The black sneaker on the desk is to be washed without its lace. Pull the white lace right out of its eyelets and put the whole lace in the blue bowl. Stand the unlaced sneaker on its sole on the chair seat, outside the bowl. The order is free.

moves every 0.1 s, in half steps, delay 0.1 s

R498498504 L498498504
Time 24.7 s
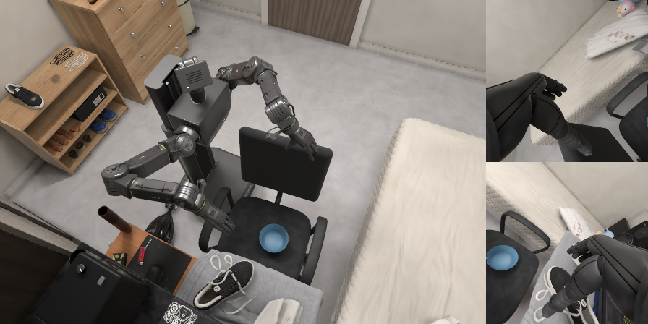C560 R455774347500600500589500455081t513490603i518589604m503589605r489590602l476588586e363742379 L530743400500600500411500545080t513510603i518411604m503410605r489410602l476412586e495721483

R498496504 L498496504
R499486502e501490498 L498488504e499490497
R499474502e501476498 L498474504e499476497
R501458503e501460498 L498458504e501460498
R500446504e501450498 L498446504e500454496
R498436504e503446499 L500436504e495450491
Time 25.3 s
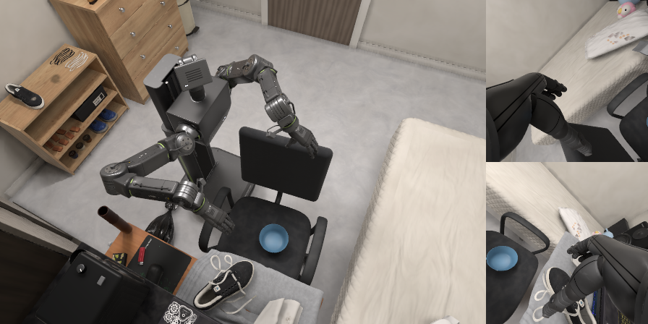C560 R455770347500600500589500455081t513490603i518589604m503589605r489590602l476588586e363738379 L530739400500600500411500545080t513510603i518411604m503410605r489410602l476412586e495717483

R498436504e503446499 L500436504e495450491
R499440502e501448498 L498440504e496450494
R499442502e501448498 L498442504e498450495
R499442502e501448498 L498444504e498450495
R498446504e501448498 L500448504e499450497
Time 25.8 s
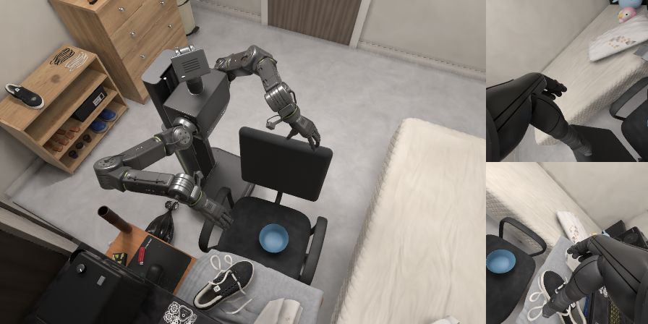C560 R455756347500600500589500455081t513490603i518589604m503589605r489590602l476588586e364724379 L530725400500600500411500545080t513510603i518411604m503410605r489410602l476412586e494703482

R498448504e501450498 L498448504e499450497
R498448504e501448498 L498448504e499450497
R501446503e501448498 L498448504e500450496
R501448503e501448498 L498448504e501450498
R498444504e501448498 L500444504e500450496
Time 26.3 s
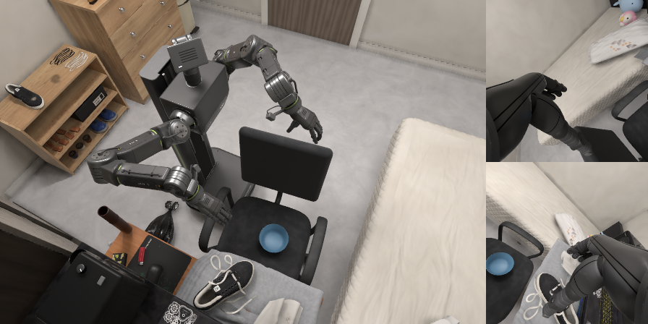C560 R455745347500600500589500455081t513490603i518589604m503589605r489590602l476588586e364713378 L530713400500600500411500545080t513510603i518411604m503410605r489410602l476412586e494692482

R498444504e501448498 L500444504e500450496
R498444504e501448498 L498446504e499450497
R498446504e501448498 L498448504e499450497
R498452504e501448498 L498452504e501450498
R498460504e500452500 L498462504e504450502
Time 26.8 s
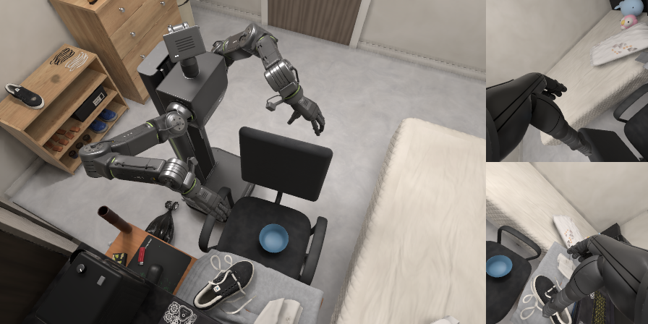C560 R455734347500600500589500455081t513490603i518589604m503589605r489590602l476588586e364703379 L530703400500600500411500545080t513510603i518411604m503410605r489410602l476412586e495682482

R499474502e500466500 L498474504e504466502
hold
hold
L498498504
hold
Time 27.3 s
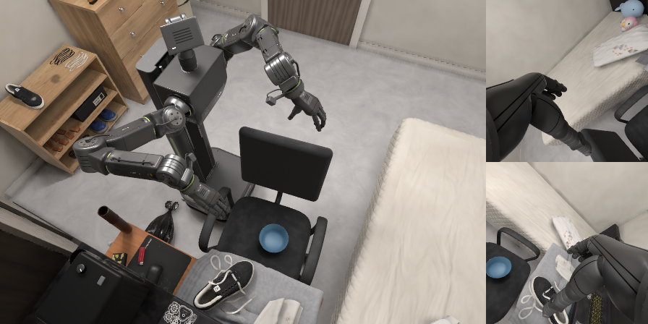C560 R455729347500600500589500455081t513490603i518589604m503589605r489590602l476588586e363697379 L530698400500600500411500545080t513510603i518411604m503410605r489410602l476412586e495676483

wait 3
R500498504i499500500m500490501r500495501l500499500
Ri497500500m500463490r500472498l501485506
Ri496500500m501451469r501448478l504459500
Ri496500500m502464462r502454460l506448479
Rm501484471r501475459l504464462
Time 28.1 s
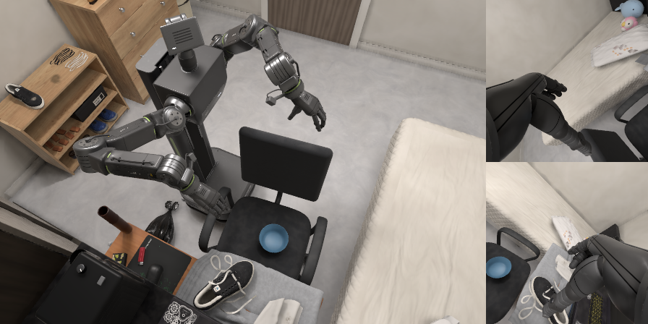C560 R455729347500600500589500454068t513490603i515589604m504552594r491558598l478569592e363697379 L530698400500600500411500545080t513510603i518411604m503410605r489410602l476412586e495676483

Rm501496488r501494475l501487466
Rm500498494l500500484
Rr500500496l500500495
Rm500500497l501500497
R499504502502506501500l501500498
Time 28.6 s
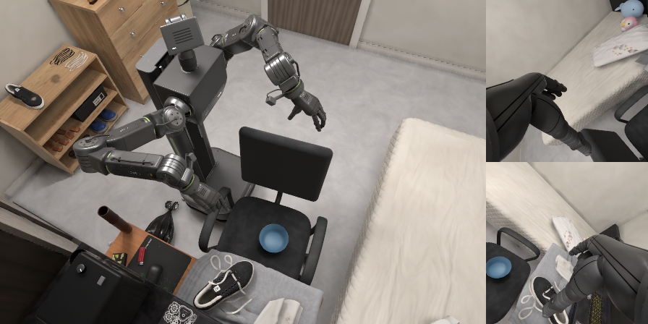C560 R455729347500600500589500455061t513489603i513589604m505536564r492533556l482533552e363697379 L530698400500600500411500545080t513510603i518411604m503410605r489410602l476412586e495676483

R500514500507516503500
R502530496512528508500e518492491
R503546495517542510500e525490485
R502560490521556512500e533488482
R501574487522568515500e539486478
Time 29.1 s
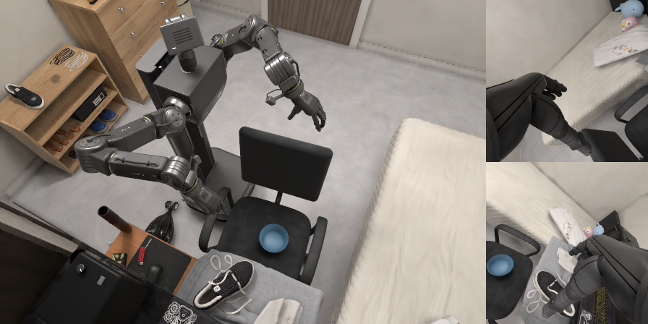C560 R455734347497600507581507442061t513489603i513589604m505537562r492534555l482533550e366695378 L530698400500600500411500545080t513510603i518411604m503410605r489410602l476412586e495676483

R501584485520580514500e549484476
R497592483516588514500e555488473
R493598481510594511500
R490602480502596510500
R486602478495596506500
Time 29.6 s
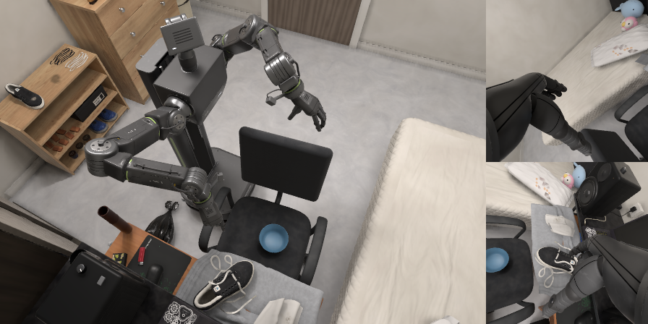C560 R455753343496597525534524409061t513489603i513589604m505537562r492534555l482533550e376692373 L530698400500600500411500545080t513510603i518411604m503410605r489410602l476412586e495676483

R481600480488594503500
R478594481480590500500e558512470
R475584484477580498500e557514474
R474576485476570495500e550512477
R476564491477560493500e543518478
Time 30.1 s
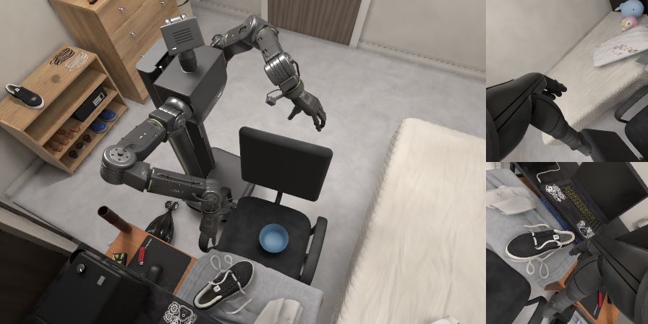C560 R452774338508599515468517407061t513489603i513589604m505537562r492534555l482533550e389694366 L530698400500600500411500545080t513510603i518411604m503410605r489410602l476412586e495676483

R479552492477548492500e537520482
R482538496481536493500e528516487
R487526499487524494500
R491512500493514497500
hold
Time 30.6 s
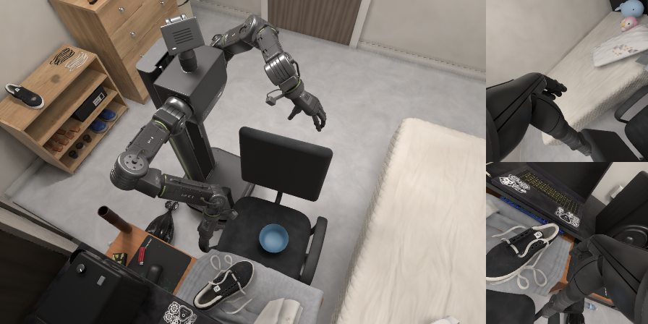C560 R448786335515599496438506422061t513489603i513589604m505537562r492534555l482533550e396697363 L530698400500600500411500545080t513510603i518411604m503410605r489410602l476412586e495676483

hold
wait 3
R498496504
R497496505
hold
hold
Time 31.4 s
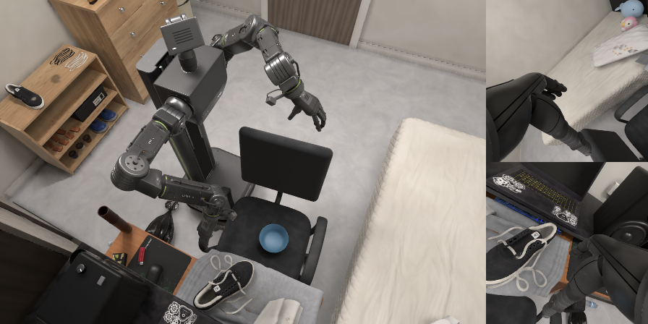C560 R448786335515599495436506423061t513489603i513589604m505537562r492534555l482533550e396697363 L530698400500600500411500545080t513510603i518411604m503410605r489410602l476412586e495676483

hold
R501500498t500503501i500493502e509496500
R503504495t500508501i500488495e524492500
R506510487t500510498i500485490e533488500
R509516482t500511492i500488486e533498496
R510524474t500511487i501490491
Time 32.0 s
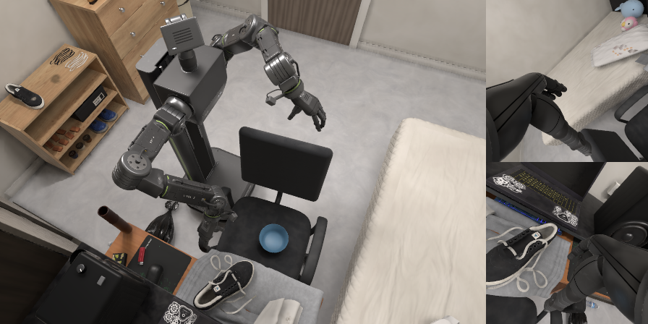C560 R448787334515599494436506423046t513497604i513575600m505537562r492534555l482533550e398696363 L530698400500600500411500545080t513510603i518411604m503410605r489410602l476412586e495676483

R513530468t500510489i501490497
R513534464t500512493i501490499
R513534462t501511497i501489500
R516534461498500499500t501510499i501495500
R516534461t501507500i500499500
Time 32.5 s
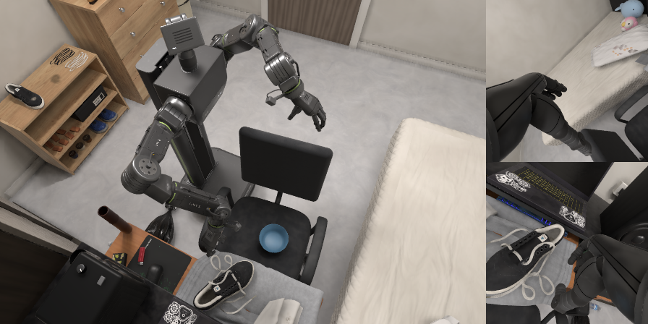C560 R452795325515599495436506424018t514516591i514557592m505537562r492534555l482533550e406701360 L530698400500600500411500545080t513510603i518411604m503410605r489410602l476412586e495675483

R515534463t500502499i501496498m500500499r500500499l500500499
R513534462t500496500i500498500m500500501r500500501l500499500
R513534462t500501500m500500501r500500501l500499500
R513534462t501503500l500500501
R515532463l500501500
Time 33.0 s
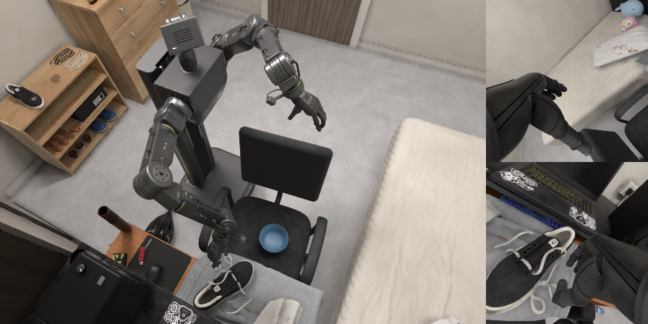C560 R455802317515599495436505424014t514519591i515555592m505537563r492533556l482532550e412706358 L530698400500600500411500545080t513510603i518411604m503410605r489410602l476412586e495675483

R514532465t500502499i500497499m500500499r500500499
R513528467t500507497i501491496m500500498r500500498l500500498
R511524472t499501500i500498499m500500499r500500499l501500500
R508516479t500500501i500503501m500500501
R504510486i499505502r500500501l500500501
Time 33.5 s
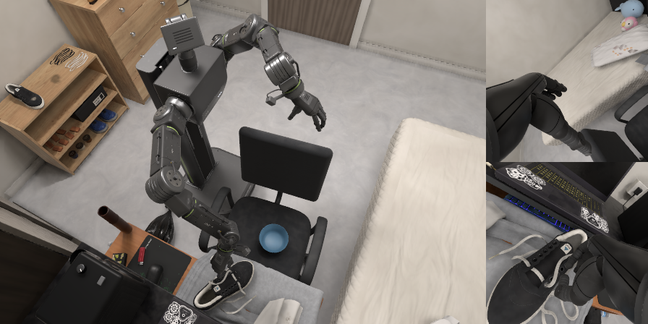C560 R458810309515599494436505424004t514526589i515550589m505536561r492534555l482533549e420712357 L530698400500600500411500545080t513510603i518411604m503410605r489410602l476412586e495675483

R503504495
hold
hold
hold
hold
R499496502e502504501 L498506504e498512495
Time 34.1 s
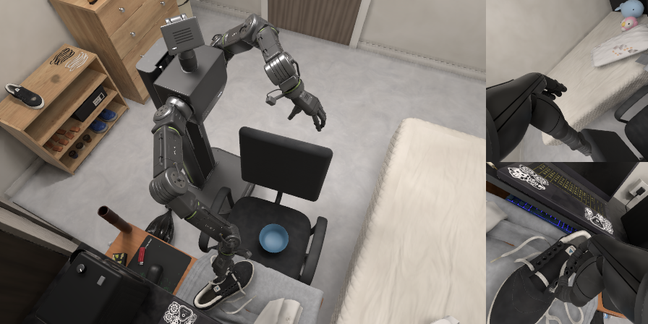C560 R459811307515599494436505423009t514524590i515554591m505536563r492534556l482533550e421714357 L530698400500600500411500545080t513510603i518411604m503410605r489410602l476412586e495675483

Re497506501 L498514504e498520495
Re493512501 L497524505e498530495
R498496504e488516503 L499530506e498538495
Re484520501 L499538506e498544495
Re483522503 L500542504e499550493
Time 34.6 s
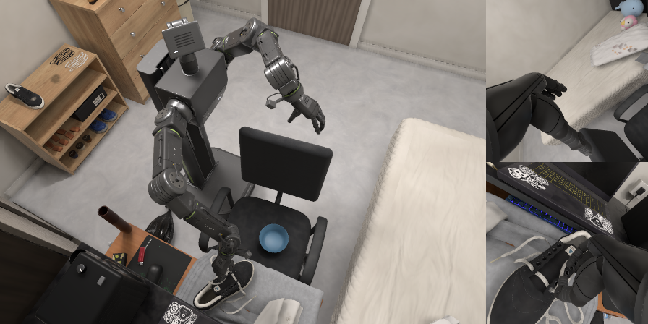C560 R459811307515599494436505423009t514524590i515554591m505536563r492534556l482533550e419716358 L530703400500600500411500545080t513510603i518411604m503410605r489410602l476412586e495681483

Re483524503 L498546504e501552494
Re482526505 L498548504e500554496
Re482528505 L498548504e500554496
Re482528505 L498546504e498552495
Re487528505 L498542504e498548495
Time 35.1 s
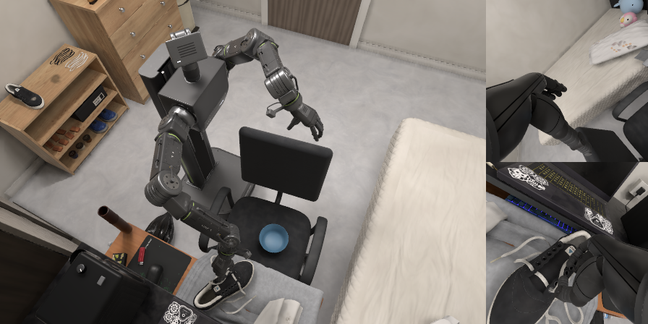C560 R459811307515599494436505423009t514524590i515554591m505536563r492534556l482533550e415720358 L530713400500600500411500545080t513510603i518411604m503410605r489410602l476412586e495689483

R499498502e489524504 L497536505e498542495
Re492520503 L497530505e500536496
R499500502 L497522505e500528496
hold
hold
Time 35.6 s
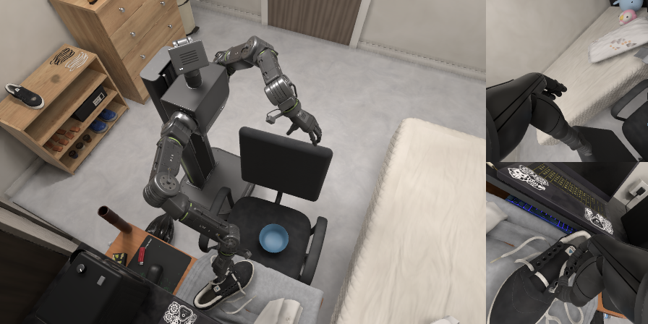C560 R459811307515599494436505423009t514524590i515554591m505536563r492534556l482533550e412724359 L530720400500600500411500545080t513510603i518411604m503410605r489410602l476412586e495697483

R498498504
hold
L500500504
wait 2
R502504501
R506512501
R514524498
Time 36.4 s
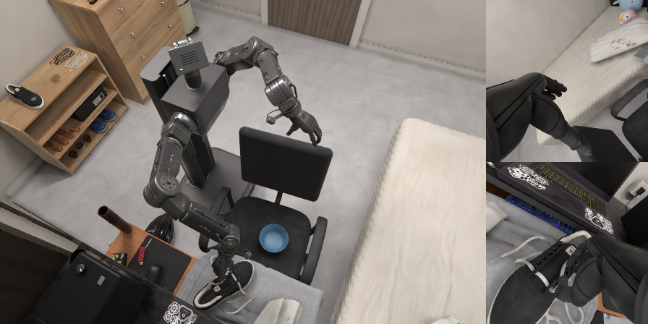C560 R459812307515599494436505423009t514524590i515554591m505536563r492534556l482533550e412725359 L530720400500600500411500545080t513510603i518411604m503410605r489410602l476412586e495698483

R520536496
R522542495
R518542495
R512538499
R504532500
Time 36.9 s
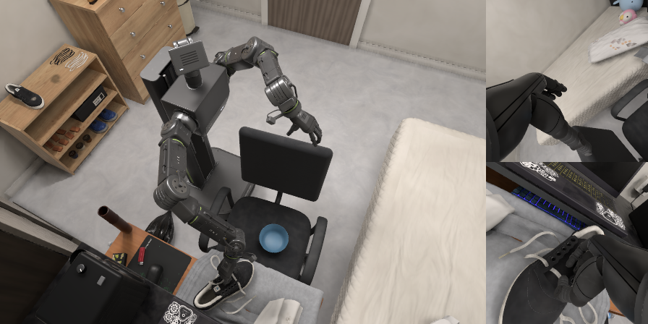C560 R463820305515599494436505424009t514524590i515554591m505536563r492534556l482533550e419729359 L530720400500600500411500545080t513510603i518411604m503410605r489410602l476412586e495698483

R499526502
R499518502
R498512504
hold
hold
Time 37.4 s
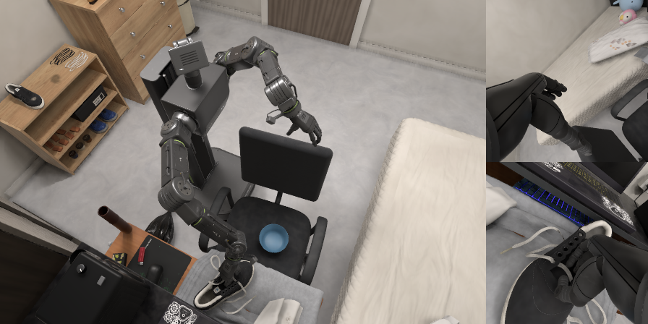C560 R463825305515599494436505423008t514525590i515554591m505536563r492534556l482533550e422733358 L530720400500600500411500545080t513510603i518411604m503410605r489410602l476412586e495698483

hold
hold
Rt500504501i501495501
hold
Ri500495500
Rt500502500i500495500
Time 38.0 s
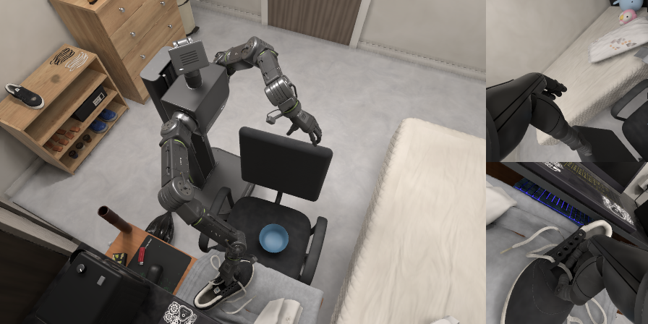C560 R463825305515599494436505423004t515527590i515551592m505536563r492534556l482533550e422733358 L530720400500600500411500545080t513510603i518411604m503410605r489410602l476412586e495698483

Ri500495500
Rt500502500i501495500
Rt500503500i501495499
Rt500504500i501495499
R499498502t500504500i500496499
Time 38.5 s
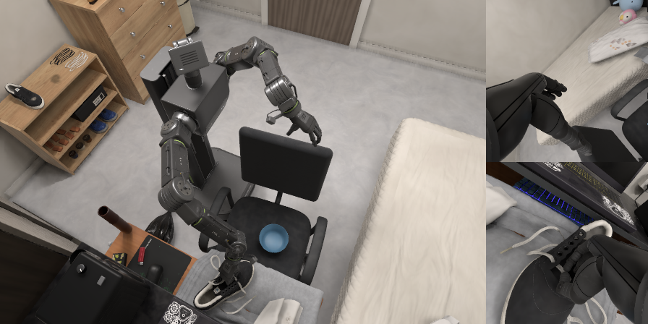C560 R463825305515599494436505423000t515531590i516543591m505536563r492534556l482533550e422733358 L530720400500600500411500545080t513510603i518411604m503410605r489410602l476412586e495698483

Rt500504500i500496499
Rt500505500
R499498502t501502498i501497498m500500499
Rt501505497i501494496m500500497r500500498l501500498
hold
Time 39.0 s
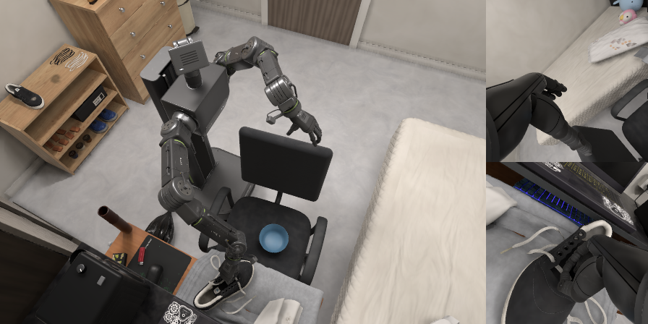C560 R464825305515599494436505423000t514532591i516543592m505536562r492534556l482533550e422733358 L530720400500600500411500545080t513510603i518411604m503410605r489410602l476412586e495698483

Rm500500497r500500497
R498498504m500500497l500500498
Rr500500498
Rm500500497r500500498l500500498
Rr500500498l501501498
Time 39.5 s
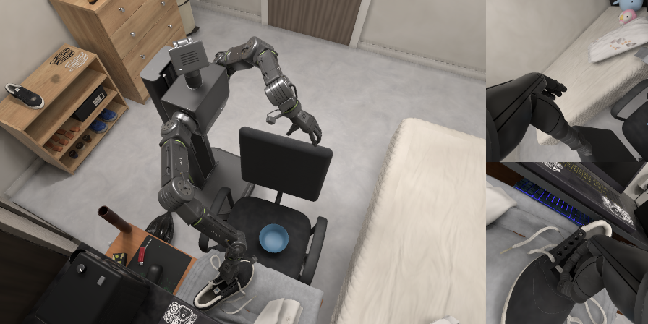C560 R463825305515599494436505423000t514532591i516542592m505537558r492533552l482533547e422733358 L530720400500600500411500545080t513510603i518411604m503410605r489410602l476412586e495698483

Rm500500498r500500498
R499496502m500501498r500501498l500501498
R499492502
R499488502
R498482504r500501499
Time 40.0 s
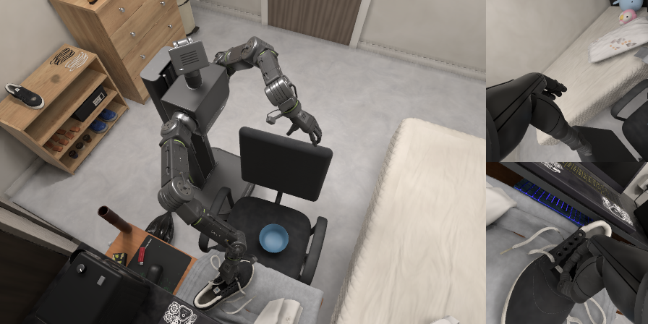C560 R463824305515599494436505423000t514532591i516542592m505538554r492534549l482534544e422732358 L530720400500600500411500545080t513510603i518411604m503410605r489410602l476412586e495698483

R498472504
R498464504
R499456502r500501499
R501452503
R501456503
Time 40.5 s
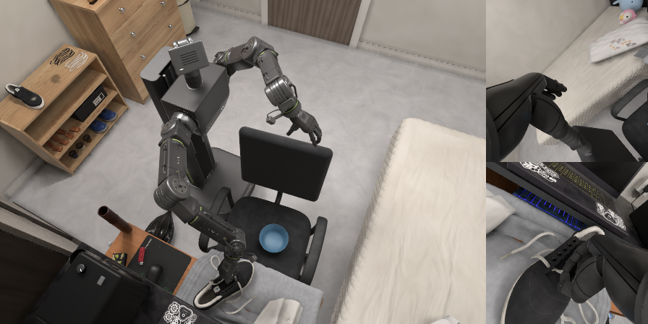C560 R463818305515599494436505423000t514532591i516542592m505538554r492535548l482534544e419729359 L530720400500600500411500545080t513510603i518411604m503410605r489410602l476412586e495698483

R498466504
R498480504
hold
R499496502
hold
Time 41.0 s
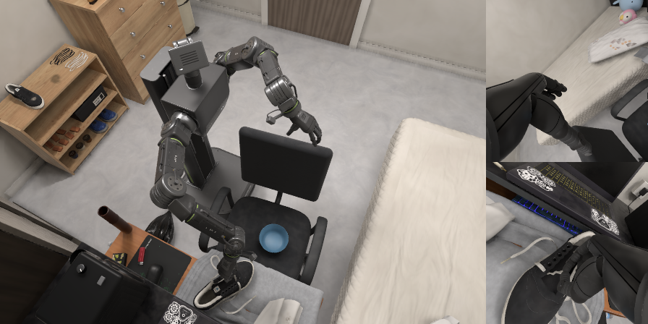C560 R463813305515599494436505423000t514532591i516542592m505538554r492536548l482534544e417727359 L530720400500600500411500545080t513510603i518411604m503410605r489410602l476412586e495698483

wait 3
R498488504498496499500 L500500513
R498480504497490501500 L503500526
R500462504496482503500 L507500545e530488545
R500448504496474505500 L511498565e534482564
R500432504493466506500 L515498585e524468584
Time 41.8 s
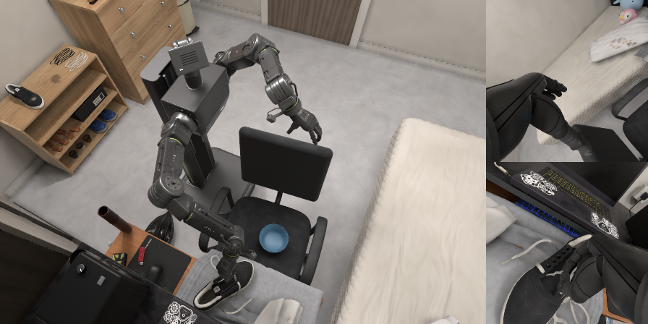C560 R463810305515599494440504420000t514532591i516542592m505538554r492536548l482534544e415725359 L531721403500600500411500545080t513510603i518411604m503410605r489410602l476412586e497696487

R499424506491460505500 L518498599e508456596
R499416506490458507500 L518498608e504458604
R499410506489456506500 L521498611e509472604
R500404504486458507500e450466521 L522500612e516486602
R502400505482460505500 L523500610e517494601
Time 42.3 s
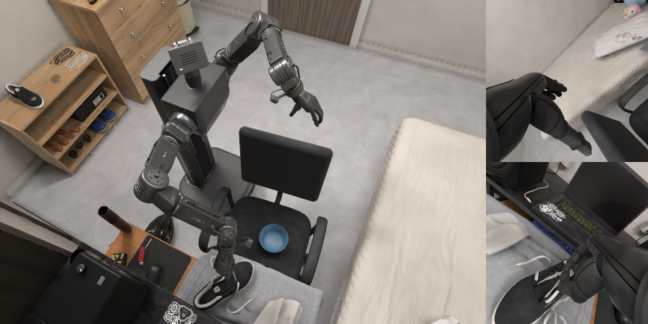C560 R463794306513599492465497406000t515532591i516542592m505538554r492536548l482534544e404719362 L535720423500600500411501546080t513510603i518411604m503410605r489410602l476412586e501688509

R501392507478462505500 L521500610e513500599
R500386509473464505500 L521498611e510504597
R499382511471466504500 L521498610e509510595
R499382511470466503500 L521496610e507516594
R499382511470466503500 L524498609e506522591
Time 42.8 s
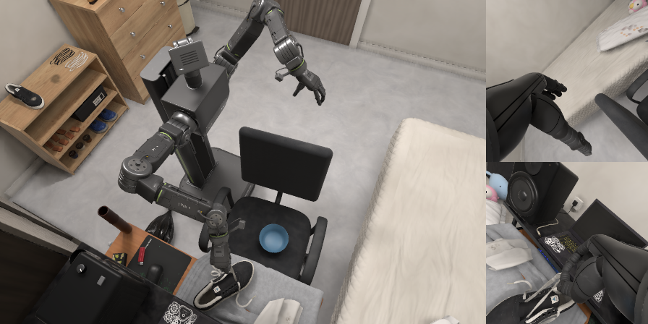C560 R464771307514597479494480402000t515532591i516542592m505538554r492536548l482534544e392711368 L540721447500600500411500545080t513510603i518411604m503410605r489410602l476412586e503688532

R498382508470466503500 L523498610e502526589
R498380508470470503500 L523496610e499530588
R499380511470472503500 L521498607e498532585
R499382511469476501500 L518500597e496534573
R499382511470480497500 L515500585e497530563
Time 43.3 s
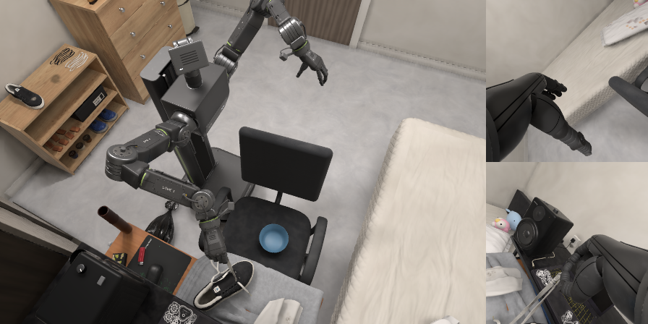C560 R464745307518591462518459411000t515532591i516542592m505538554r492536548l482534544e382705376 L545720470500600500411500545080t513510603i518411604m503410605r489410602l476412586e503694552

R500382509471486495500 L512500563e497524545
R500382509472490494500 L508500544
R499382511470494493500 L504500524
R499382511471494491500e493480525 L501500512
R500382513471494491500
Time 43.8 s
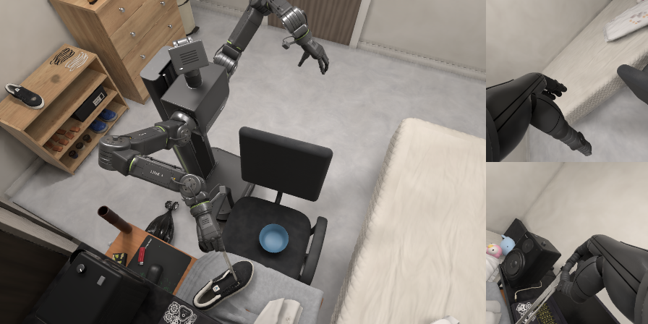C560 R465720309526580445525440424000t515532591i516542592m505538554r492536548l482534544e378701382 L548720483500600500411500545080t513510603i518411604m503410605r489410602l476412586e503699562

R502384514471494491500e495492511
R500384513470494493500e496504498
R499384511470494493500
R498384508471494491500
R498382508471494491500
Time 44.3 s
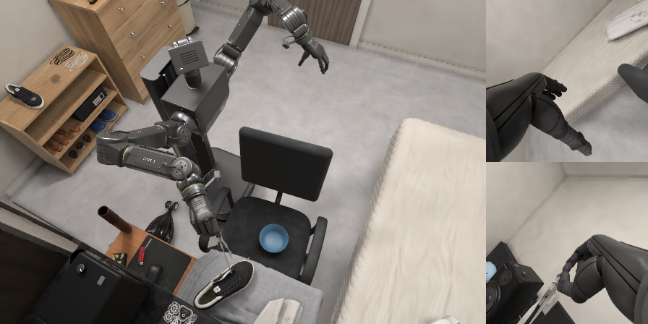C560 R465694310533565431525424440000t515532591i516542592m505538554r492536548l482534544e377699385 L548721483500600500411500545080t513510603i518411604m503410605r489410602l476412586e503699562

R499382511471496491500
R501384512469496490500
R501384512468498487500e519500489
R499386511467498485500e521500488
R498386510466500482500
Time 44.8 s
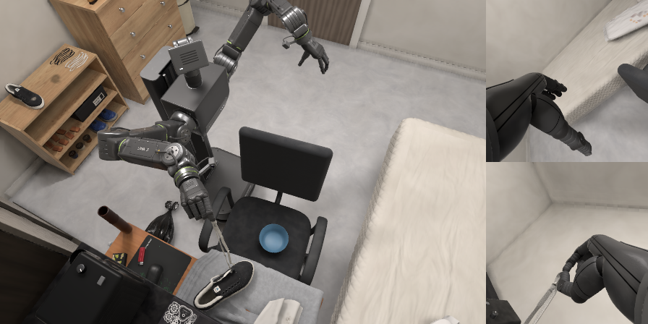C560 R466668312539546420521411459000t515532591i516542592m505538554r492536548l482534544e380696386 L548721483500600500411500545080t513510603i518411604m503410605r489410602l476412586e503699562

R499386511466500482500
R501386512466500482500
R501388512466500484500
R501386512464500483500
R501386512464500483500
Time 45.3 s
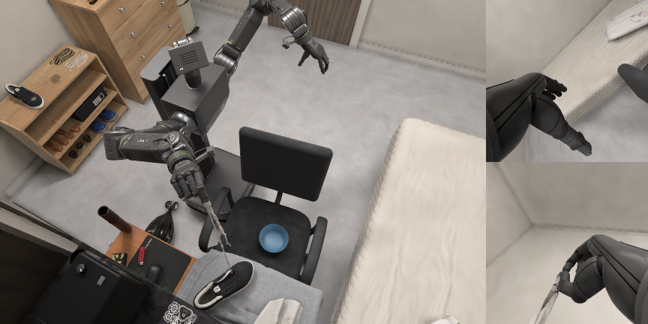C560 R466643313543521412509402481000t515532591i516542592m505538554r492536548l482534544e386694385 L548721483500600500411500545080t513510603i518411604m503410605r489410602l476412586e503699562

R502386510466500482500
R500388509466500482500
R500398509470500484500
R500410509471500486500
R499432506478500490500
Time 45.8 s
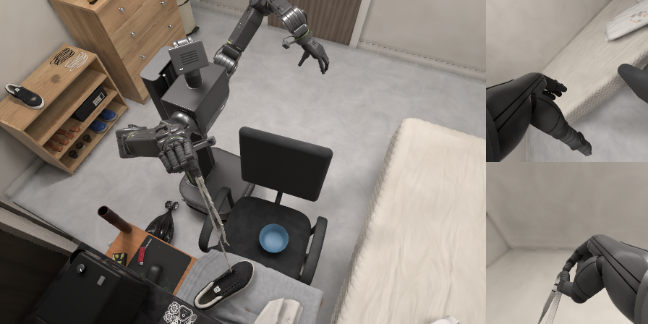C560 R467618315544494410498400505000t514532591i516542592m505538554r492536548l482534544e399691384 L548721483500600500411500545080t513510603i518411604m503410605r489410602l476412586e503699562

R500452504484500492500
hold
hold
hold
hold
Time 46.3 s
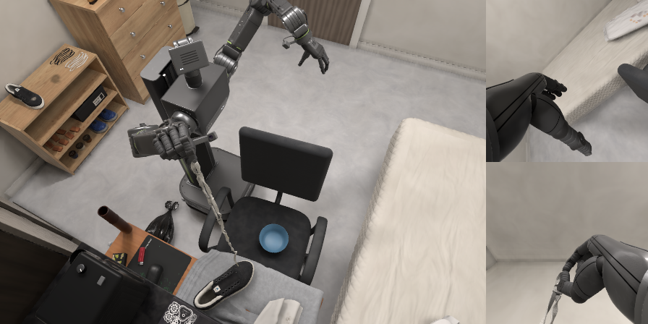C560 R468608315544483412493401516000t514532591i516542592m505538554r492536548l482534544e407690384 L548721483500600500411500545080t513510603i518411604m503410605r489410602l476412586e503699562

hold
hold
L498498504
hold
hold
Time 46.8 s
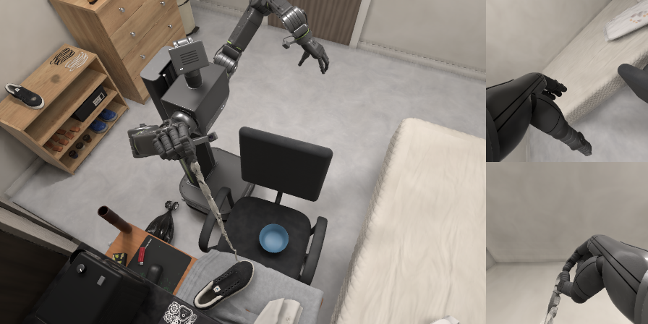C560 R468608315543482412492402516000t514532591i516542592m505538554r492536548l482534544e407690384 L548721483500600500411500545080t513510603i518411604m503410605r489410602l476412586e503699562

L496498503
hold
hold
hold
hold
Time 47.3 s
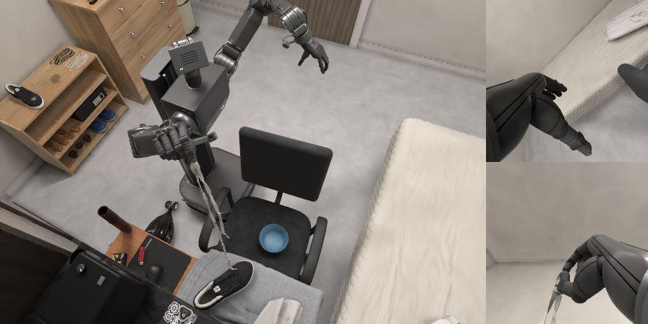C560 R468608315543482412492402516000t514532591i516542592m505538554r492536548l482534544e407690384 L548720483500600500411500545080t513510603i518411604m503410605r489410602l476412586e503699562

hold
hold
hold
hold
hold
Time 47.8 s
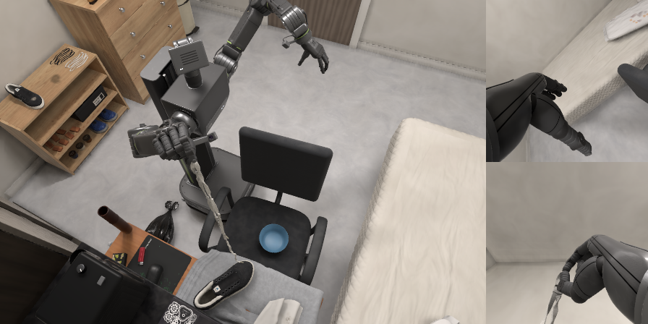C560 R468608315543482412492402516000t514532591i516542592m505538554r492536548l482534544e407690384 L548720483500600500411500545080t513510603i518411604m503410605r489410602l476412586e503699563

hold
hold
hold
hold
hold
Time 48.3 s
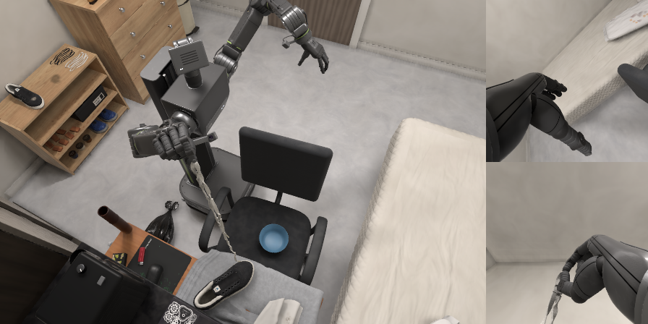C560 R468608315543482412492402516000t514532591i516542592m505538554r492536548l482534544e407690384 L548720483500600500411500545080t513510603i518411604m503410605r489410602l476412586e503699562

hold
hold
hold
hold
hold
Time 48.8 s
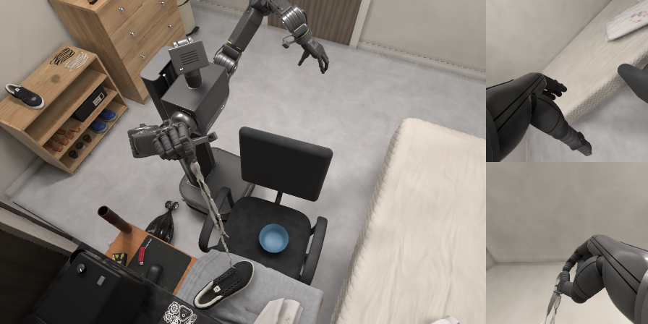C560 R468608315543482412492402516000t514532591i516542592m505538554r492536548l482534544e407690384 L548720483500600500411500545080t513510603i518411604m503410605r489410602l476412586e503699562

hold
hold
hold
hold
hold
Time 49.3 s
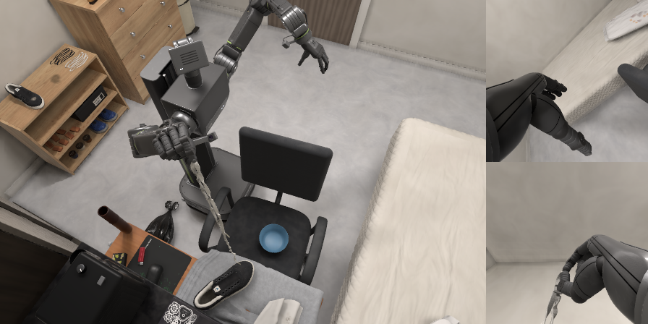C560 R468608315543482412492402516000t514532591i516542592m505538554r492536548l482534544e407690384 L548720483500600500411500545080t513510603i518411604m503410605r489410602l476412586e503699562

hold
hold
hold
hold
hold
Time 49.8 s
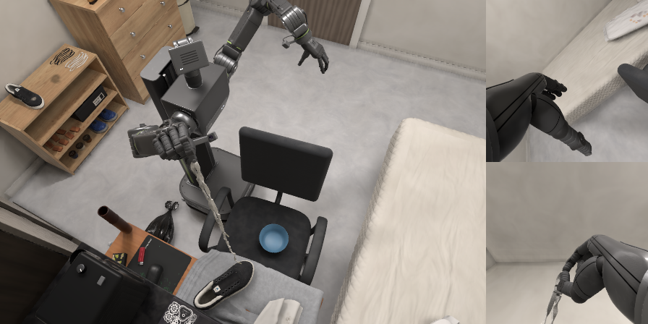C560 R468608315543482412492402516000t514532591i516542592m505538554r492536548l482534544e407690384 L548720483500600500411500545080t513510603i518411604m503410605r489410602l476412586e503699562

hold
hold
hold
hold
hold
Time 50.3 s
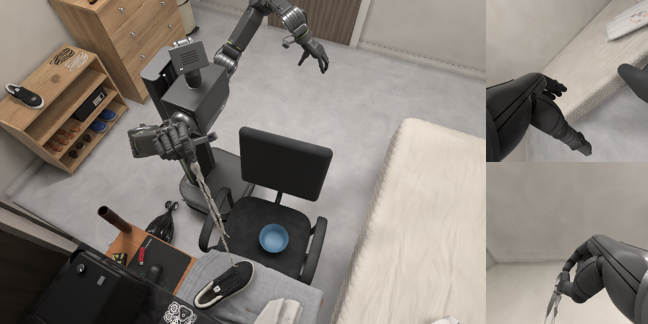C560 R468608315543482412492402516000t514532591i516542592m505538554r492536548l482534544e407690384 L548720483500600500411500545080t513510603i518411604m503410605r489410602l476412586e503699562

hold
hold
hold
hold
hold
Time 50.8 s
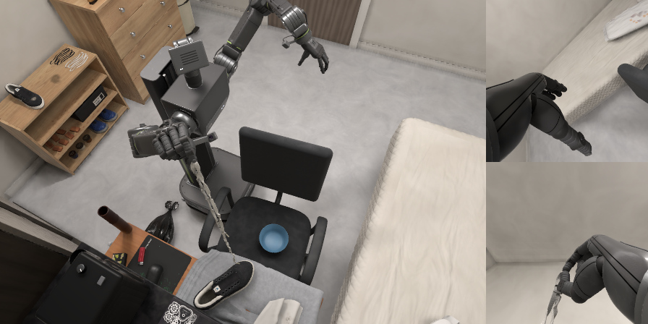C560 R468608315543482412492402516000t514532591i516542592m505538554r492536548l482534544e407690384 L548720483500600500411500545080t513510603i518411604m503410605r489410602l476412586e503699562

hold
hold
hold
hold
hold
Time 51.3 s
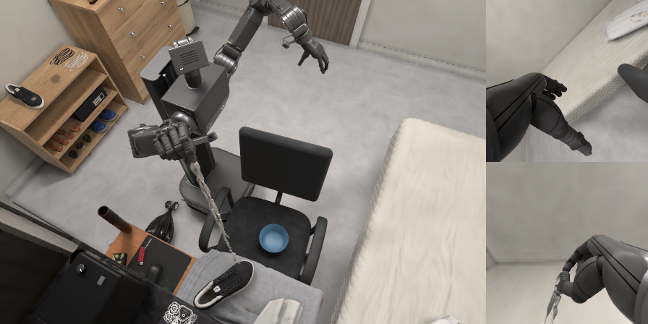C560 R468608315543482412492402516000t514532591i516542592m505538554r492536548l482534544e407690384 L548720483500600500411500545080t513510603i518411604m503410605r489410602l476412586e503699562

hold
hold
hold
hold
hold
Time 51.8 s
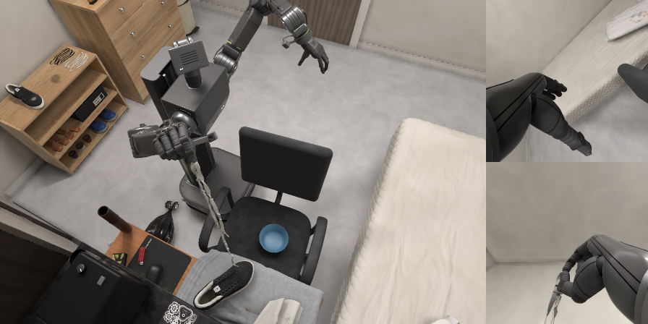C560 R468608315543482412492402516000t514532591i516542592m505538554r492536548l482534544e407690384 L548720483500600500411500545080t513510603i518411604m503410605r489410602l476412586e503699562

hold
R503498508500498500500
R509498518502496501500
R520496529504492502500
R530496540506488505500e500492509
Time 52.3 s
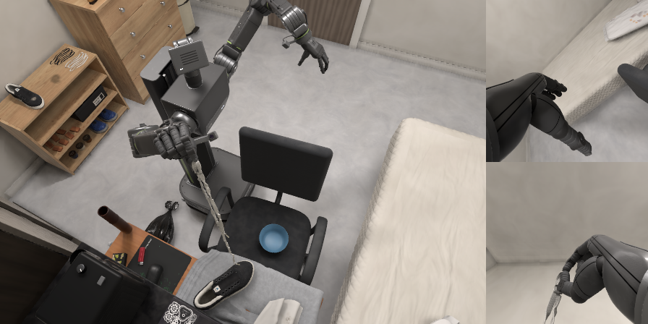C560 R468608316544483412492402516000t514532591i516542592m505538554r492536548l482534544e407690384 L548720483500600500411500545080t513510603i518411604m503410605r489410602l476412586e503699562

R543496555507484508500e502492510
R551498566511480510500e505492509
R560506575511478510500e505496504
R565516579513476510500e504502497
R563530578511476510500
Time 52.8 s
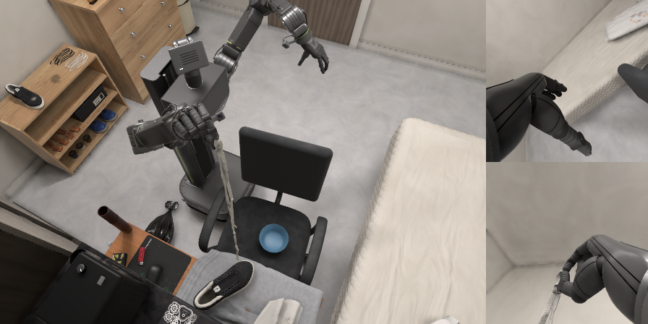C560 R478608327555491417496400508000t514532591i516542592m505538554r492536548l482534544e407688386 L548720483500600500411500545080t513510603i518411604m503410605r489410602l476412586e503699563

R559544572511478510500
R553562565509480509500
R549576561509482509500
R543590554509484509500
R538600546507484508500
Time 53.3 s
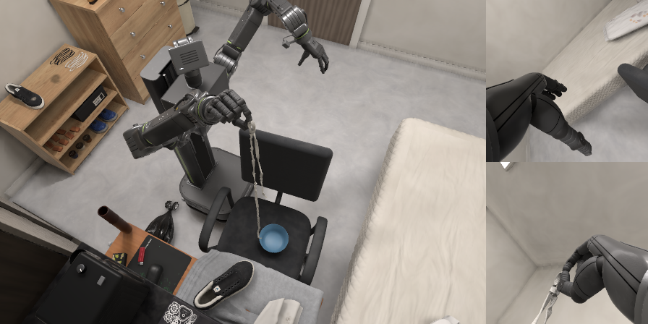C560 R492619343568501426502400501000t514532591i516542592m505538554r492536548l482534544e404690383 L548720484500600500411500545080t513510603i518411604m503410605r489410602l476412586e503699563

R537606544507484508500
R535606543508486506500
R537606544508486506500
R537604544507486508500
R534598540506486507500
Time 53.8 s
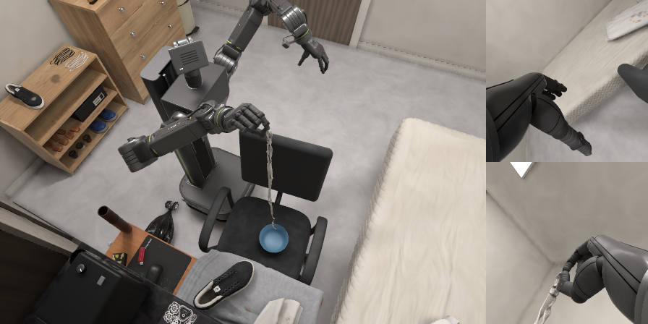C560 R501642353575508434507400495000t514532591i516542592m505538554r492536548l482534544e400697376 L548720483500600500411500545080t513510603i518411604m503410605r489410602l476412586e503699563

R530588536506488505500
R525574532506490505500
R519560526505492504500
R515544520503494504500
R508530515503496504500
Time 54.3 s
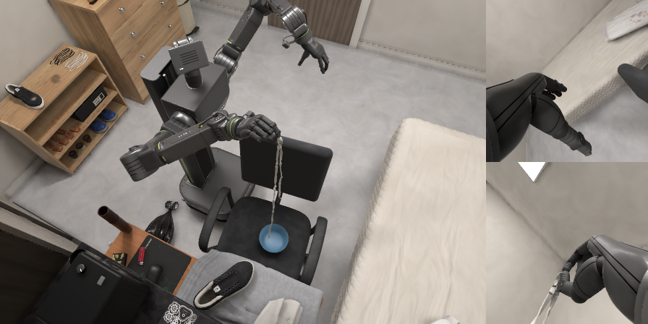C560 R508662361580514442511401492000t514532591i516542592m505538554r492536548l482534544e400703372 L548720483500600500411500545080t513510603i518411604m503410605r489410602l476412586e503699563

R505516509
R500506504502498501500
hold
hold
hold
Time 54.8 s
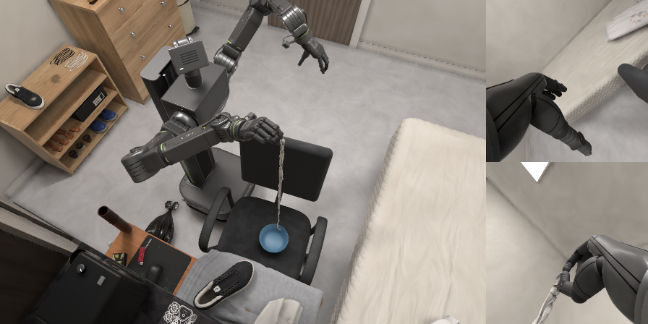C560 R509665362581516443512401491000t514532591i516542592m505538554r492536548l482534544e400703371 L548720483500600500411500545080t513510603i518411604m503410605r489410602l476412586e503699563

hold
hold
R497500501
hold
hold
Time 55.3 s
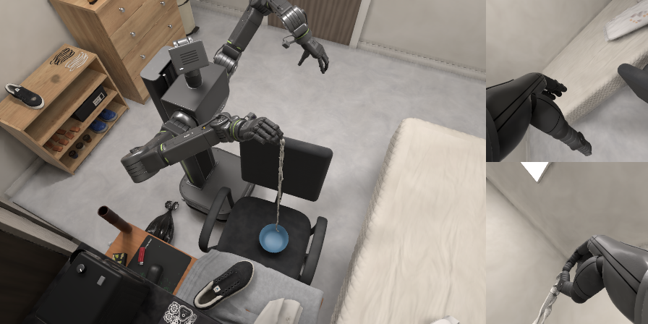C560 R509665362581516443513401491000t514532591i516542592m505538554r492536548l482534544e400703371 L548720483500600500411500545080t513510603i518411604m503410605r489410602l476412586e503699563

hold
hold
hold
hold
hold
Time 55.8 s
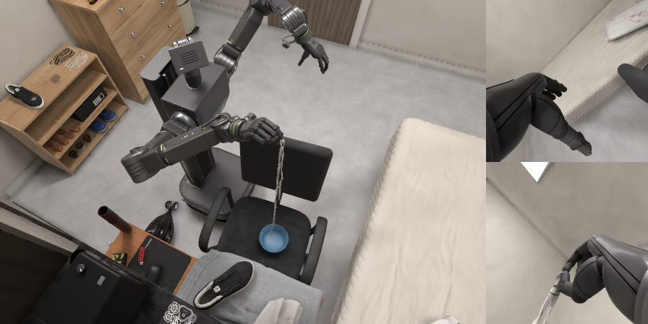C560 R509665362581516443513401491000t514532591i516542592m505538554r492536548l482534544e400704371 L548720483500600500411500545080t513510603i518411604m503410605r489410602l476412586e503699563

hold
hold
hold
hold
hold
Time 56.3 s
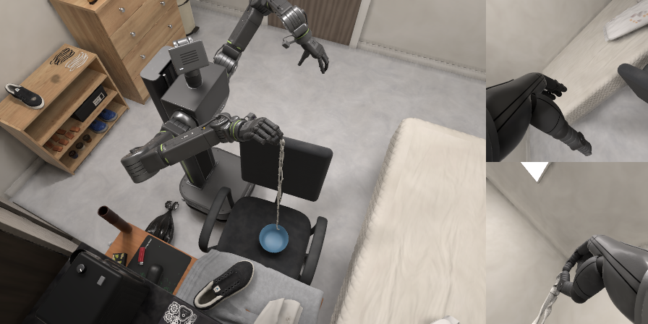C560 R509665362581516443513401491000t514532591i516542592m505538554r492536548l482534544e400704371 L548720483500600500411500545080t513510603i518411604m503410605r489410602l476412586e503699563

hold
hold
hold
hold
hold
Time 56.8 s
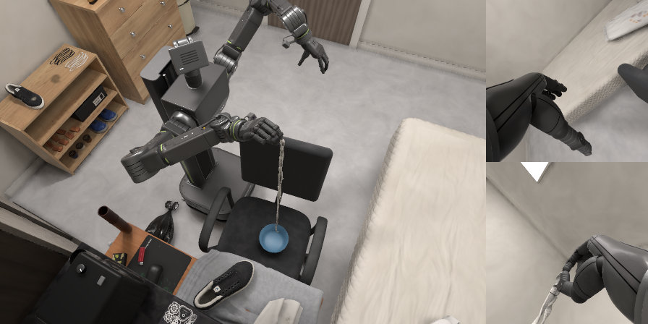C560 R509665362581516443513401491000t514532591i516542592m505538554r492536548l482534544e400704371 L548720483500600500411500545080t513510603i518411604m503410605r489410602l476412586e503699563

hold
hold
hold
hold
hold
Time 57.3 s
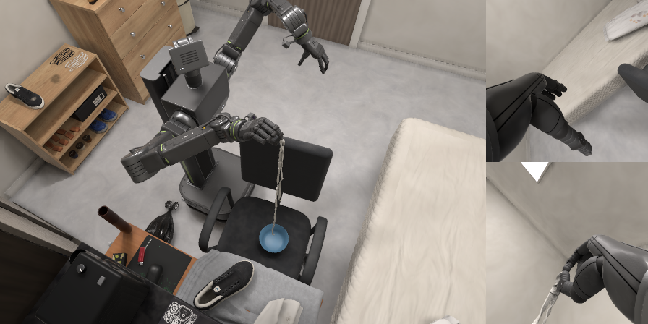C560 R509665362581516443513401491000t514532591i516542592m505538554r492536548l482534544e400704371 L548720483500600500411500545080t513510603i518411604m503410605r489410602l476412586e503699563

hold
hold
hold
hold
hold
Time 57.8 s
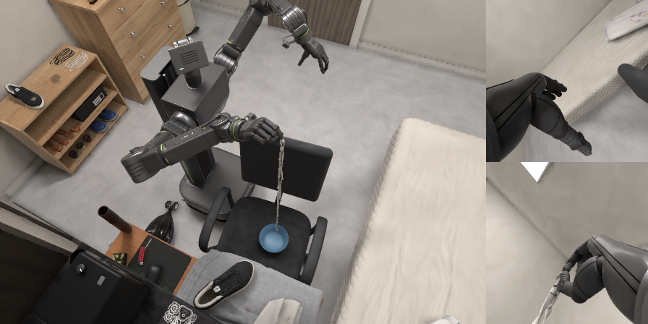C560 R509665362581516443513401491000t514532591i516542592m505538554r492536548l482534544e400704371 L548720483500600500411500545080t513510603i518411604m503410605r489410602l476412586e503699563

hold
R497508501499500502500
R496520503502500505500
R498540504505498509500
R497558505507498512500
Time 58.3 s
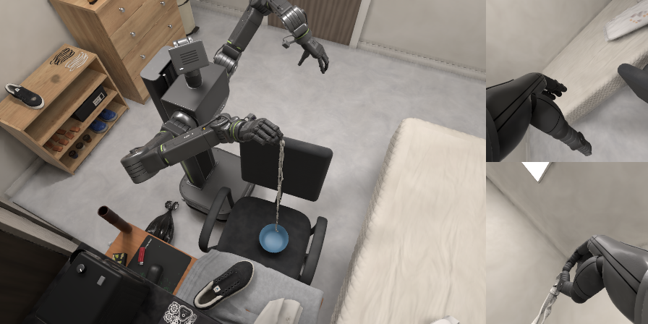C560 R509667362581517443514401490000t514532591i516542592m505538554r492536548l482534544e399704371 L548720483500600500411500545080t513510603i518411604m503410605r489410602l476412586e503699563

R497578505510498516500
R497592505513498519500
R498600504514498522500
R498604504515498525500
R496604503513498524500
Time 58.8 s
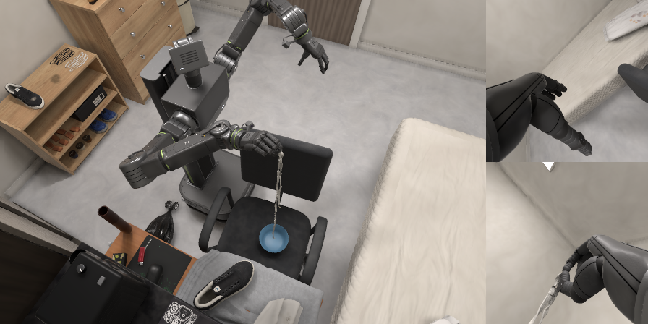C560 R509684363579530446525405484000t514532591i516542592m505538554r492536548l482534544e397708368 L548720483500600500411500545080t513510603i518411604m503410605r489410602l476412586e503699563

R497606501513498524500
R497606501515498525500
R498606499515496525500
R497606501515496525500
R499606502514496522500
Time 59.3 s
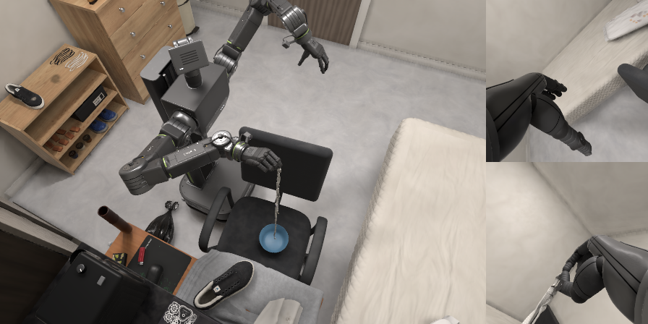C560 R509708363572549451542413475000t514532591i516542592m505538554r492536548l482534544e395714365 L548720483500600500411500545080t513510603i518411604m503410605r489410602l476412586e503699563

R499606502514498522500
R499606502514498522500
R497606501515498525500
R497606501515498525500
R499606502513498524500
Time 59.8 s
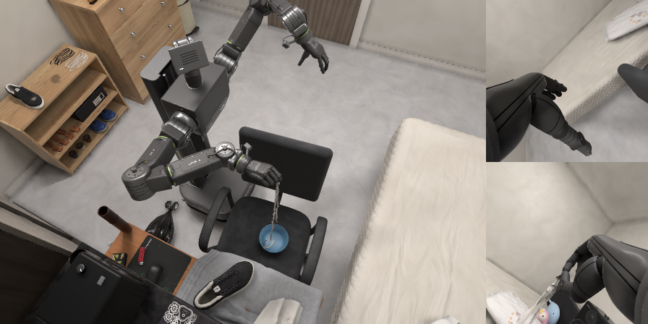C560 R508734363563567460558426466000t514532591i516542592m505538554r492536548l482534544e396720363 L548720483500600500411500545080t513510603i518411604m503410605r489410602l476412586e503699563

R499608502513498524500
R500608500514496522500
R500606500514496522500
R500606500514498522500
R497606501513498524500
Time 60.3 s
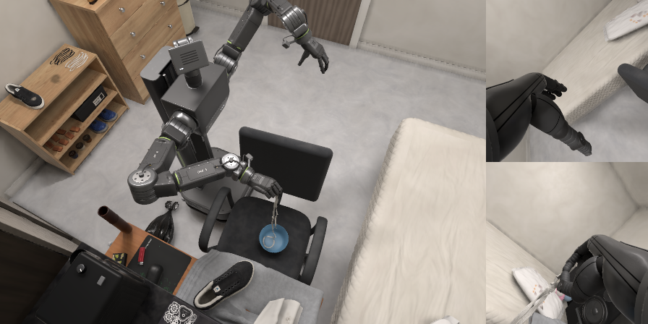C560 R508758364551580468570440461000t514532591i516542592m505538554r492536548l482534544e400723361 L548720483500600500411500545080t513510603i518411604m503410605r489410602l476412586e503699563

R497608501513498524500
R499608502515496525500
R499608502516498523500
R501606503514498522500
R499606502514498522500
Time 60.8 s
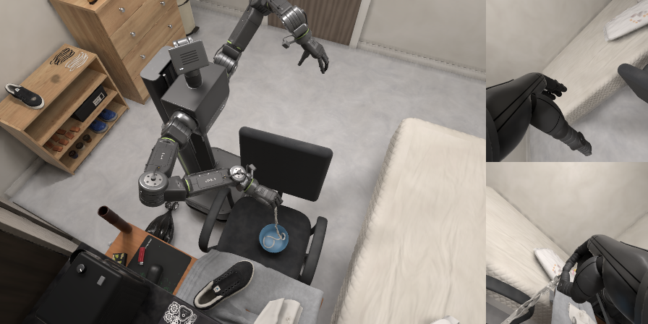C560 R508783364536591478580458457000t514532591i516542592m505538554r492536548l482534544e408725359 L548720483500600500411500545080t513510603i518411604m503410605r489410602l476412586e503699563

R499606502514496522500
R499606502514496522500
R497606501514498522500
R497596501512498521500e562508505
R497584501509498518500e558506508
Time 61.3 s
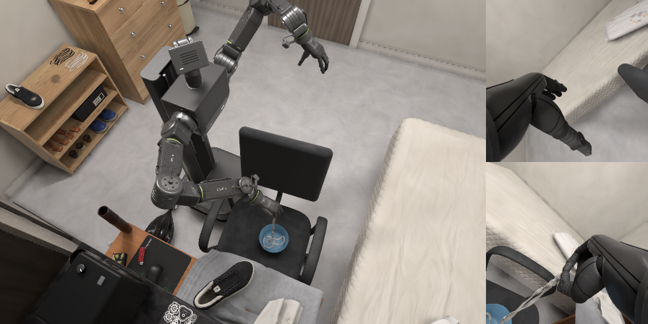C560 R508804364522597488586475455000t514532591i516542592m505538554r492536548l482534544e417728359 L548720483500600500411500545080t513510603i518411604m503410605r489410602l476412586e503699563

R497562501507498512500
R497542501505500509500
R497520501
R497508501501500503500
R499500502
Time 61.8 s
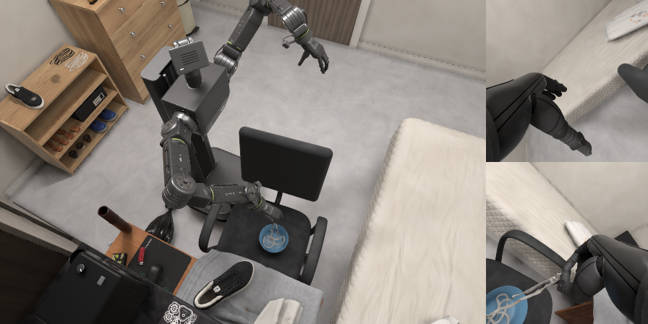C560 R507818364512599493588486455000t514532591i516542592m505538554r492536548l482534544e426730360 L548720483500600500411500545080t513510603i518411604m503410605r489410602l476412586e503699563

hold
hold
hold
hold
hold
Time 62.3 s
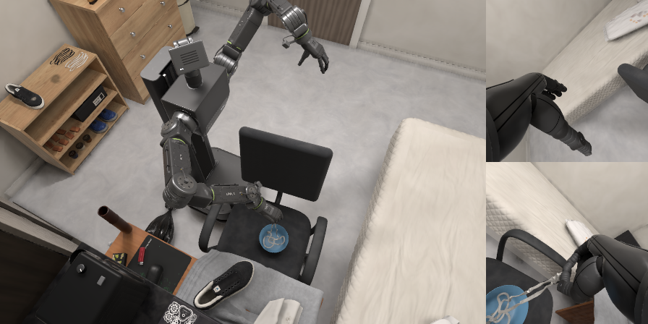C560 R507818364512599494588486455000t514532591i516542592m505538554r492536548l482534544e426730360 L548720483500600500411500545080t513510603i518411604m503410605r489410602l476412586e503699563

hold
hold
hold
hold
hold
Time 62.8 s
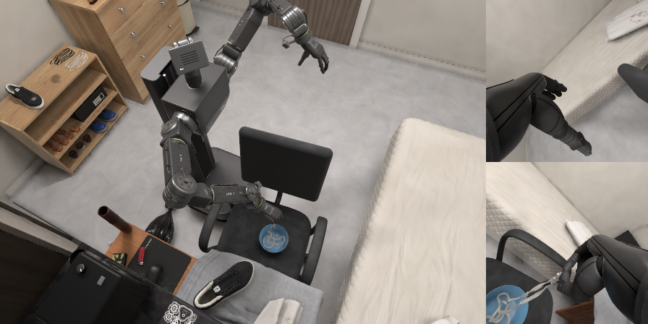C560 R507818364512599494588486455000t514532591i516542592m505538554r492536548l482534544e426730360 L548720483500600500411500545080t513510603i518411604m503410605r489410602l476412586e503699563

hold
hold
hold
hold
hold
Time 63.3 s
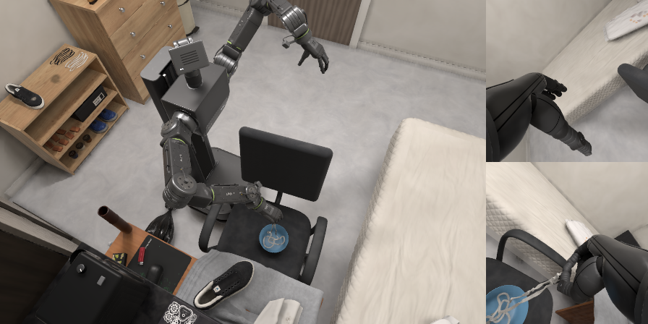C560 R507818364512599494588486455000t514532591i516542592m505538554r492536548l482534544e426730360 L548720483500600500411500545080t513510603i518411604m503410605r489410602l476412586e503699563

hold
hold
hold
hold
hold
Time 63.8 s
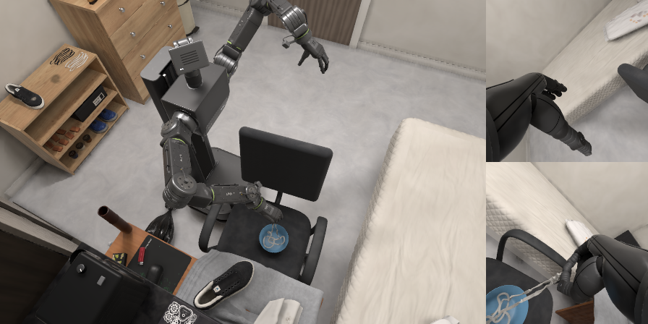C560 R507818364512599494588486455000t514532591i516542592m505538554r492536548l482534544e426730360 L548720483500600500411500545080t513510603i518411604m503410605r489410602l476412586e503699563

hold
hold
hold
hold
hold
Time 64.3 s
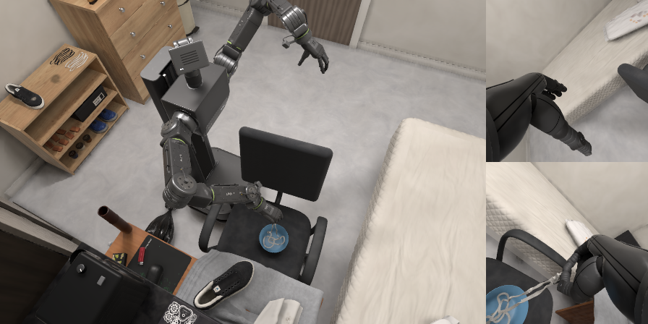C560 R507818364512599494588486455000t514532591i516542592m505538554r492536548l482534544e426730360 L548720483500600500411500545080t513510603i518411604m503410605r489410602l476412586e503699563

hold
R498502499 L499502502
R498508499e503510499 L499508502e501508498
R499516502e503520499 L499518502e501518498
R499526502e502530501 L497528501e501528498
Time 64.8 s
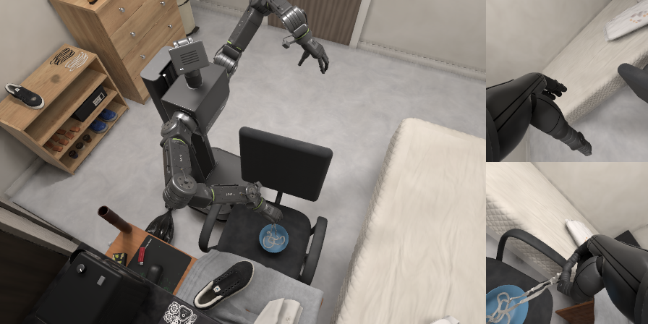C560 R507819364512599494588486455000t514532591i516542592m505538554r492536548l482534544e426730360 L548721483500600500411500545080t513510603i518411604m503410605r489410602l476412586e503699563

R499536502e502540501 L497536501e501538498
R497546501e502548501 L497546501e501546498
R497556501e503556499 L497554501e502554501
R497564501e505562498 L497564501e504558502
R499562502e505562498 L497562501e504558502
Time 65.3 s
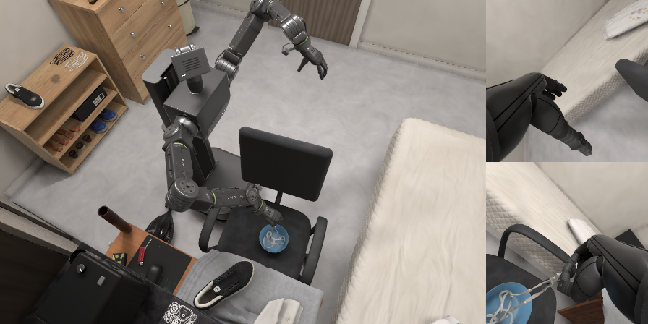C560 R507829364512599494588486455000t514532591i516542592m505538554r492536548l482534544e426742359 L548731483500600500411500545080t513510603i518411604m503410605r489410602l476412586e503710563

R499556502e504556500 L499556502e502554501
R500550500e502552501 L499550502e501552498
R498550499e502552501 L497550501e501552498
R498550499e502554501 L497552501e501554498
R497552501e502554501 L497554501e501554498
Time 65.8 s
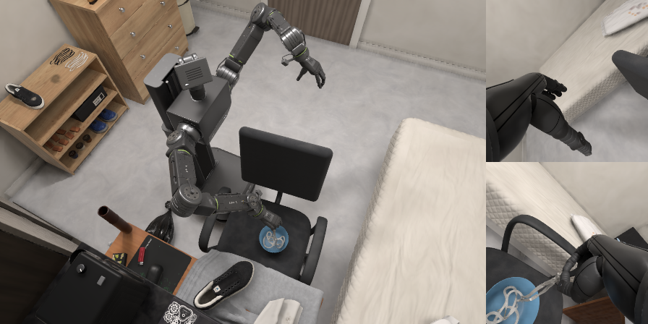C560 R507840364512599494588486455000t514532591i516542592m505538554r492536548l482534544e426751359 L548742483500600500411500545080t513510603i518411604m503410605r489410602l476412586e503720563

R499554502e502556501 L499554502e501554498
R499552502e502554501 L497552501e501554498
R499552502e502554501 L497552501e501554498
R499552502e502554501 L497554501e503554499
R499552502e502554501 L499552502e503552499
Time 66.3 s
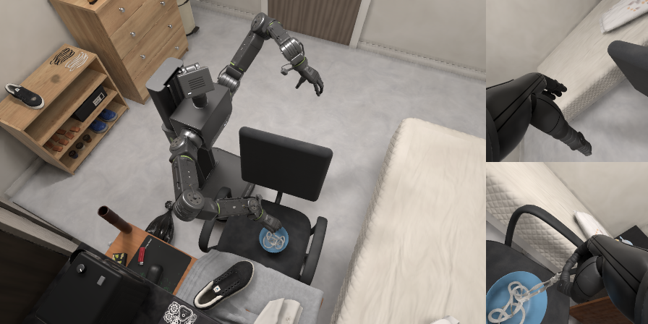C560 R507852364512599494588486455000t514532591i516542592m505538554r492536548l482534544e426763359 L548754483500600500411500545080t513510603i518411604m503410605r489410602l476412586e503732563

R498550499e502552501 L499550502e501552498
R498550499e502552501 L499550502e501552498
R497548501e502550501 L497548501e501552498
R499550502e502552501 L497550501e501552498
R499552502e502554501 L497552501e501552498
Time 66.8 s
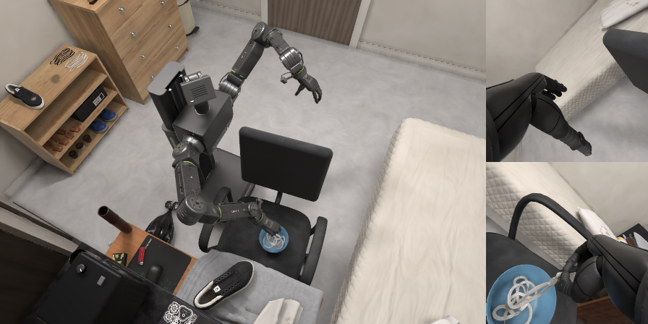C560 R507863364512599494588486455000t514532591i516542592m505538554r492536548l482534544e426775359 L548766483500600500411500545080t513510603i518411604m503410605r489410602l476412586e503743563

R500552500e502554501 L499552502e500554500
R500554500e502556501 L499554502e502554501
R499552502e502554501 L499552502e503554499
R497552501e502554501 L497552501e503554499
R497550501e502552501 L497550501e501552498
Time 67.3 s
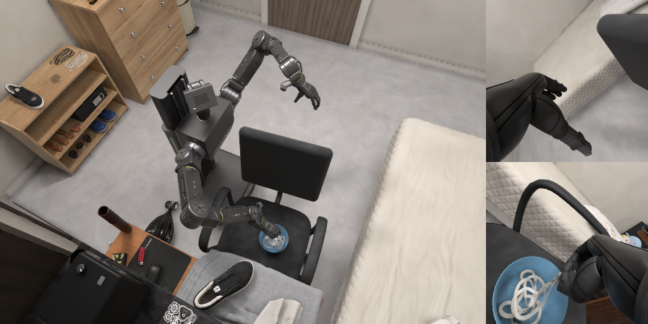C560 R507875364512599494588486455000t514532591i516542592m505538554r492536548l482534544e426786359 L548777484500600500411500545080t513510603i518411604m503410605r489410602l476412586e503755563

R498548499e500550500 L497550501e501550498
R500546500e502550501 L497548501e501550498
R499548502e502550501 L499550502e501550498
R499548502e502550501 L499548502e501550498
R499542502e499546502 L499542502e499548497
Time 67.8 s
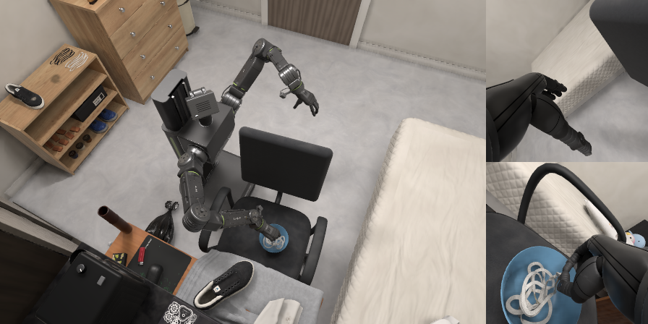C560 R507887364512599494588486455000t514532591i516542592m505538554r492536548l482534544e426800359 L548790484500600500411500545080t513510603i518411604m503410605r489410602l476412586e503768563

R500532500e499538502 L497532501e498542495
R500522500 L497522501e500528496
R497512501 Le499514497
hold
hold
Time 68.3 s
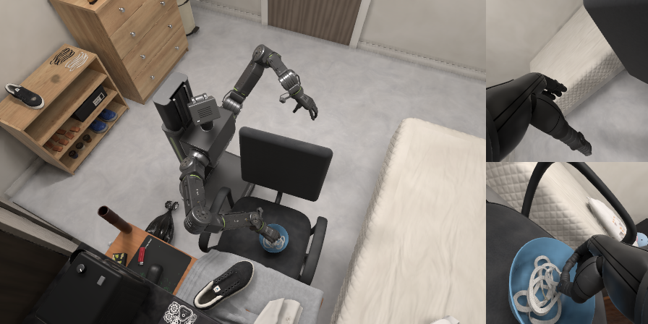C560 R507893364512599494588486455000t514532591i516542592m505538554r492536548l482534544e426805360 L548795483500600500411500545080t513510603i518411604m503410605r489410602l476412586e503774563

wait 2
Rt500500499i500501499m500500501r500500501l500500501
Rt499488504i498515503m500501503r500500503l500499503
Rt498478503i497524503m500499504r500498506
Rt498477502i497525502m500499507l500499505
Ri498517500r500499504
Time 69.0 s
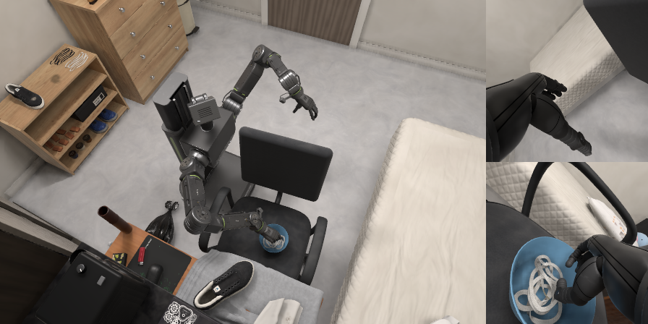C560 R507893364512599494588486455019t513517594i514560595m505537558r492534552l482533547e426805360 L548795484500600500411500545080t513510603i518411604m503410605r489410602l476412586e502774563

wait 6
R500500500
hold
hold
hold
R500486500t500496505i500505506
R500470500500502500500t500492509i500510511
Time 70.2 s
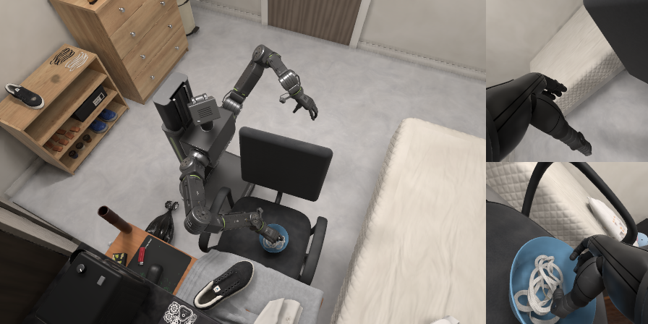C560 R507893364512599494588486455035t512507594i512572594m505537562r492534555l482533550e426805360 L548795484500600500411500545080t513510603i518411604m503410605r489410602l476412586e502774563

R500442500t501486509i500511509
R500420500502504501500t501487505i501508503
R498394499501506503500t501492501i501506499
R498378499503508504500t500497500
R492368494503508504500t499498499e462414538
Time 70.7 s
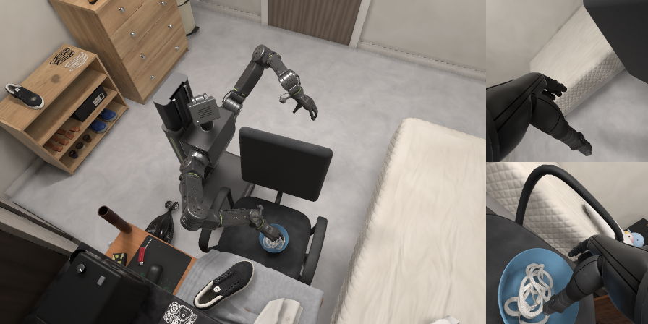C560 R507881364512599494587487453058t513491604i513587604m505537562r492534555l482533550e423796362 L548795483500600500411500545080t513510603i518411604m503410605r489410602l476412586e502774563

R486368487503510504500e454424538
R478368476505512504500e446436534
R473370468504514506500e439460522
R470370461506514507500e440476516
R466372460506514507500e446484512
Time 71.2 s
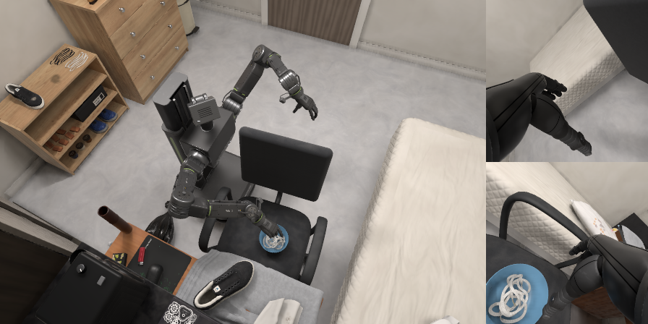C560 R504852360509600496583490446061t512489603i513589604m505537562r492534555l482533550e412780369 L548795484500600500411500545080t513510603i518411604m503410605r489410602l476412586e502774562

R466372460506516507500e456482515
R464372459504516506500e466482517
R460380454504516506500
R452390447506516507500
R443406433506518507500
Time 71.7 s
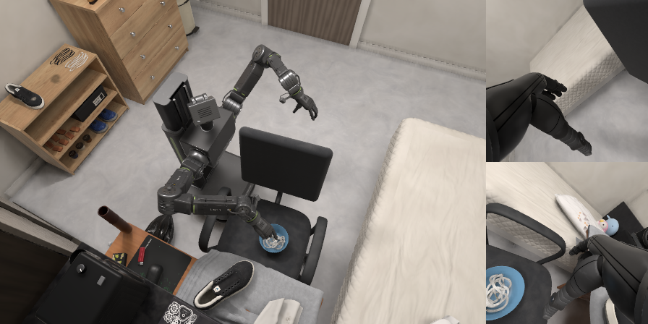C560 R497825351504600499577496436061t512489603i513589604m505537562r492534555l482533550e401777372 L548795484500600500411500545080t513510603i518411604m503410605r489410602l476412586e503774563

R435422423506518507500
R424438411506520507500e480498504
R419448404505520509500
R416456401505520509500
R416464401505520509500e500500500
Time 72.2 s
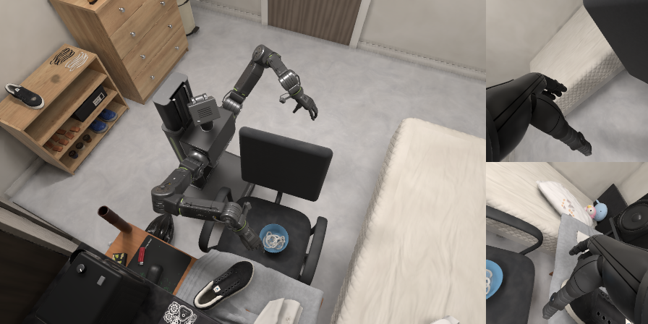C560 R483809334500600503568502427061t512489603i513589604m505537562r492534555l482533550e396777373 L548795483500600500411500545080t513510603i518411604m503410605r489410602l476412586e503774563

R417476404506518507500e504498502
R418486406504516506500e506496501
R422498408502512505500e505506494
R424508411502510505500e509514486
R432516419500508504500e510514487
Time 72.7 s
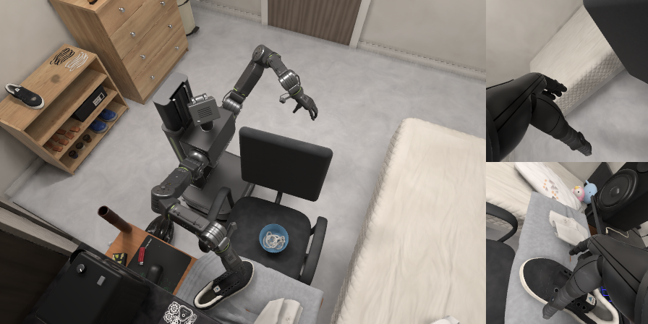C560 R466804314496600508558509419061t512489603i513589604m505537562r492534555l482533550e396778373 L548795483500600500411500545080t513510603i518411604m503410605r489410602l476412586e503774563

R440516430500508504500e511512490
R453512449e511508492
R468508465
R482504483
hold
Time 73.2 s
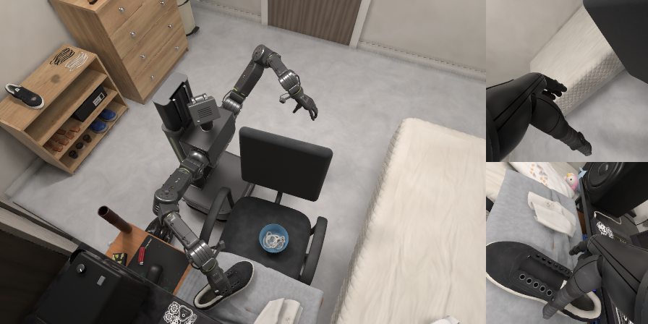C560 R454807300495599509555511417061t512489603i513589604m505537562r492534555l482533550e397780370 L548795483500600500411500545080t513510603i518411604m503410605r489410602l476412586e503774563

hold
hold
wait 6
Rt501498500i500503499m500500503r500500501
Rt501492496i502510495m499506516r499499510l501499504
Rt499486492i503515491m498534533r498518534l500505524
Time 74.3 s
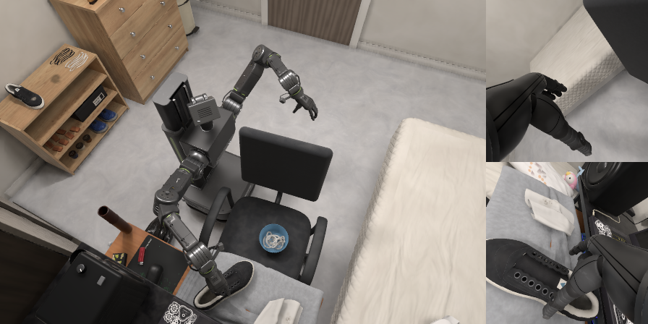C560 R453807299494599509554511417063t513488603i513591603m505537564r492534556l482533550e398781370 L548795483500600500411500545080t513510603i518411604m503410605r489410602l476412586e503774563

Rt498484488i504514490m498563527r496555539l494533538
Rt500487490i503511491m498562512r498573521l492566520
Ri502507494m501539497r500555501l493566494
Rm501518494
Rm501508496r501511493l500513489
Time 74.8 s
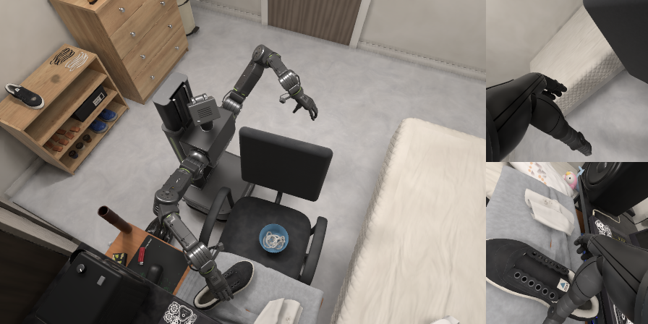C560 R453807299494599509554511417081t512470590i517608591m503603595r489600594l475591582e398781370 L548795483500600500411500545080t513510603i518411604m503410605r489410602l476412586e503774563

Rl500504496
R501510503r500504497
R501526503l500501499
R498552504
R496572503
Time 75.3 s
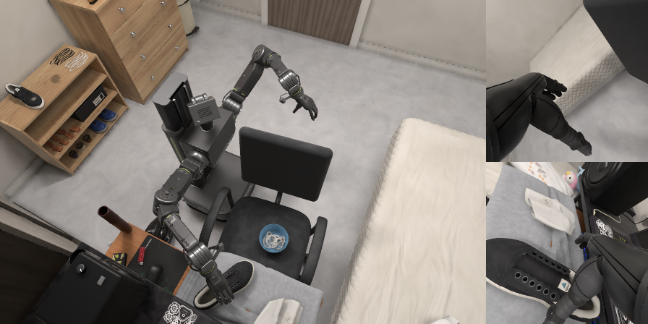C560 R453809299494599509554511417081t513469589i518610590m504611591r490611588l474605570e397781370 L548795483500600500411500545080t513510603i518411604m503410605r489410602l476412586e503774563

R496574503
R499566502
R501546503
R499530502
R499516502
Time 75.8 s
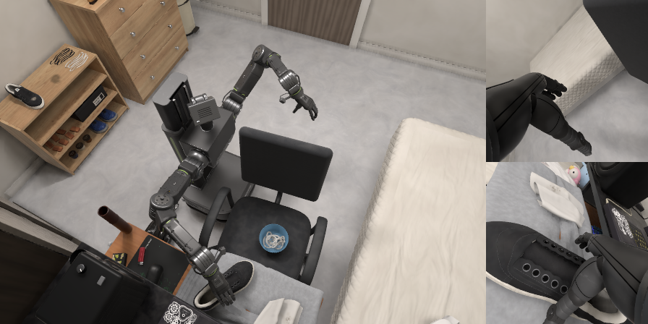C560 R453823299494599509554511417081t513469589i518610590m504611591r490611588l474605570e391786368 L548795483500600500411500545080t513510603i518411604m503410605r489410602l476412586e503774562

hold
hold
hold
Rt500502502i500498502m500498502r500498502l501498503
Rt500505504i500495504m500495504r500495504l501496505
Rm500495504l501496505
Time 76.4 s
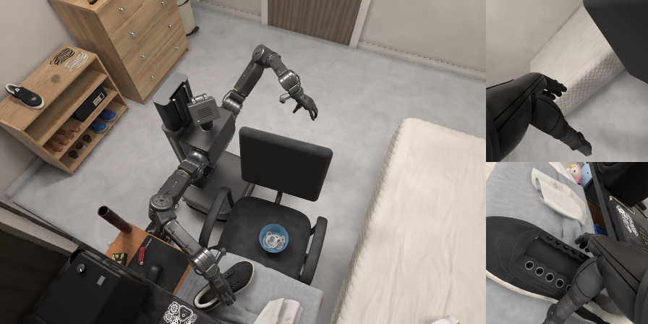C560 R453826299494599509554511417081t513470590i518609591m504610592r490610589l475604571e391787367 L548795483500600500411500545080t513510603i518411604m503410605r489410602l476412586e503774562

Ri500495504m500495504r500495504l501496505
Ri500496504m500495504r500496504l501495505
Rt500501501i500496503m500495503r500496503
Rt500502502i500494504m500495504r500495504l501496504
Rt500503502i500493504m500495503r500494504l500495504
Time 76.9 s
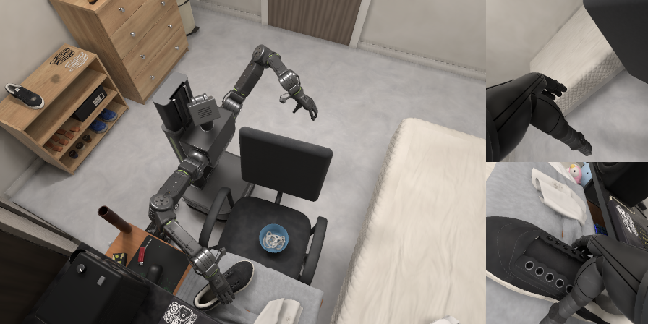C560 R453826299494599509554511417081t513474594i518601597m504601598r490602595l476597579e391787367 L548795483500600500411500545080t513510603i518411604m503410605r489410602l476412586e503774562

Rt500504503m500495503r500495503l500495504
Rt500504503i500495503m500495503r500494503l500496503
Rt500504503i500496503m500495503r500495503l500500499
Rt500505503i500496503m500495503r500495503l500501499
Rt500505502i500494503m500495502r499496503
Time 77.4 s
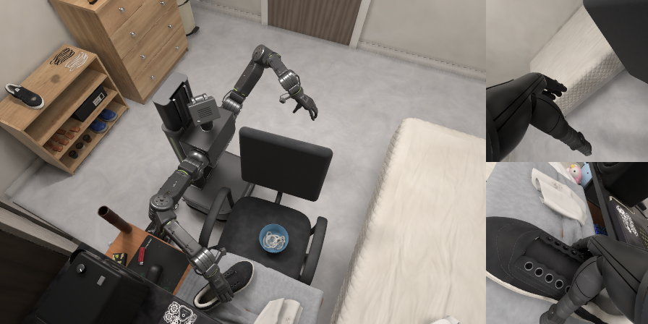C560 R453826299494599509554511417081t513481599i518593603m504593604r490593601l476593582e391787367 L548795483500600500411500545080t513510603i518411604m503410605r489410602l476412586e503774562

Rt500505503i500493503m500495502r499495502
Rt500505503i500498501m500495501r500494501
R498498504t500506503r500495500
Rt500508503m500495500r500496500
Rm500495500r500496500
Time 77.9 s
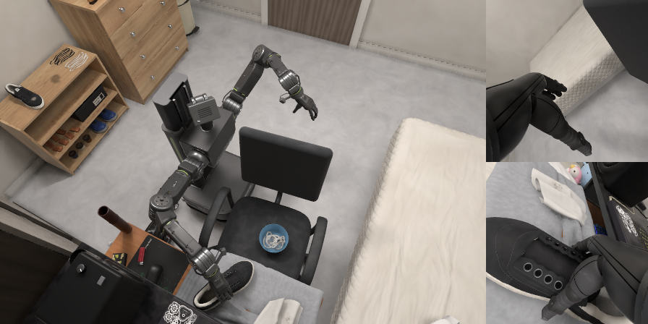C560 R453825299494599509554511417081t513488603i518590604m504587605r489586602l476593582e391787367 L548795483500600500411500545080t513510603i518411604m503410605r489410602l476412586e503774562

Rm499500500r500496500
Rt500510502i500492502m500497500r500498500l500499501
Rt500524504i500485504m500493501r500497500
Rt501536501i500480504m500488500r500495501l500498501
Rt500533501m500488500r500494501
Rt500535500i499479503m500484499r500493501l500498501
Ri499478503l500498502
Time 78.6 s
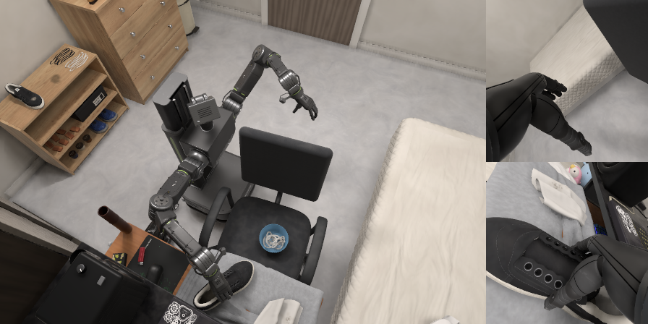C560 R453825299494599509554511417076t513497605i518587605m503585605r489584602l476591583e391787368 L548795483500600500411500545080t513510603i518411604m503410605r489410602l476412586e503774562

Rr501493501
hold
Ri500480503m501485500l500497502
Rt499534500l500496503
R499494502
R499486502
R499472502
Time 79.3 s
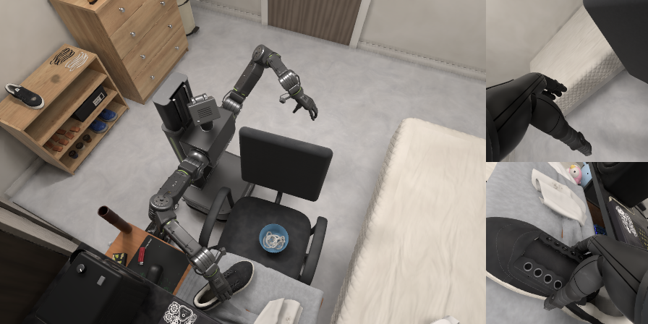C560 R453825299494599509555511417076t514496605i517586605m503584605r489583603l476590584e391787368 L548795483500600500411500545080t513510603i518411604m503410605r489410602l476412586e503774562

R499456502
R499446502
R501444503t496534500i500481503l501498501
R501450503
R500462504
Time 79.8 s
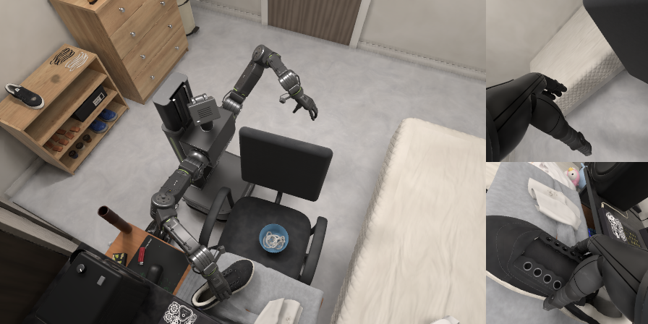C560 R453815299494599509554511417076t514496605i517585605m503583605r490582603l476589585e394784369 L548795483500600500411500545080t513510603i518411604m503410605r489410602l476412586e503774563

R498476504
hold
hold
Rt495535500i501482503l501499501
hold
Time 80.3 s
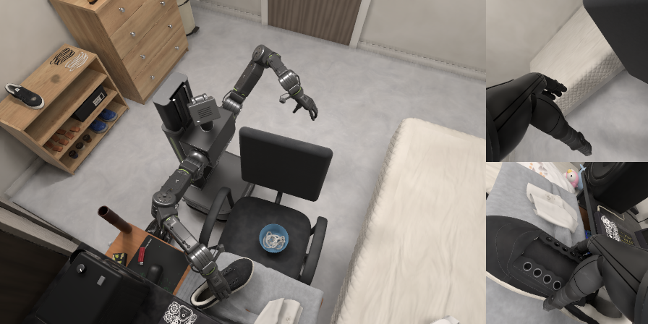C560 R453813299494599509554511417076t514495605i517585605m503583606r490581603l476589585e395783369 L548795483500600500411500545080t513510603i518411604m503410605r489410602l476412586e503774563

hold
R502496514500498500500
R506494529500494500500e486492511
R510492553500488500500e471490515
R514490577500482500500e460490519
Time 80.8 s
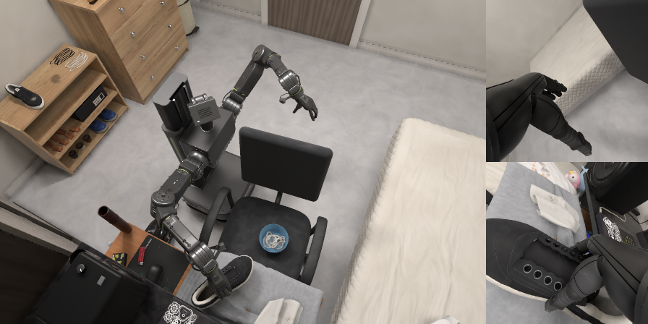C560 R454813301494599509556511418076t512495605i518585606m504583606r490582603l477589585e394783369 L548795483500600500411500545080t513510603i518411604m503410605r489410602l476412586e503774563

R519490600500476500500e450494521
R524490618500470500500e450496523
R526490627500468500500e454498523
R528490633500466500500t499535501i499483503r500495500l500499501e461498522
R528490633502468501500e469496519
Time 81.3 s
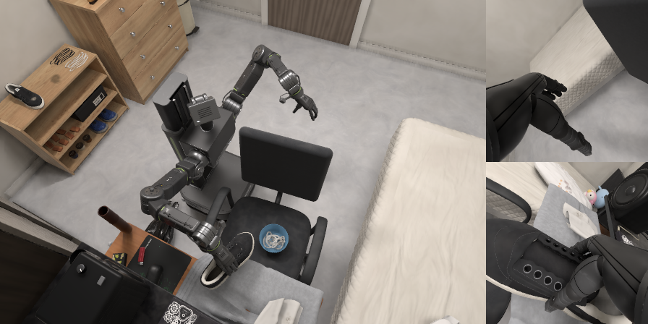C560 R459812324493600506571510430076t512495605i518585606m504583606r490582603l477589585e383781374 L548795483500600500411500545080t513510603i518411604m503410605r489410602l476412586e503774562

R527492630502468501500e475496515
R527500625502470501500e481496513
R526512623503472499500t500536501i500484503m500488500r500495501e484498510
R526524618503474499500e489498508
R523534615503478499500
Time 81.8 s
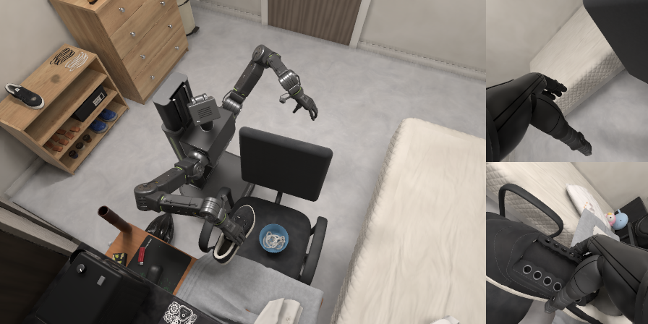C560 R465813353491599504586510449077t512494605i518585606m503582606r489581603l477589585e377781378 L548795483500600500411500545080t513510603i518411604m503410605r489410602l476412586e503774562

R523544610502480501500
R523552606502482501500t501536501r500496500l499499501
R518562593502486501500
R515574576503488499500
R510588553
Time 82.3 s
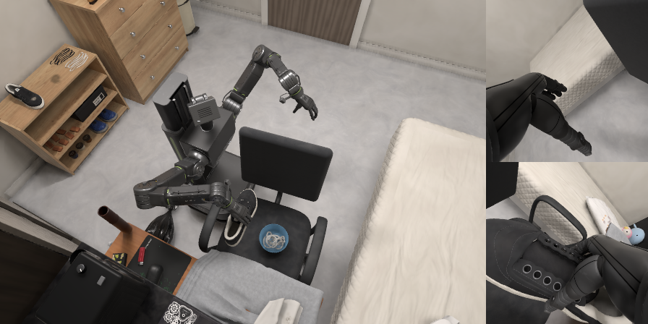C560 R470826374490599503591511460077t512494605i518585605m503582606r489581603l476589585e377780379 L548795483500600500411500545080t513510603i518411604m503410605r489410602l476412586e503774562

R505602536503494499500e518504486
R502614519
R500622509t501536501r500495501l500499500
R500626504
R500626504
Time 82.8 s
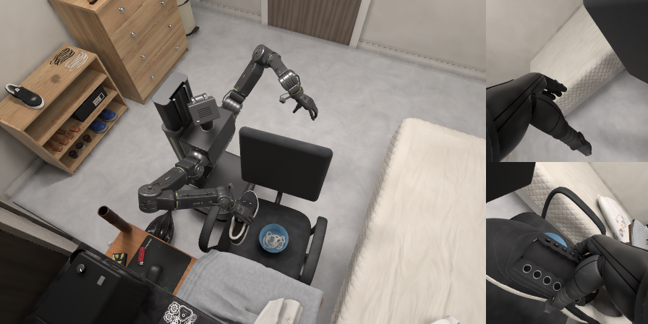C560 R471848378490599504592511463077t513494605i518585606m503582606r489581603l476589585e381781376 L548795483500600500411500545080t513510603i518411604m503410605r489410602l476412586e503774563

R498626504
R498624504
R498618504
R497610501t498536501m501488500r500497500
R497596501
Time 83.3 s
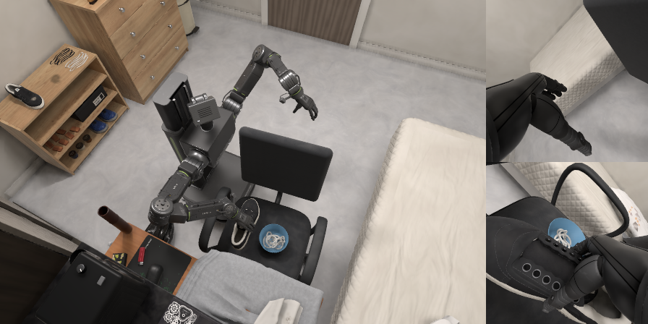C560 R471875379490599504592511463077t514494605i518585606m503582606r489580603l476588586e390791366 L548795483500600500411500545080t513510603i518411604m503410605r489410602l476412586e503774563

R497582501
R497564501
R497548501t497536500i499485502r500496500l501500500
R497534501
R497524501
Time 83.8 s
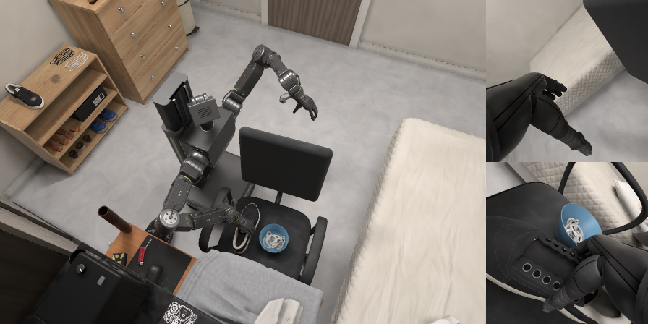C560 R471891379490599504592511463075t514495605i517584606m504582606r489581603l477588586e393806359 L548795483500600500411500545080t513510603i518411604m503410605r489410602l476412586e503774563

R499516502m500486499r501494501l500501499
R499510502
hold
hold
hold
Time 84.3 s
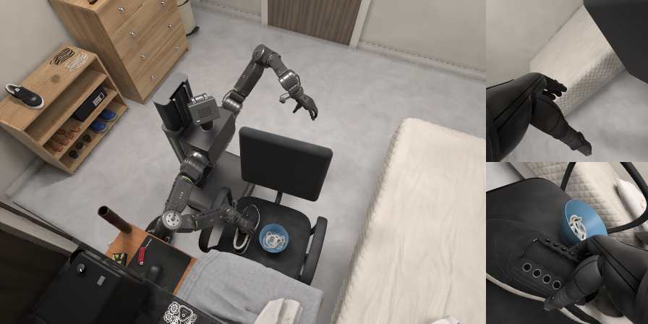C560 R471894379490599504592511463075t514496605i517584605m503583606r489581603l478589585e395809358 L548795484500600500411500545080t513510603i518411604m503410605r489410602l476412586e503774563

Rt496534500i501485502r500495500l498499501
hold
R498502499t497525502i501489503m501489500r500496500l498500500
Rt499508501i500496501m500496500r500498500l501500500
Rt501500500i499500500m500501500r500500501l501500500
Rt501500500i499500500m500502500r500502500l500502499
Rt501501500i499501499m500503500r500503500l500504497
Rt501501500i500502499m500503500r500503500
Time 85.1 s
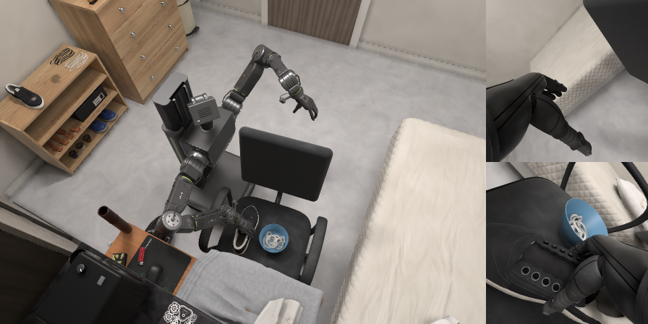C560 R470895378490599504592511463080t513492604i517586605m503583606r489582603l477590585e395809358 L548795483500600500411500545080t513510603i518411604m503410605r489410602l476412586e503774563

Rt500497499i500506498m500506499r500505499
R499498502t500488495i501512494m500512495r500513495l500506495
Rt499486493i501515491m500512494r500510496l499509492
Rt499492495i501509494l499507494
Ri500503497r500505497l499502498
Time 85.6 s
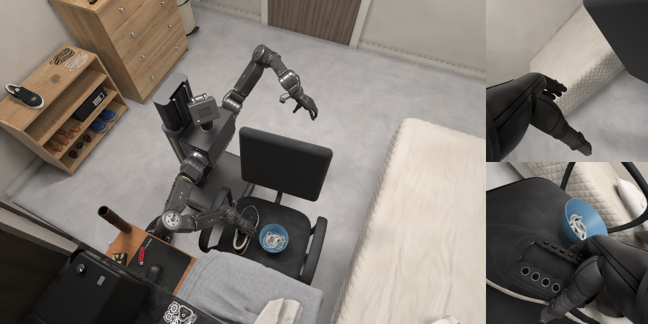C560 R470895379490599504592511463081t513482600i517596601m503595602r489594599l477596580e395809358 L548795483500600500411500545080t513510603i518411604m503410605r489410602l476412586e503774563

Rl500498502
Rt501501501i500499501
hold
Rt500500501
Rt499500500
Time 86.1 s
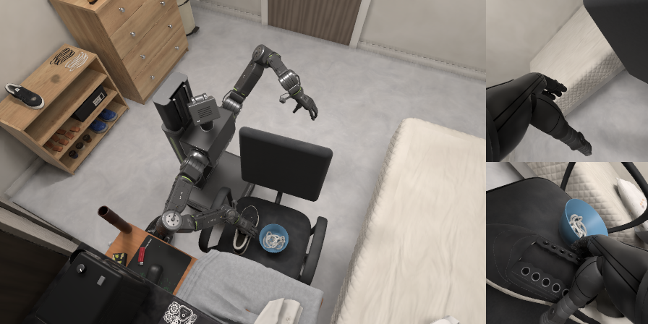C560 R470895379490599504592511463081t513480598i518599599m503599600r489599597l476596579e395809358 L548795483500600500411500545080t513510603i518411604m503410605r489410602l476412586e503774563

hold
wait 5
R498492499
R498482499
R497466501
R499452502
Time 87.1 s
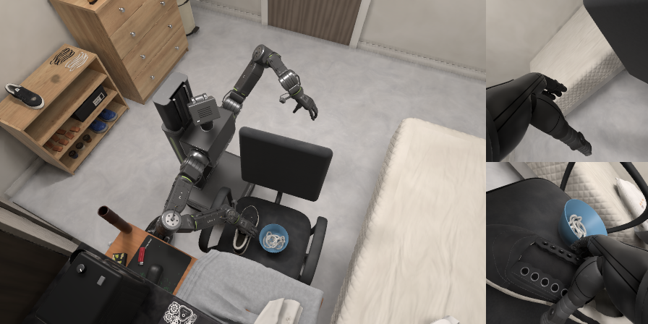C560 R470894378490599504592511463081t512480598i518598599m503599600r489599596l476596580e394809359 L548795483500600500411500545080t513510603i518411604m503410605r489410602l476412586e503774563

R499436502e483452517
R500424500e487436523
R501412498e486420531
R502402496e484414539
R502394492e480410548
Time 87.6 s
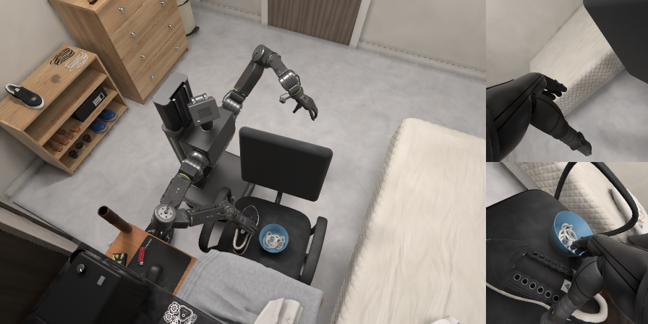C560 R471880378490599504592511463081t512480598i518598599m503599600r489599596l476596580e390798362 L548795483500600500411500545080t513510603i518411604m503410605r489410602l476412586e503774562

R502386490
R504380486
R506376483
R507376481500500500500
R506380483
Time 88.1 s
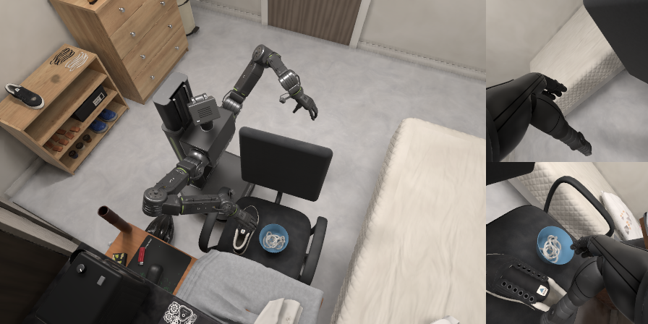C560 R471855376490599504592511463081t512480598i518598599m503599600r489599596l476596580e385782373 L548795484500600500411500545080t513510603i518411604m503410605r489410602l476412586e503774562

R502392486
R501408487
R502430492
R501450494
R501472498
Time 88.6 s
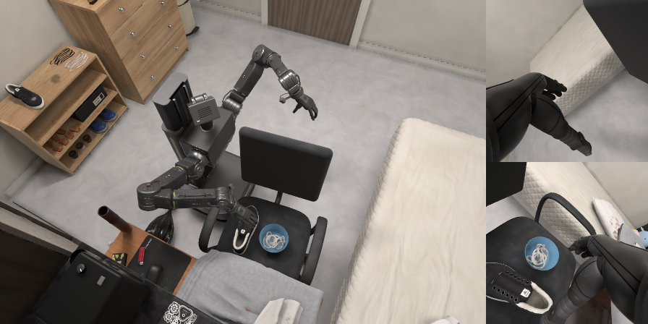C560 R472833372490599504592511463081t512480598i518598599m503599600r489599596l476596580e380779377 L548795483500600500411500545080t513510603i518411604m503410605r489410602l476412586e503774562

hold
R500496500
hold
hold
hold
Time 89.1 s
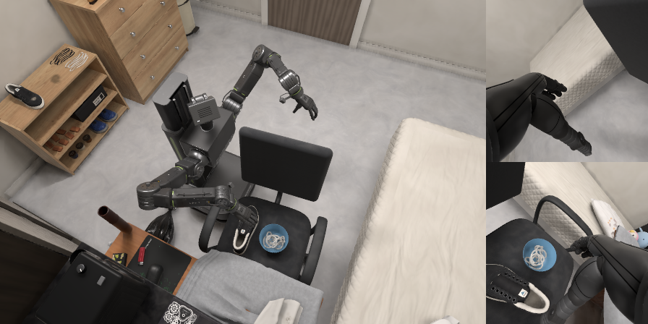C560 R473830372490599504592511463081t512480598i518598599m503599600r489599596l476596580e380779378 L548795483500600500411500545080t513510603i518411604m503410605r489410602l476412586e503774562

hold
hold
hold
hold
hold
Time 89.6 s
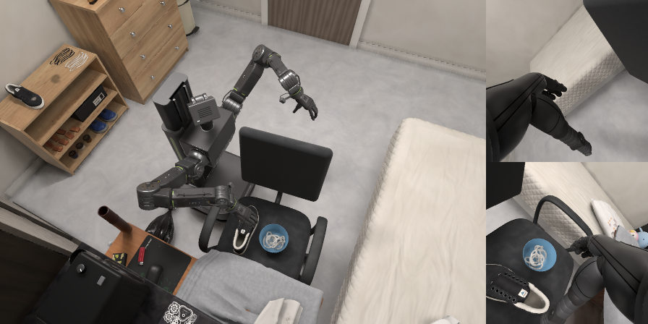C560 R473830372490599504592511463081t512480598i518598599m503599600r489599596l476596580e380779378 L548795483500600500411500545080t513510603i518411604m503410605r489410602l476412586e503774562

done
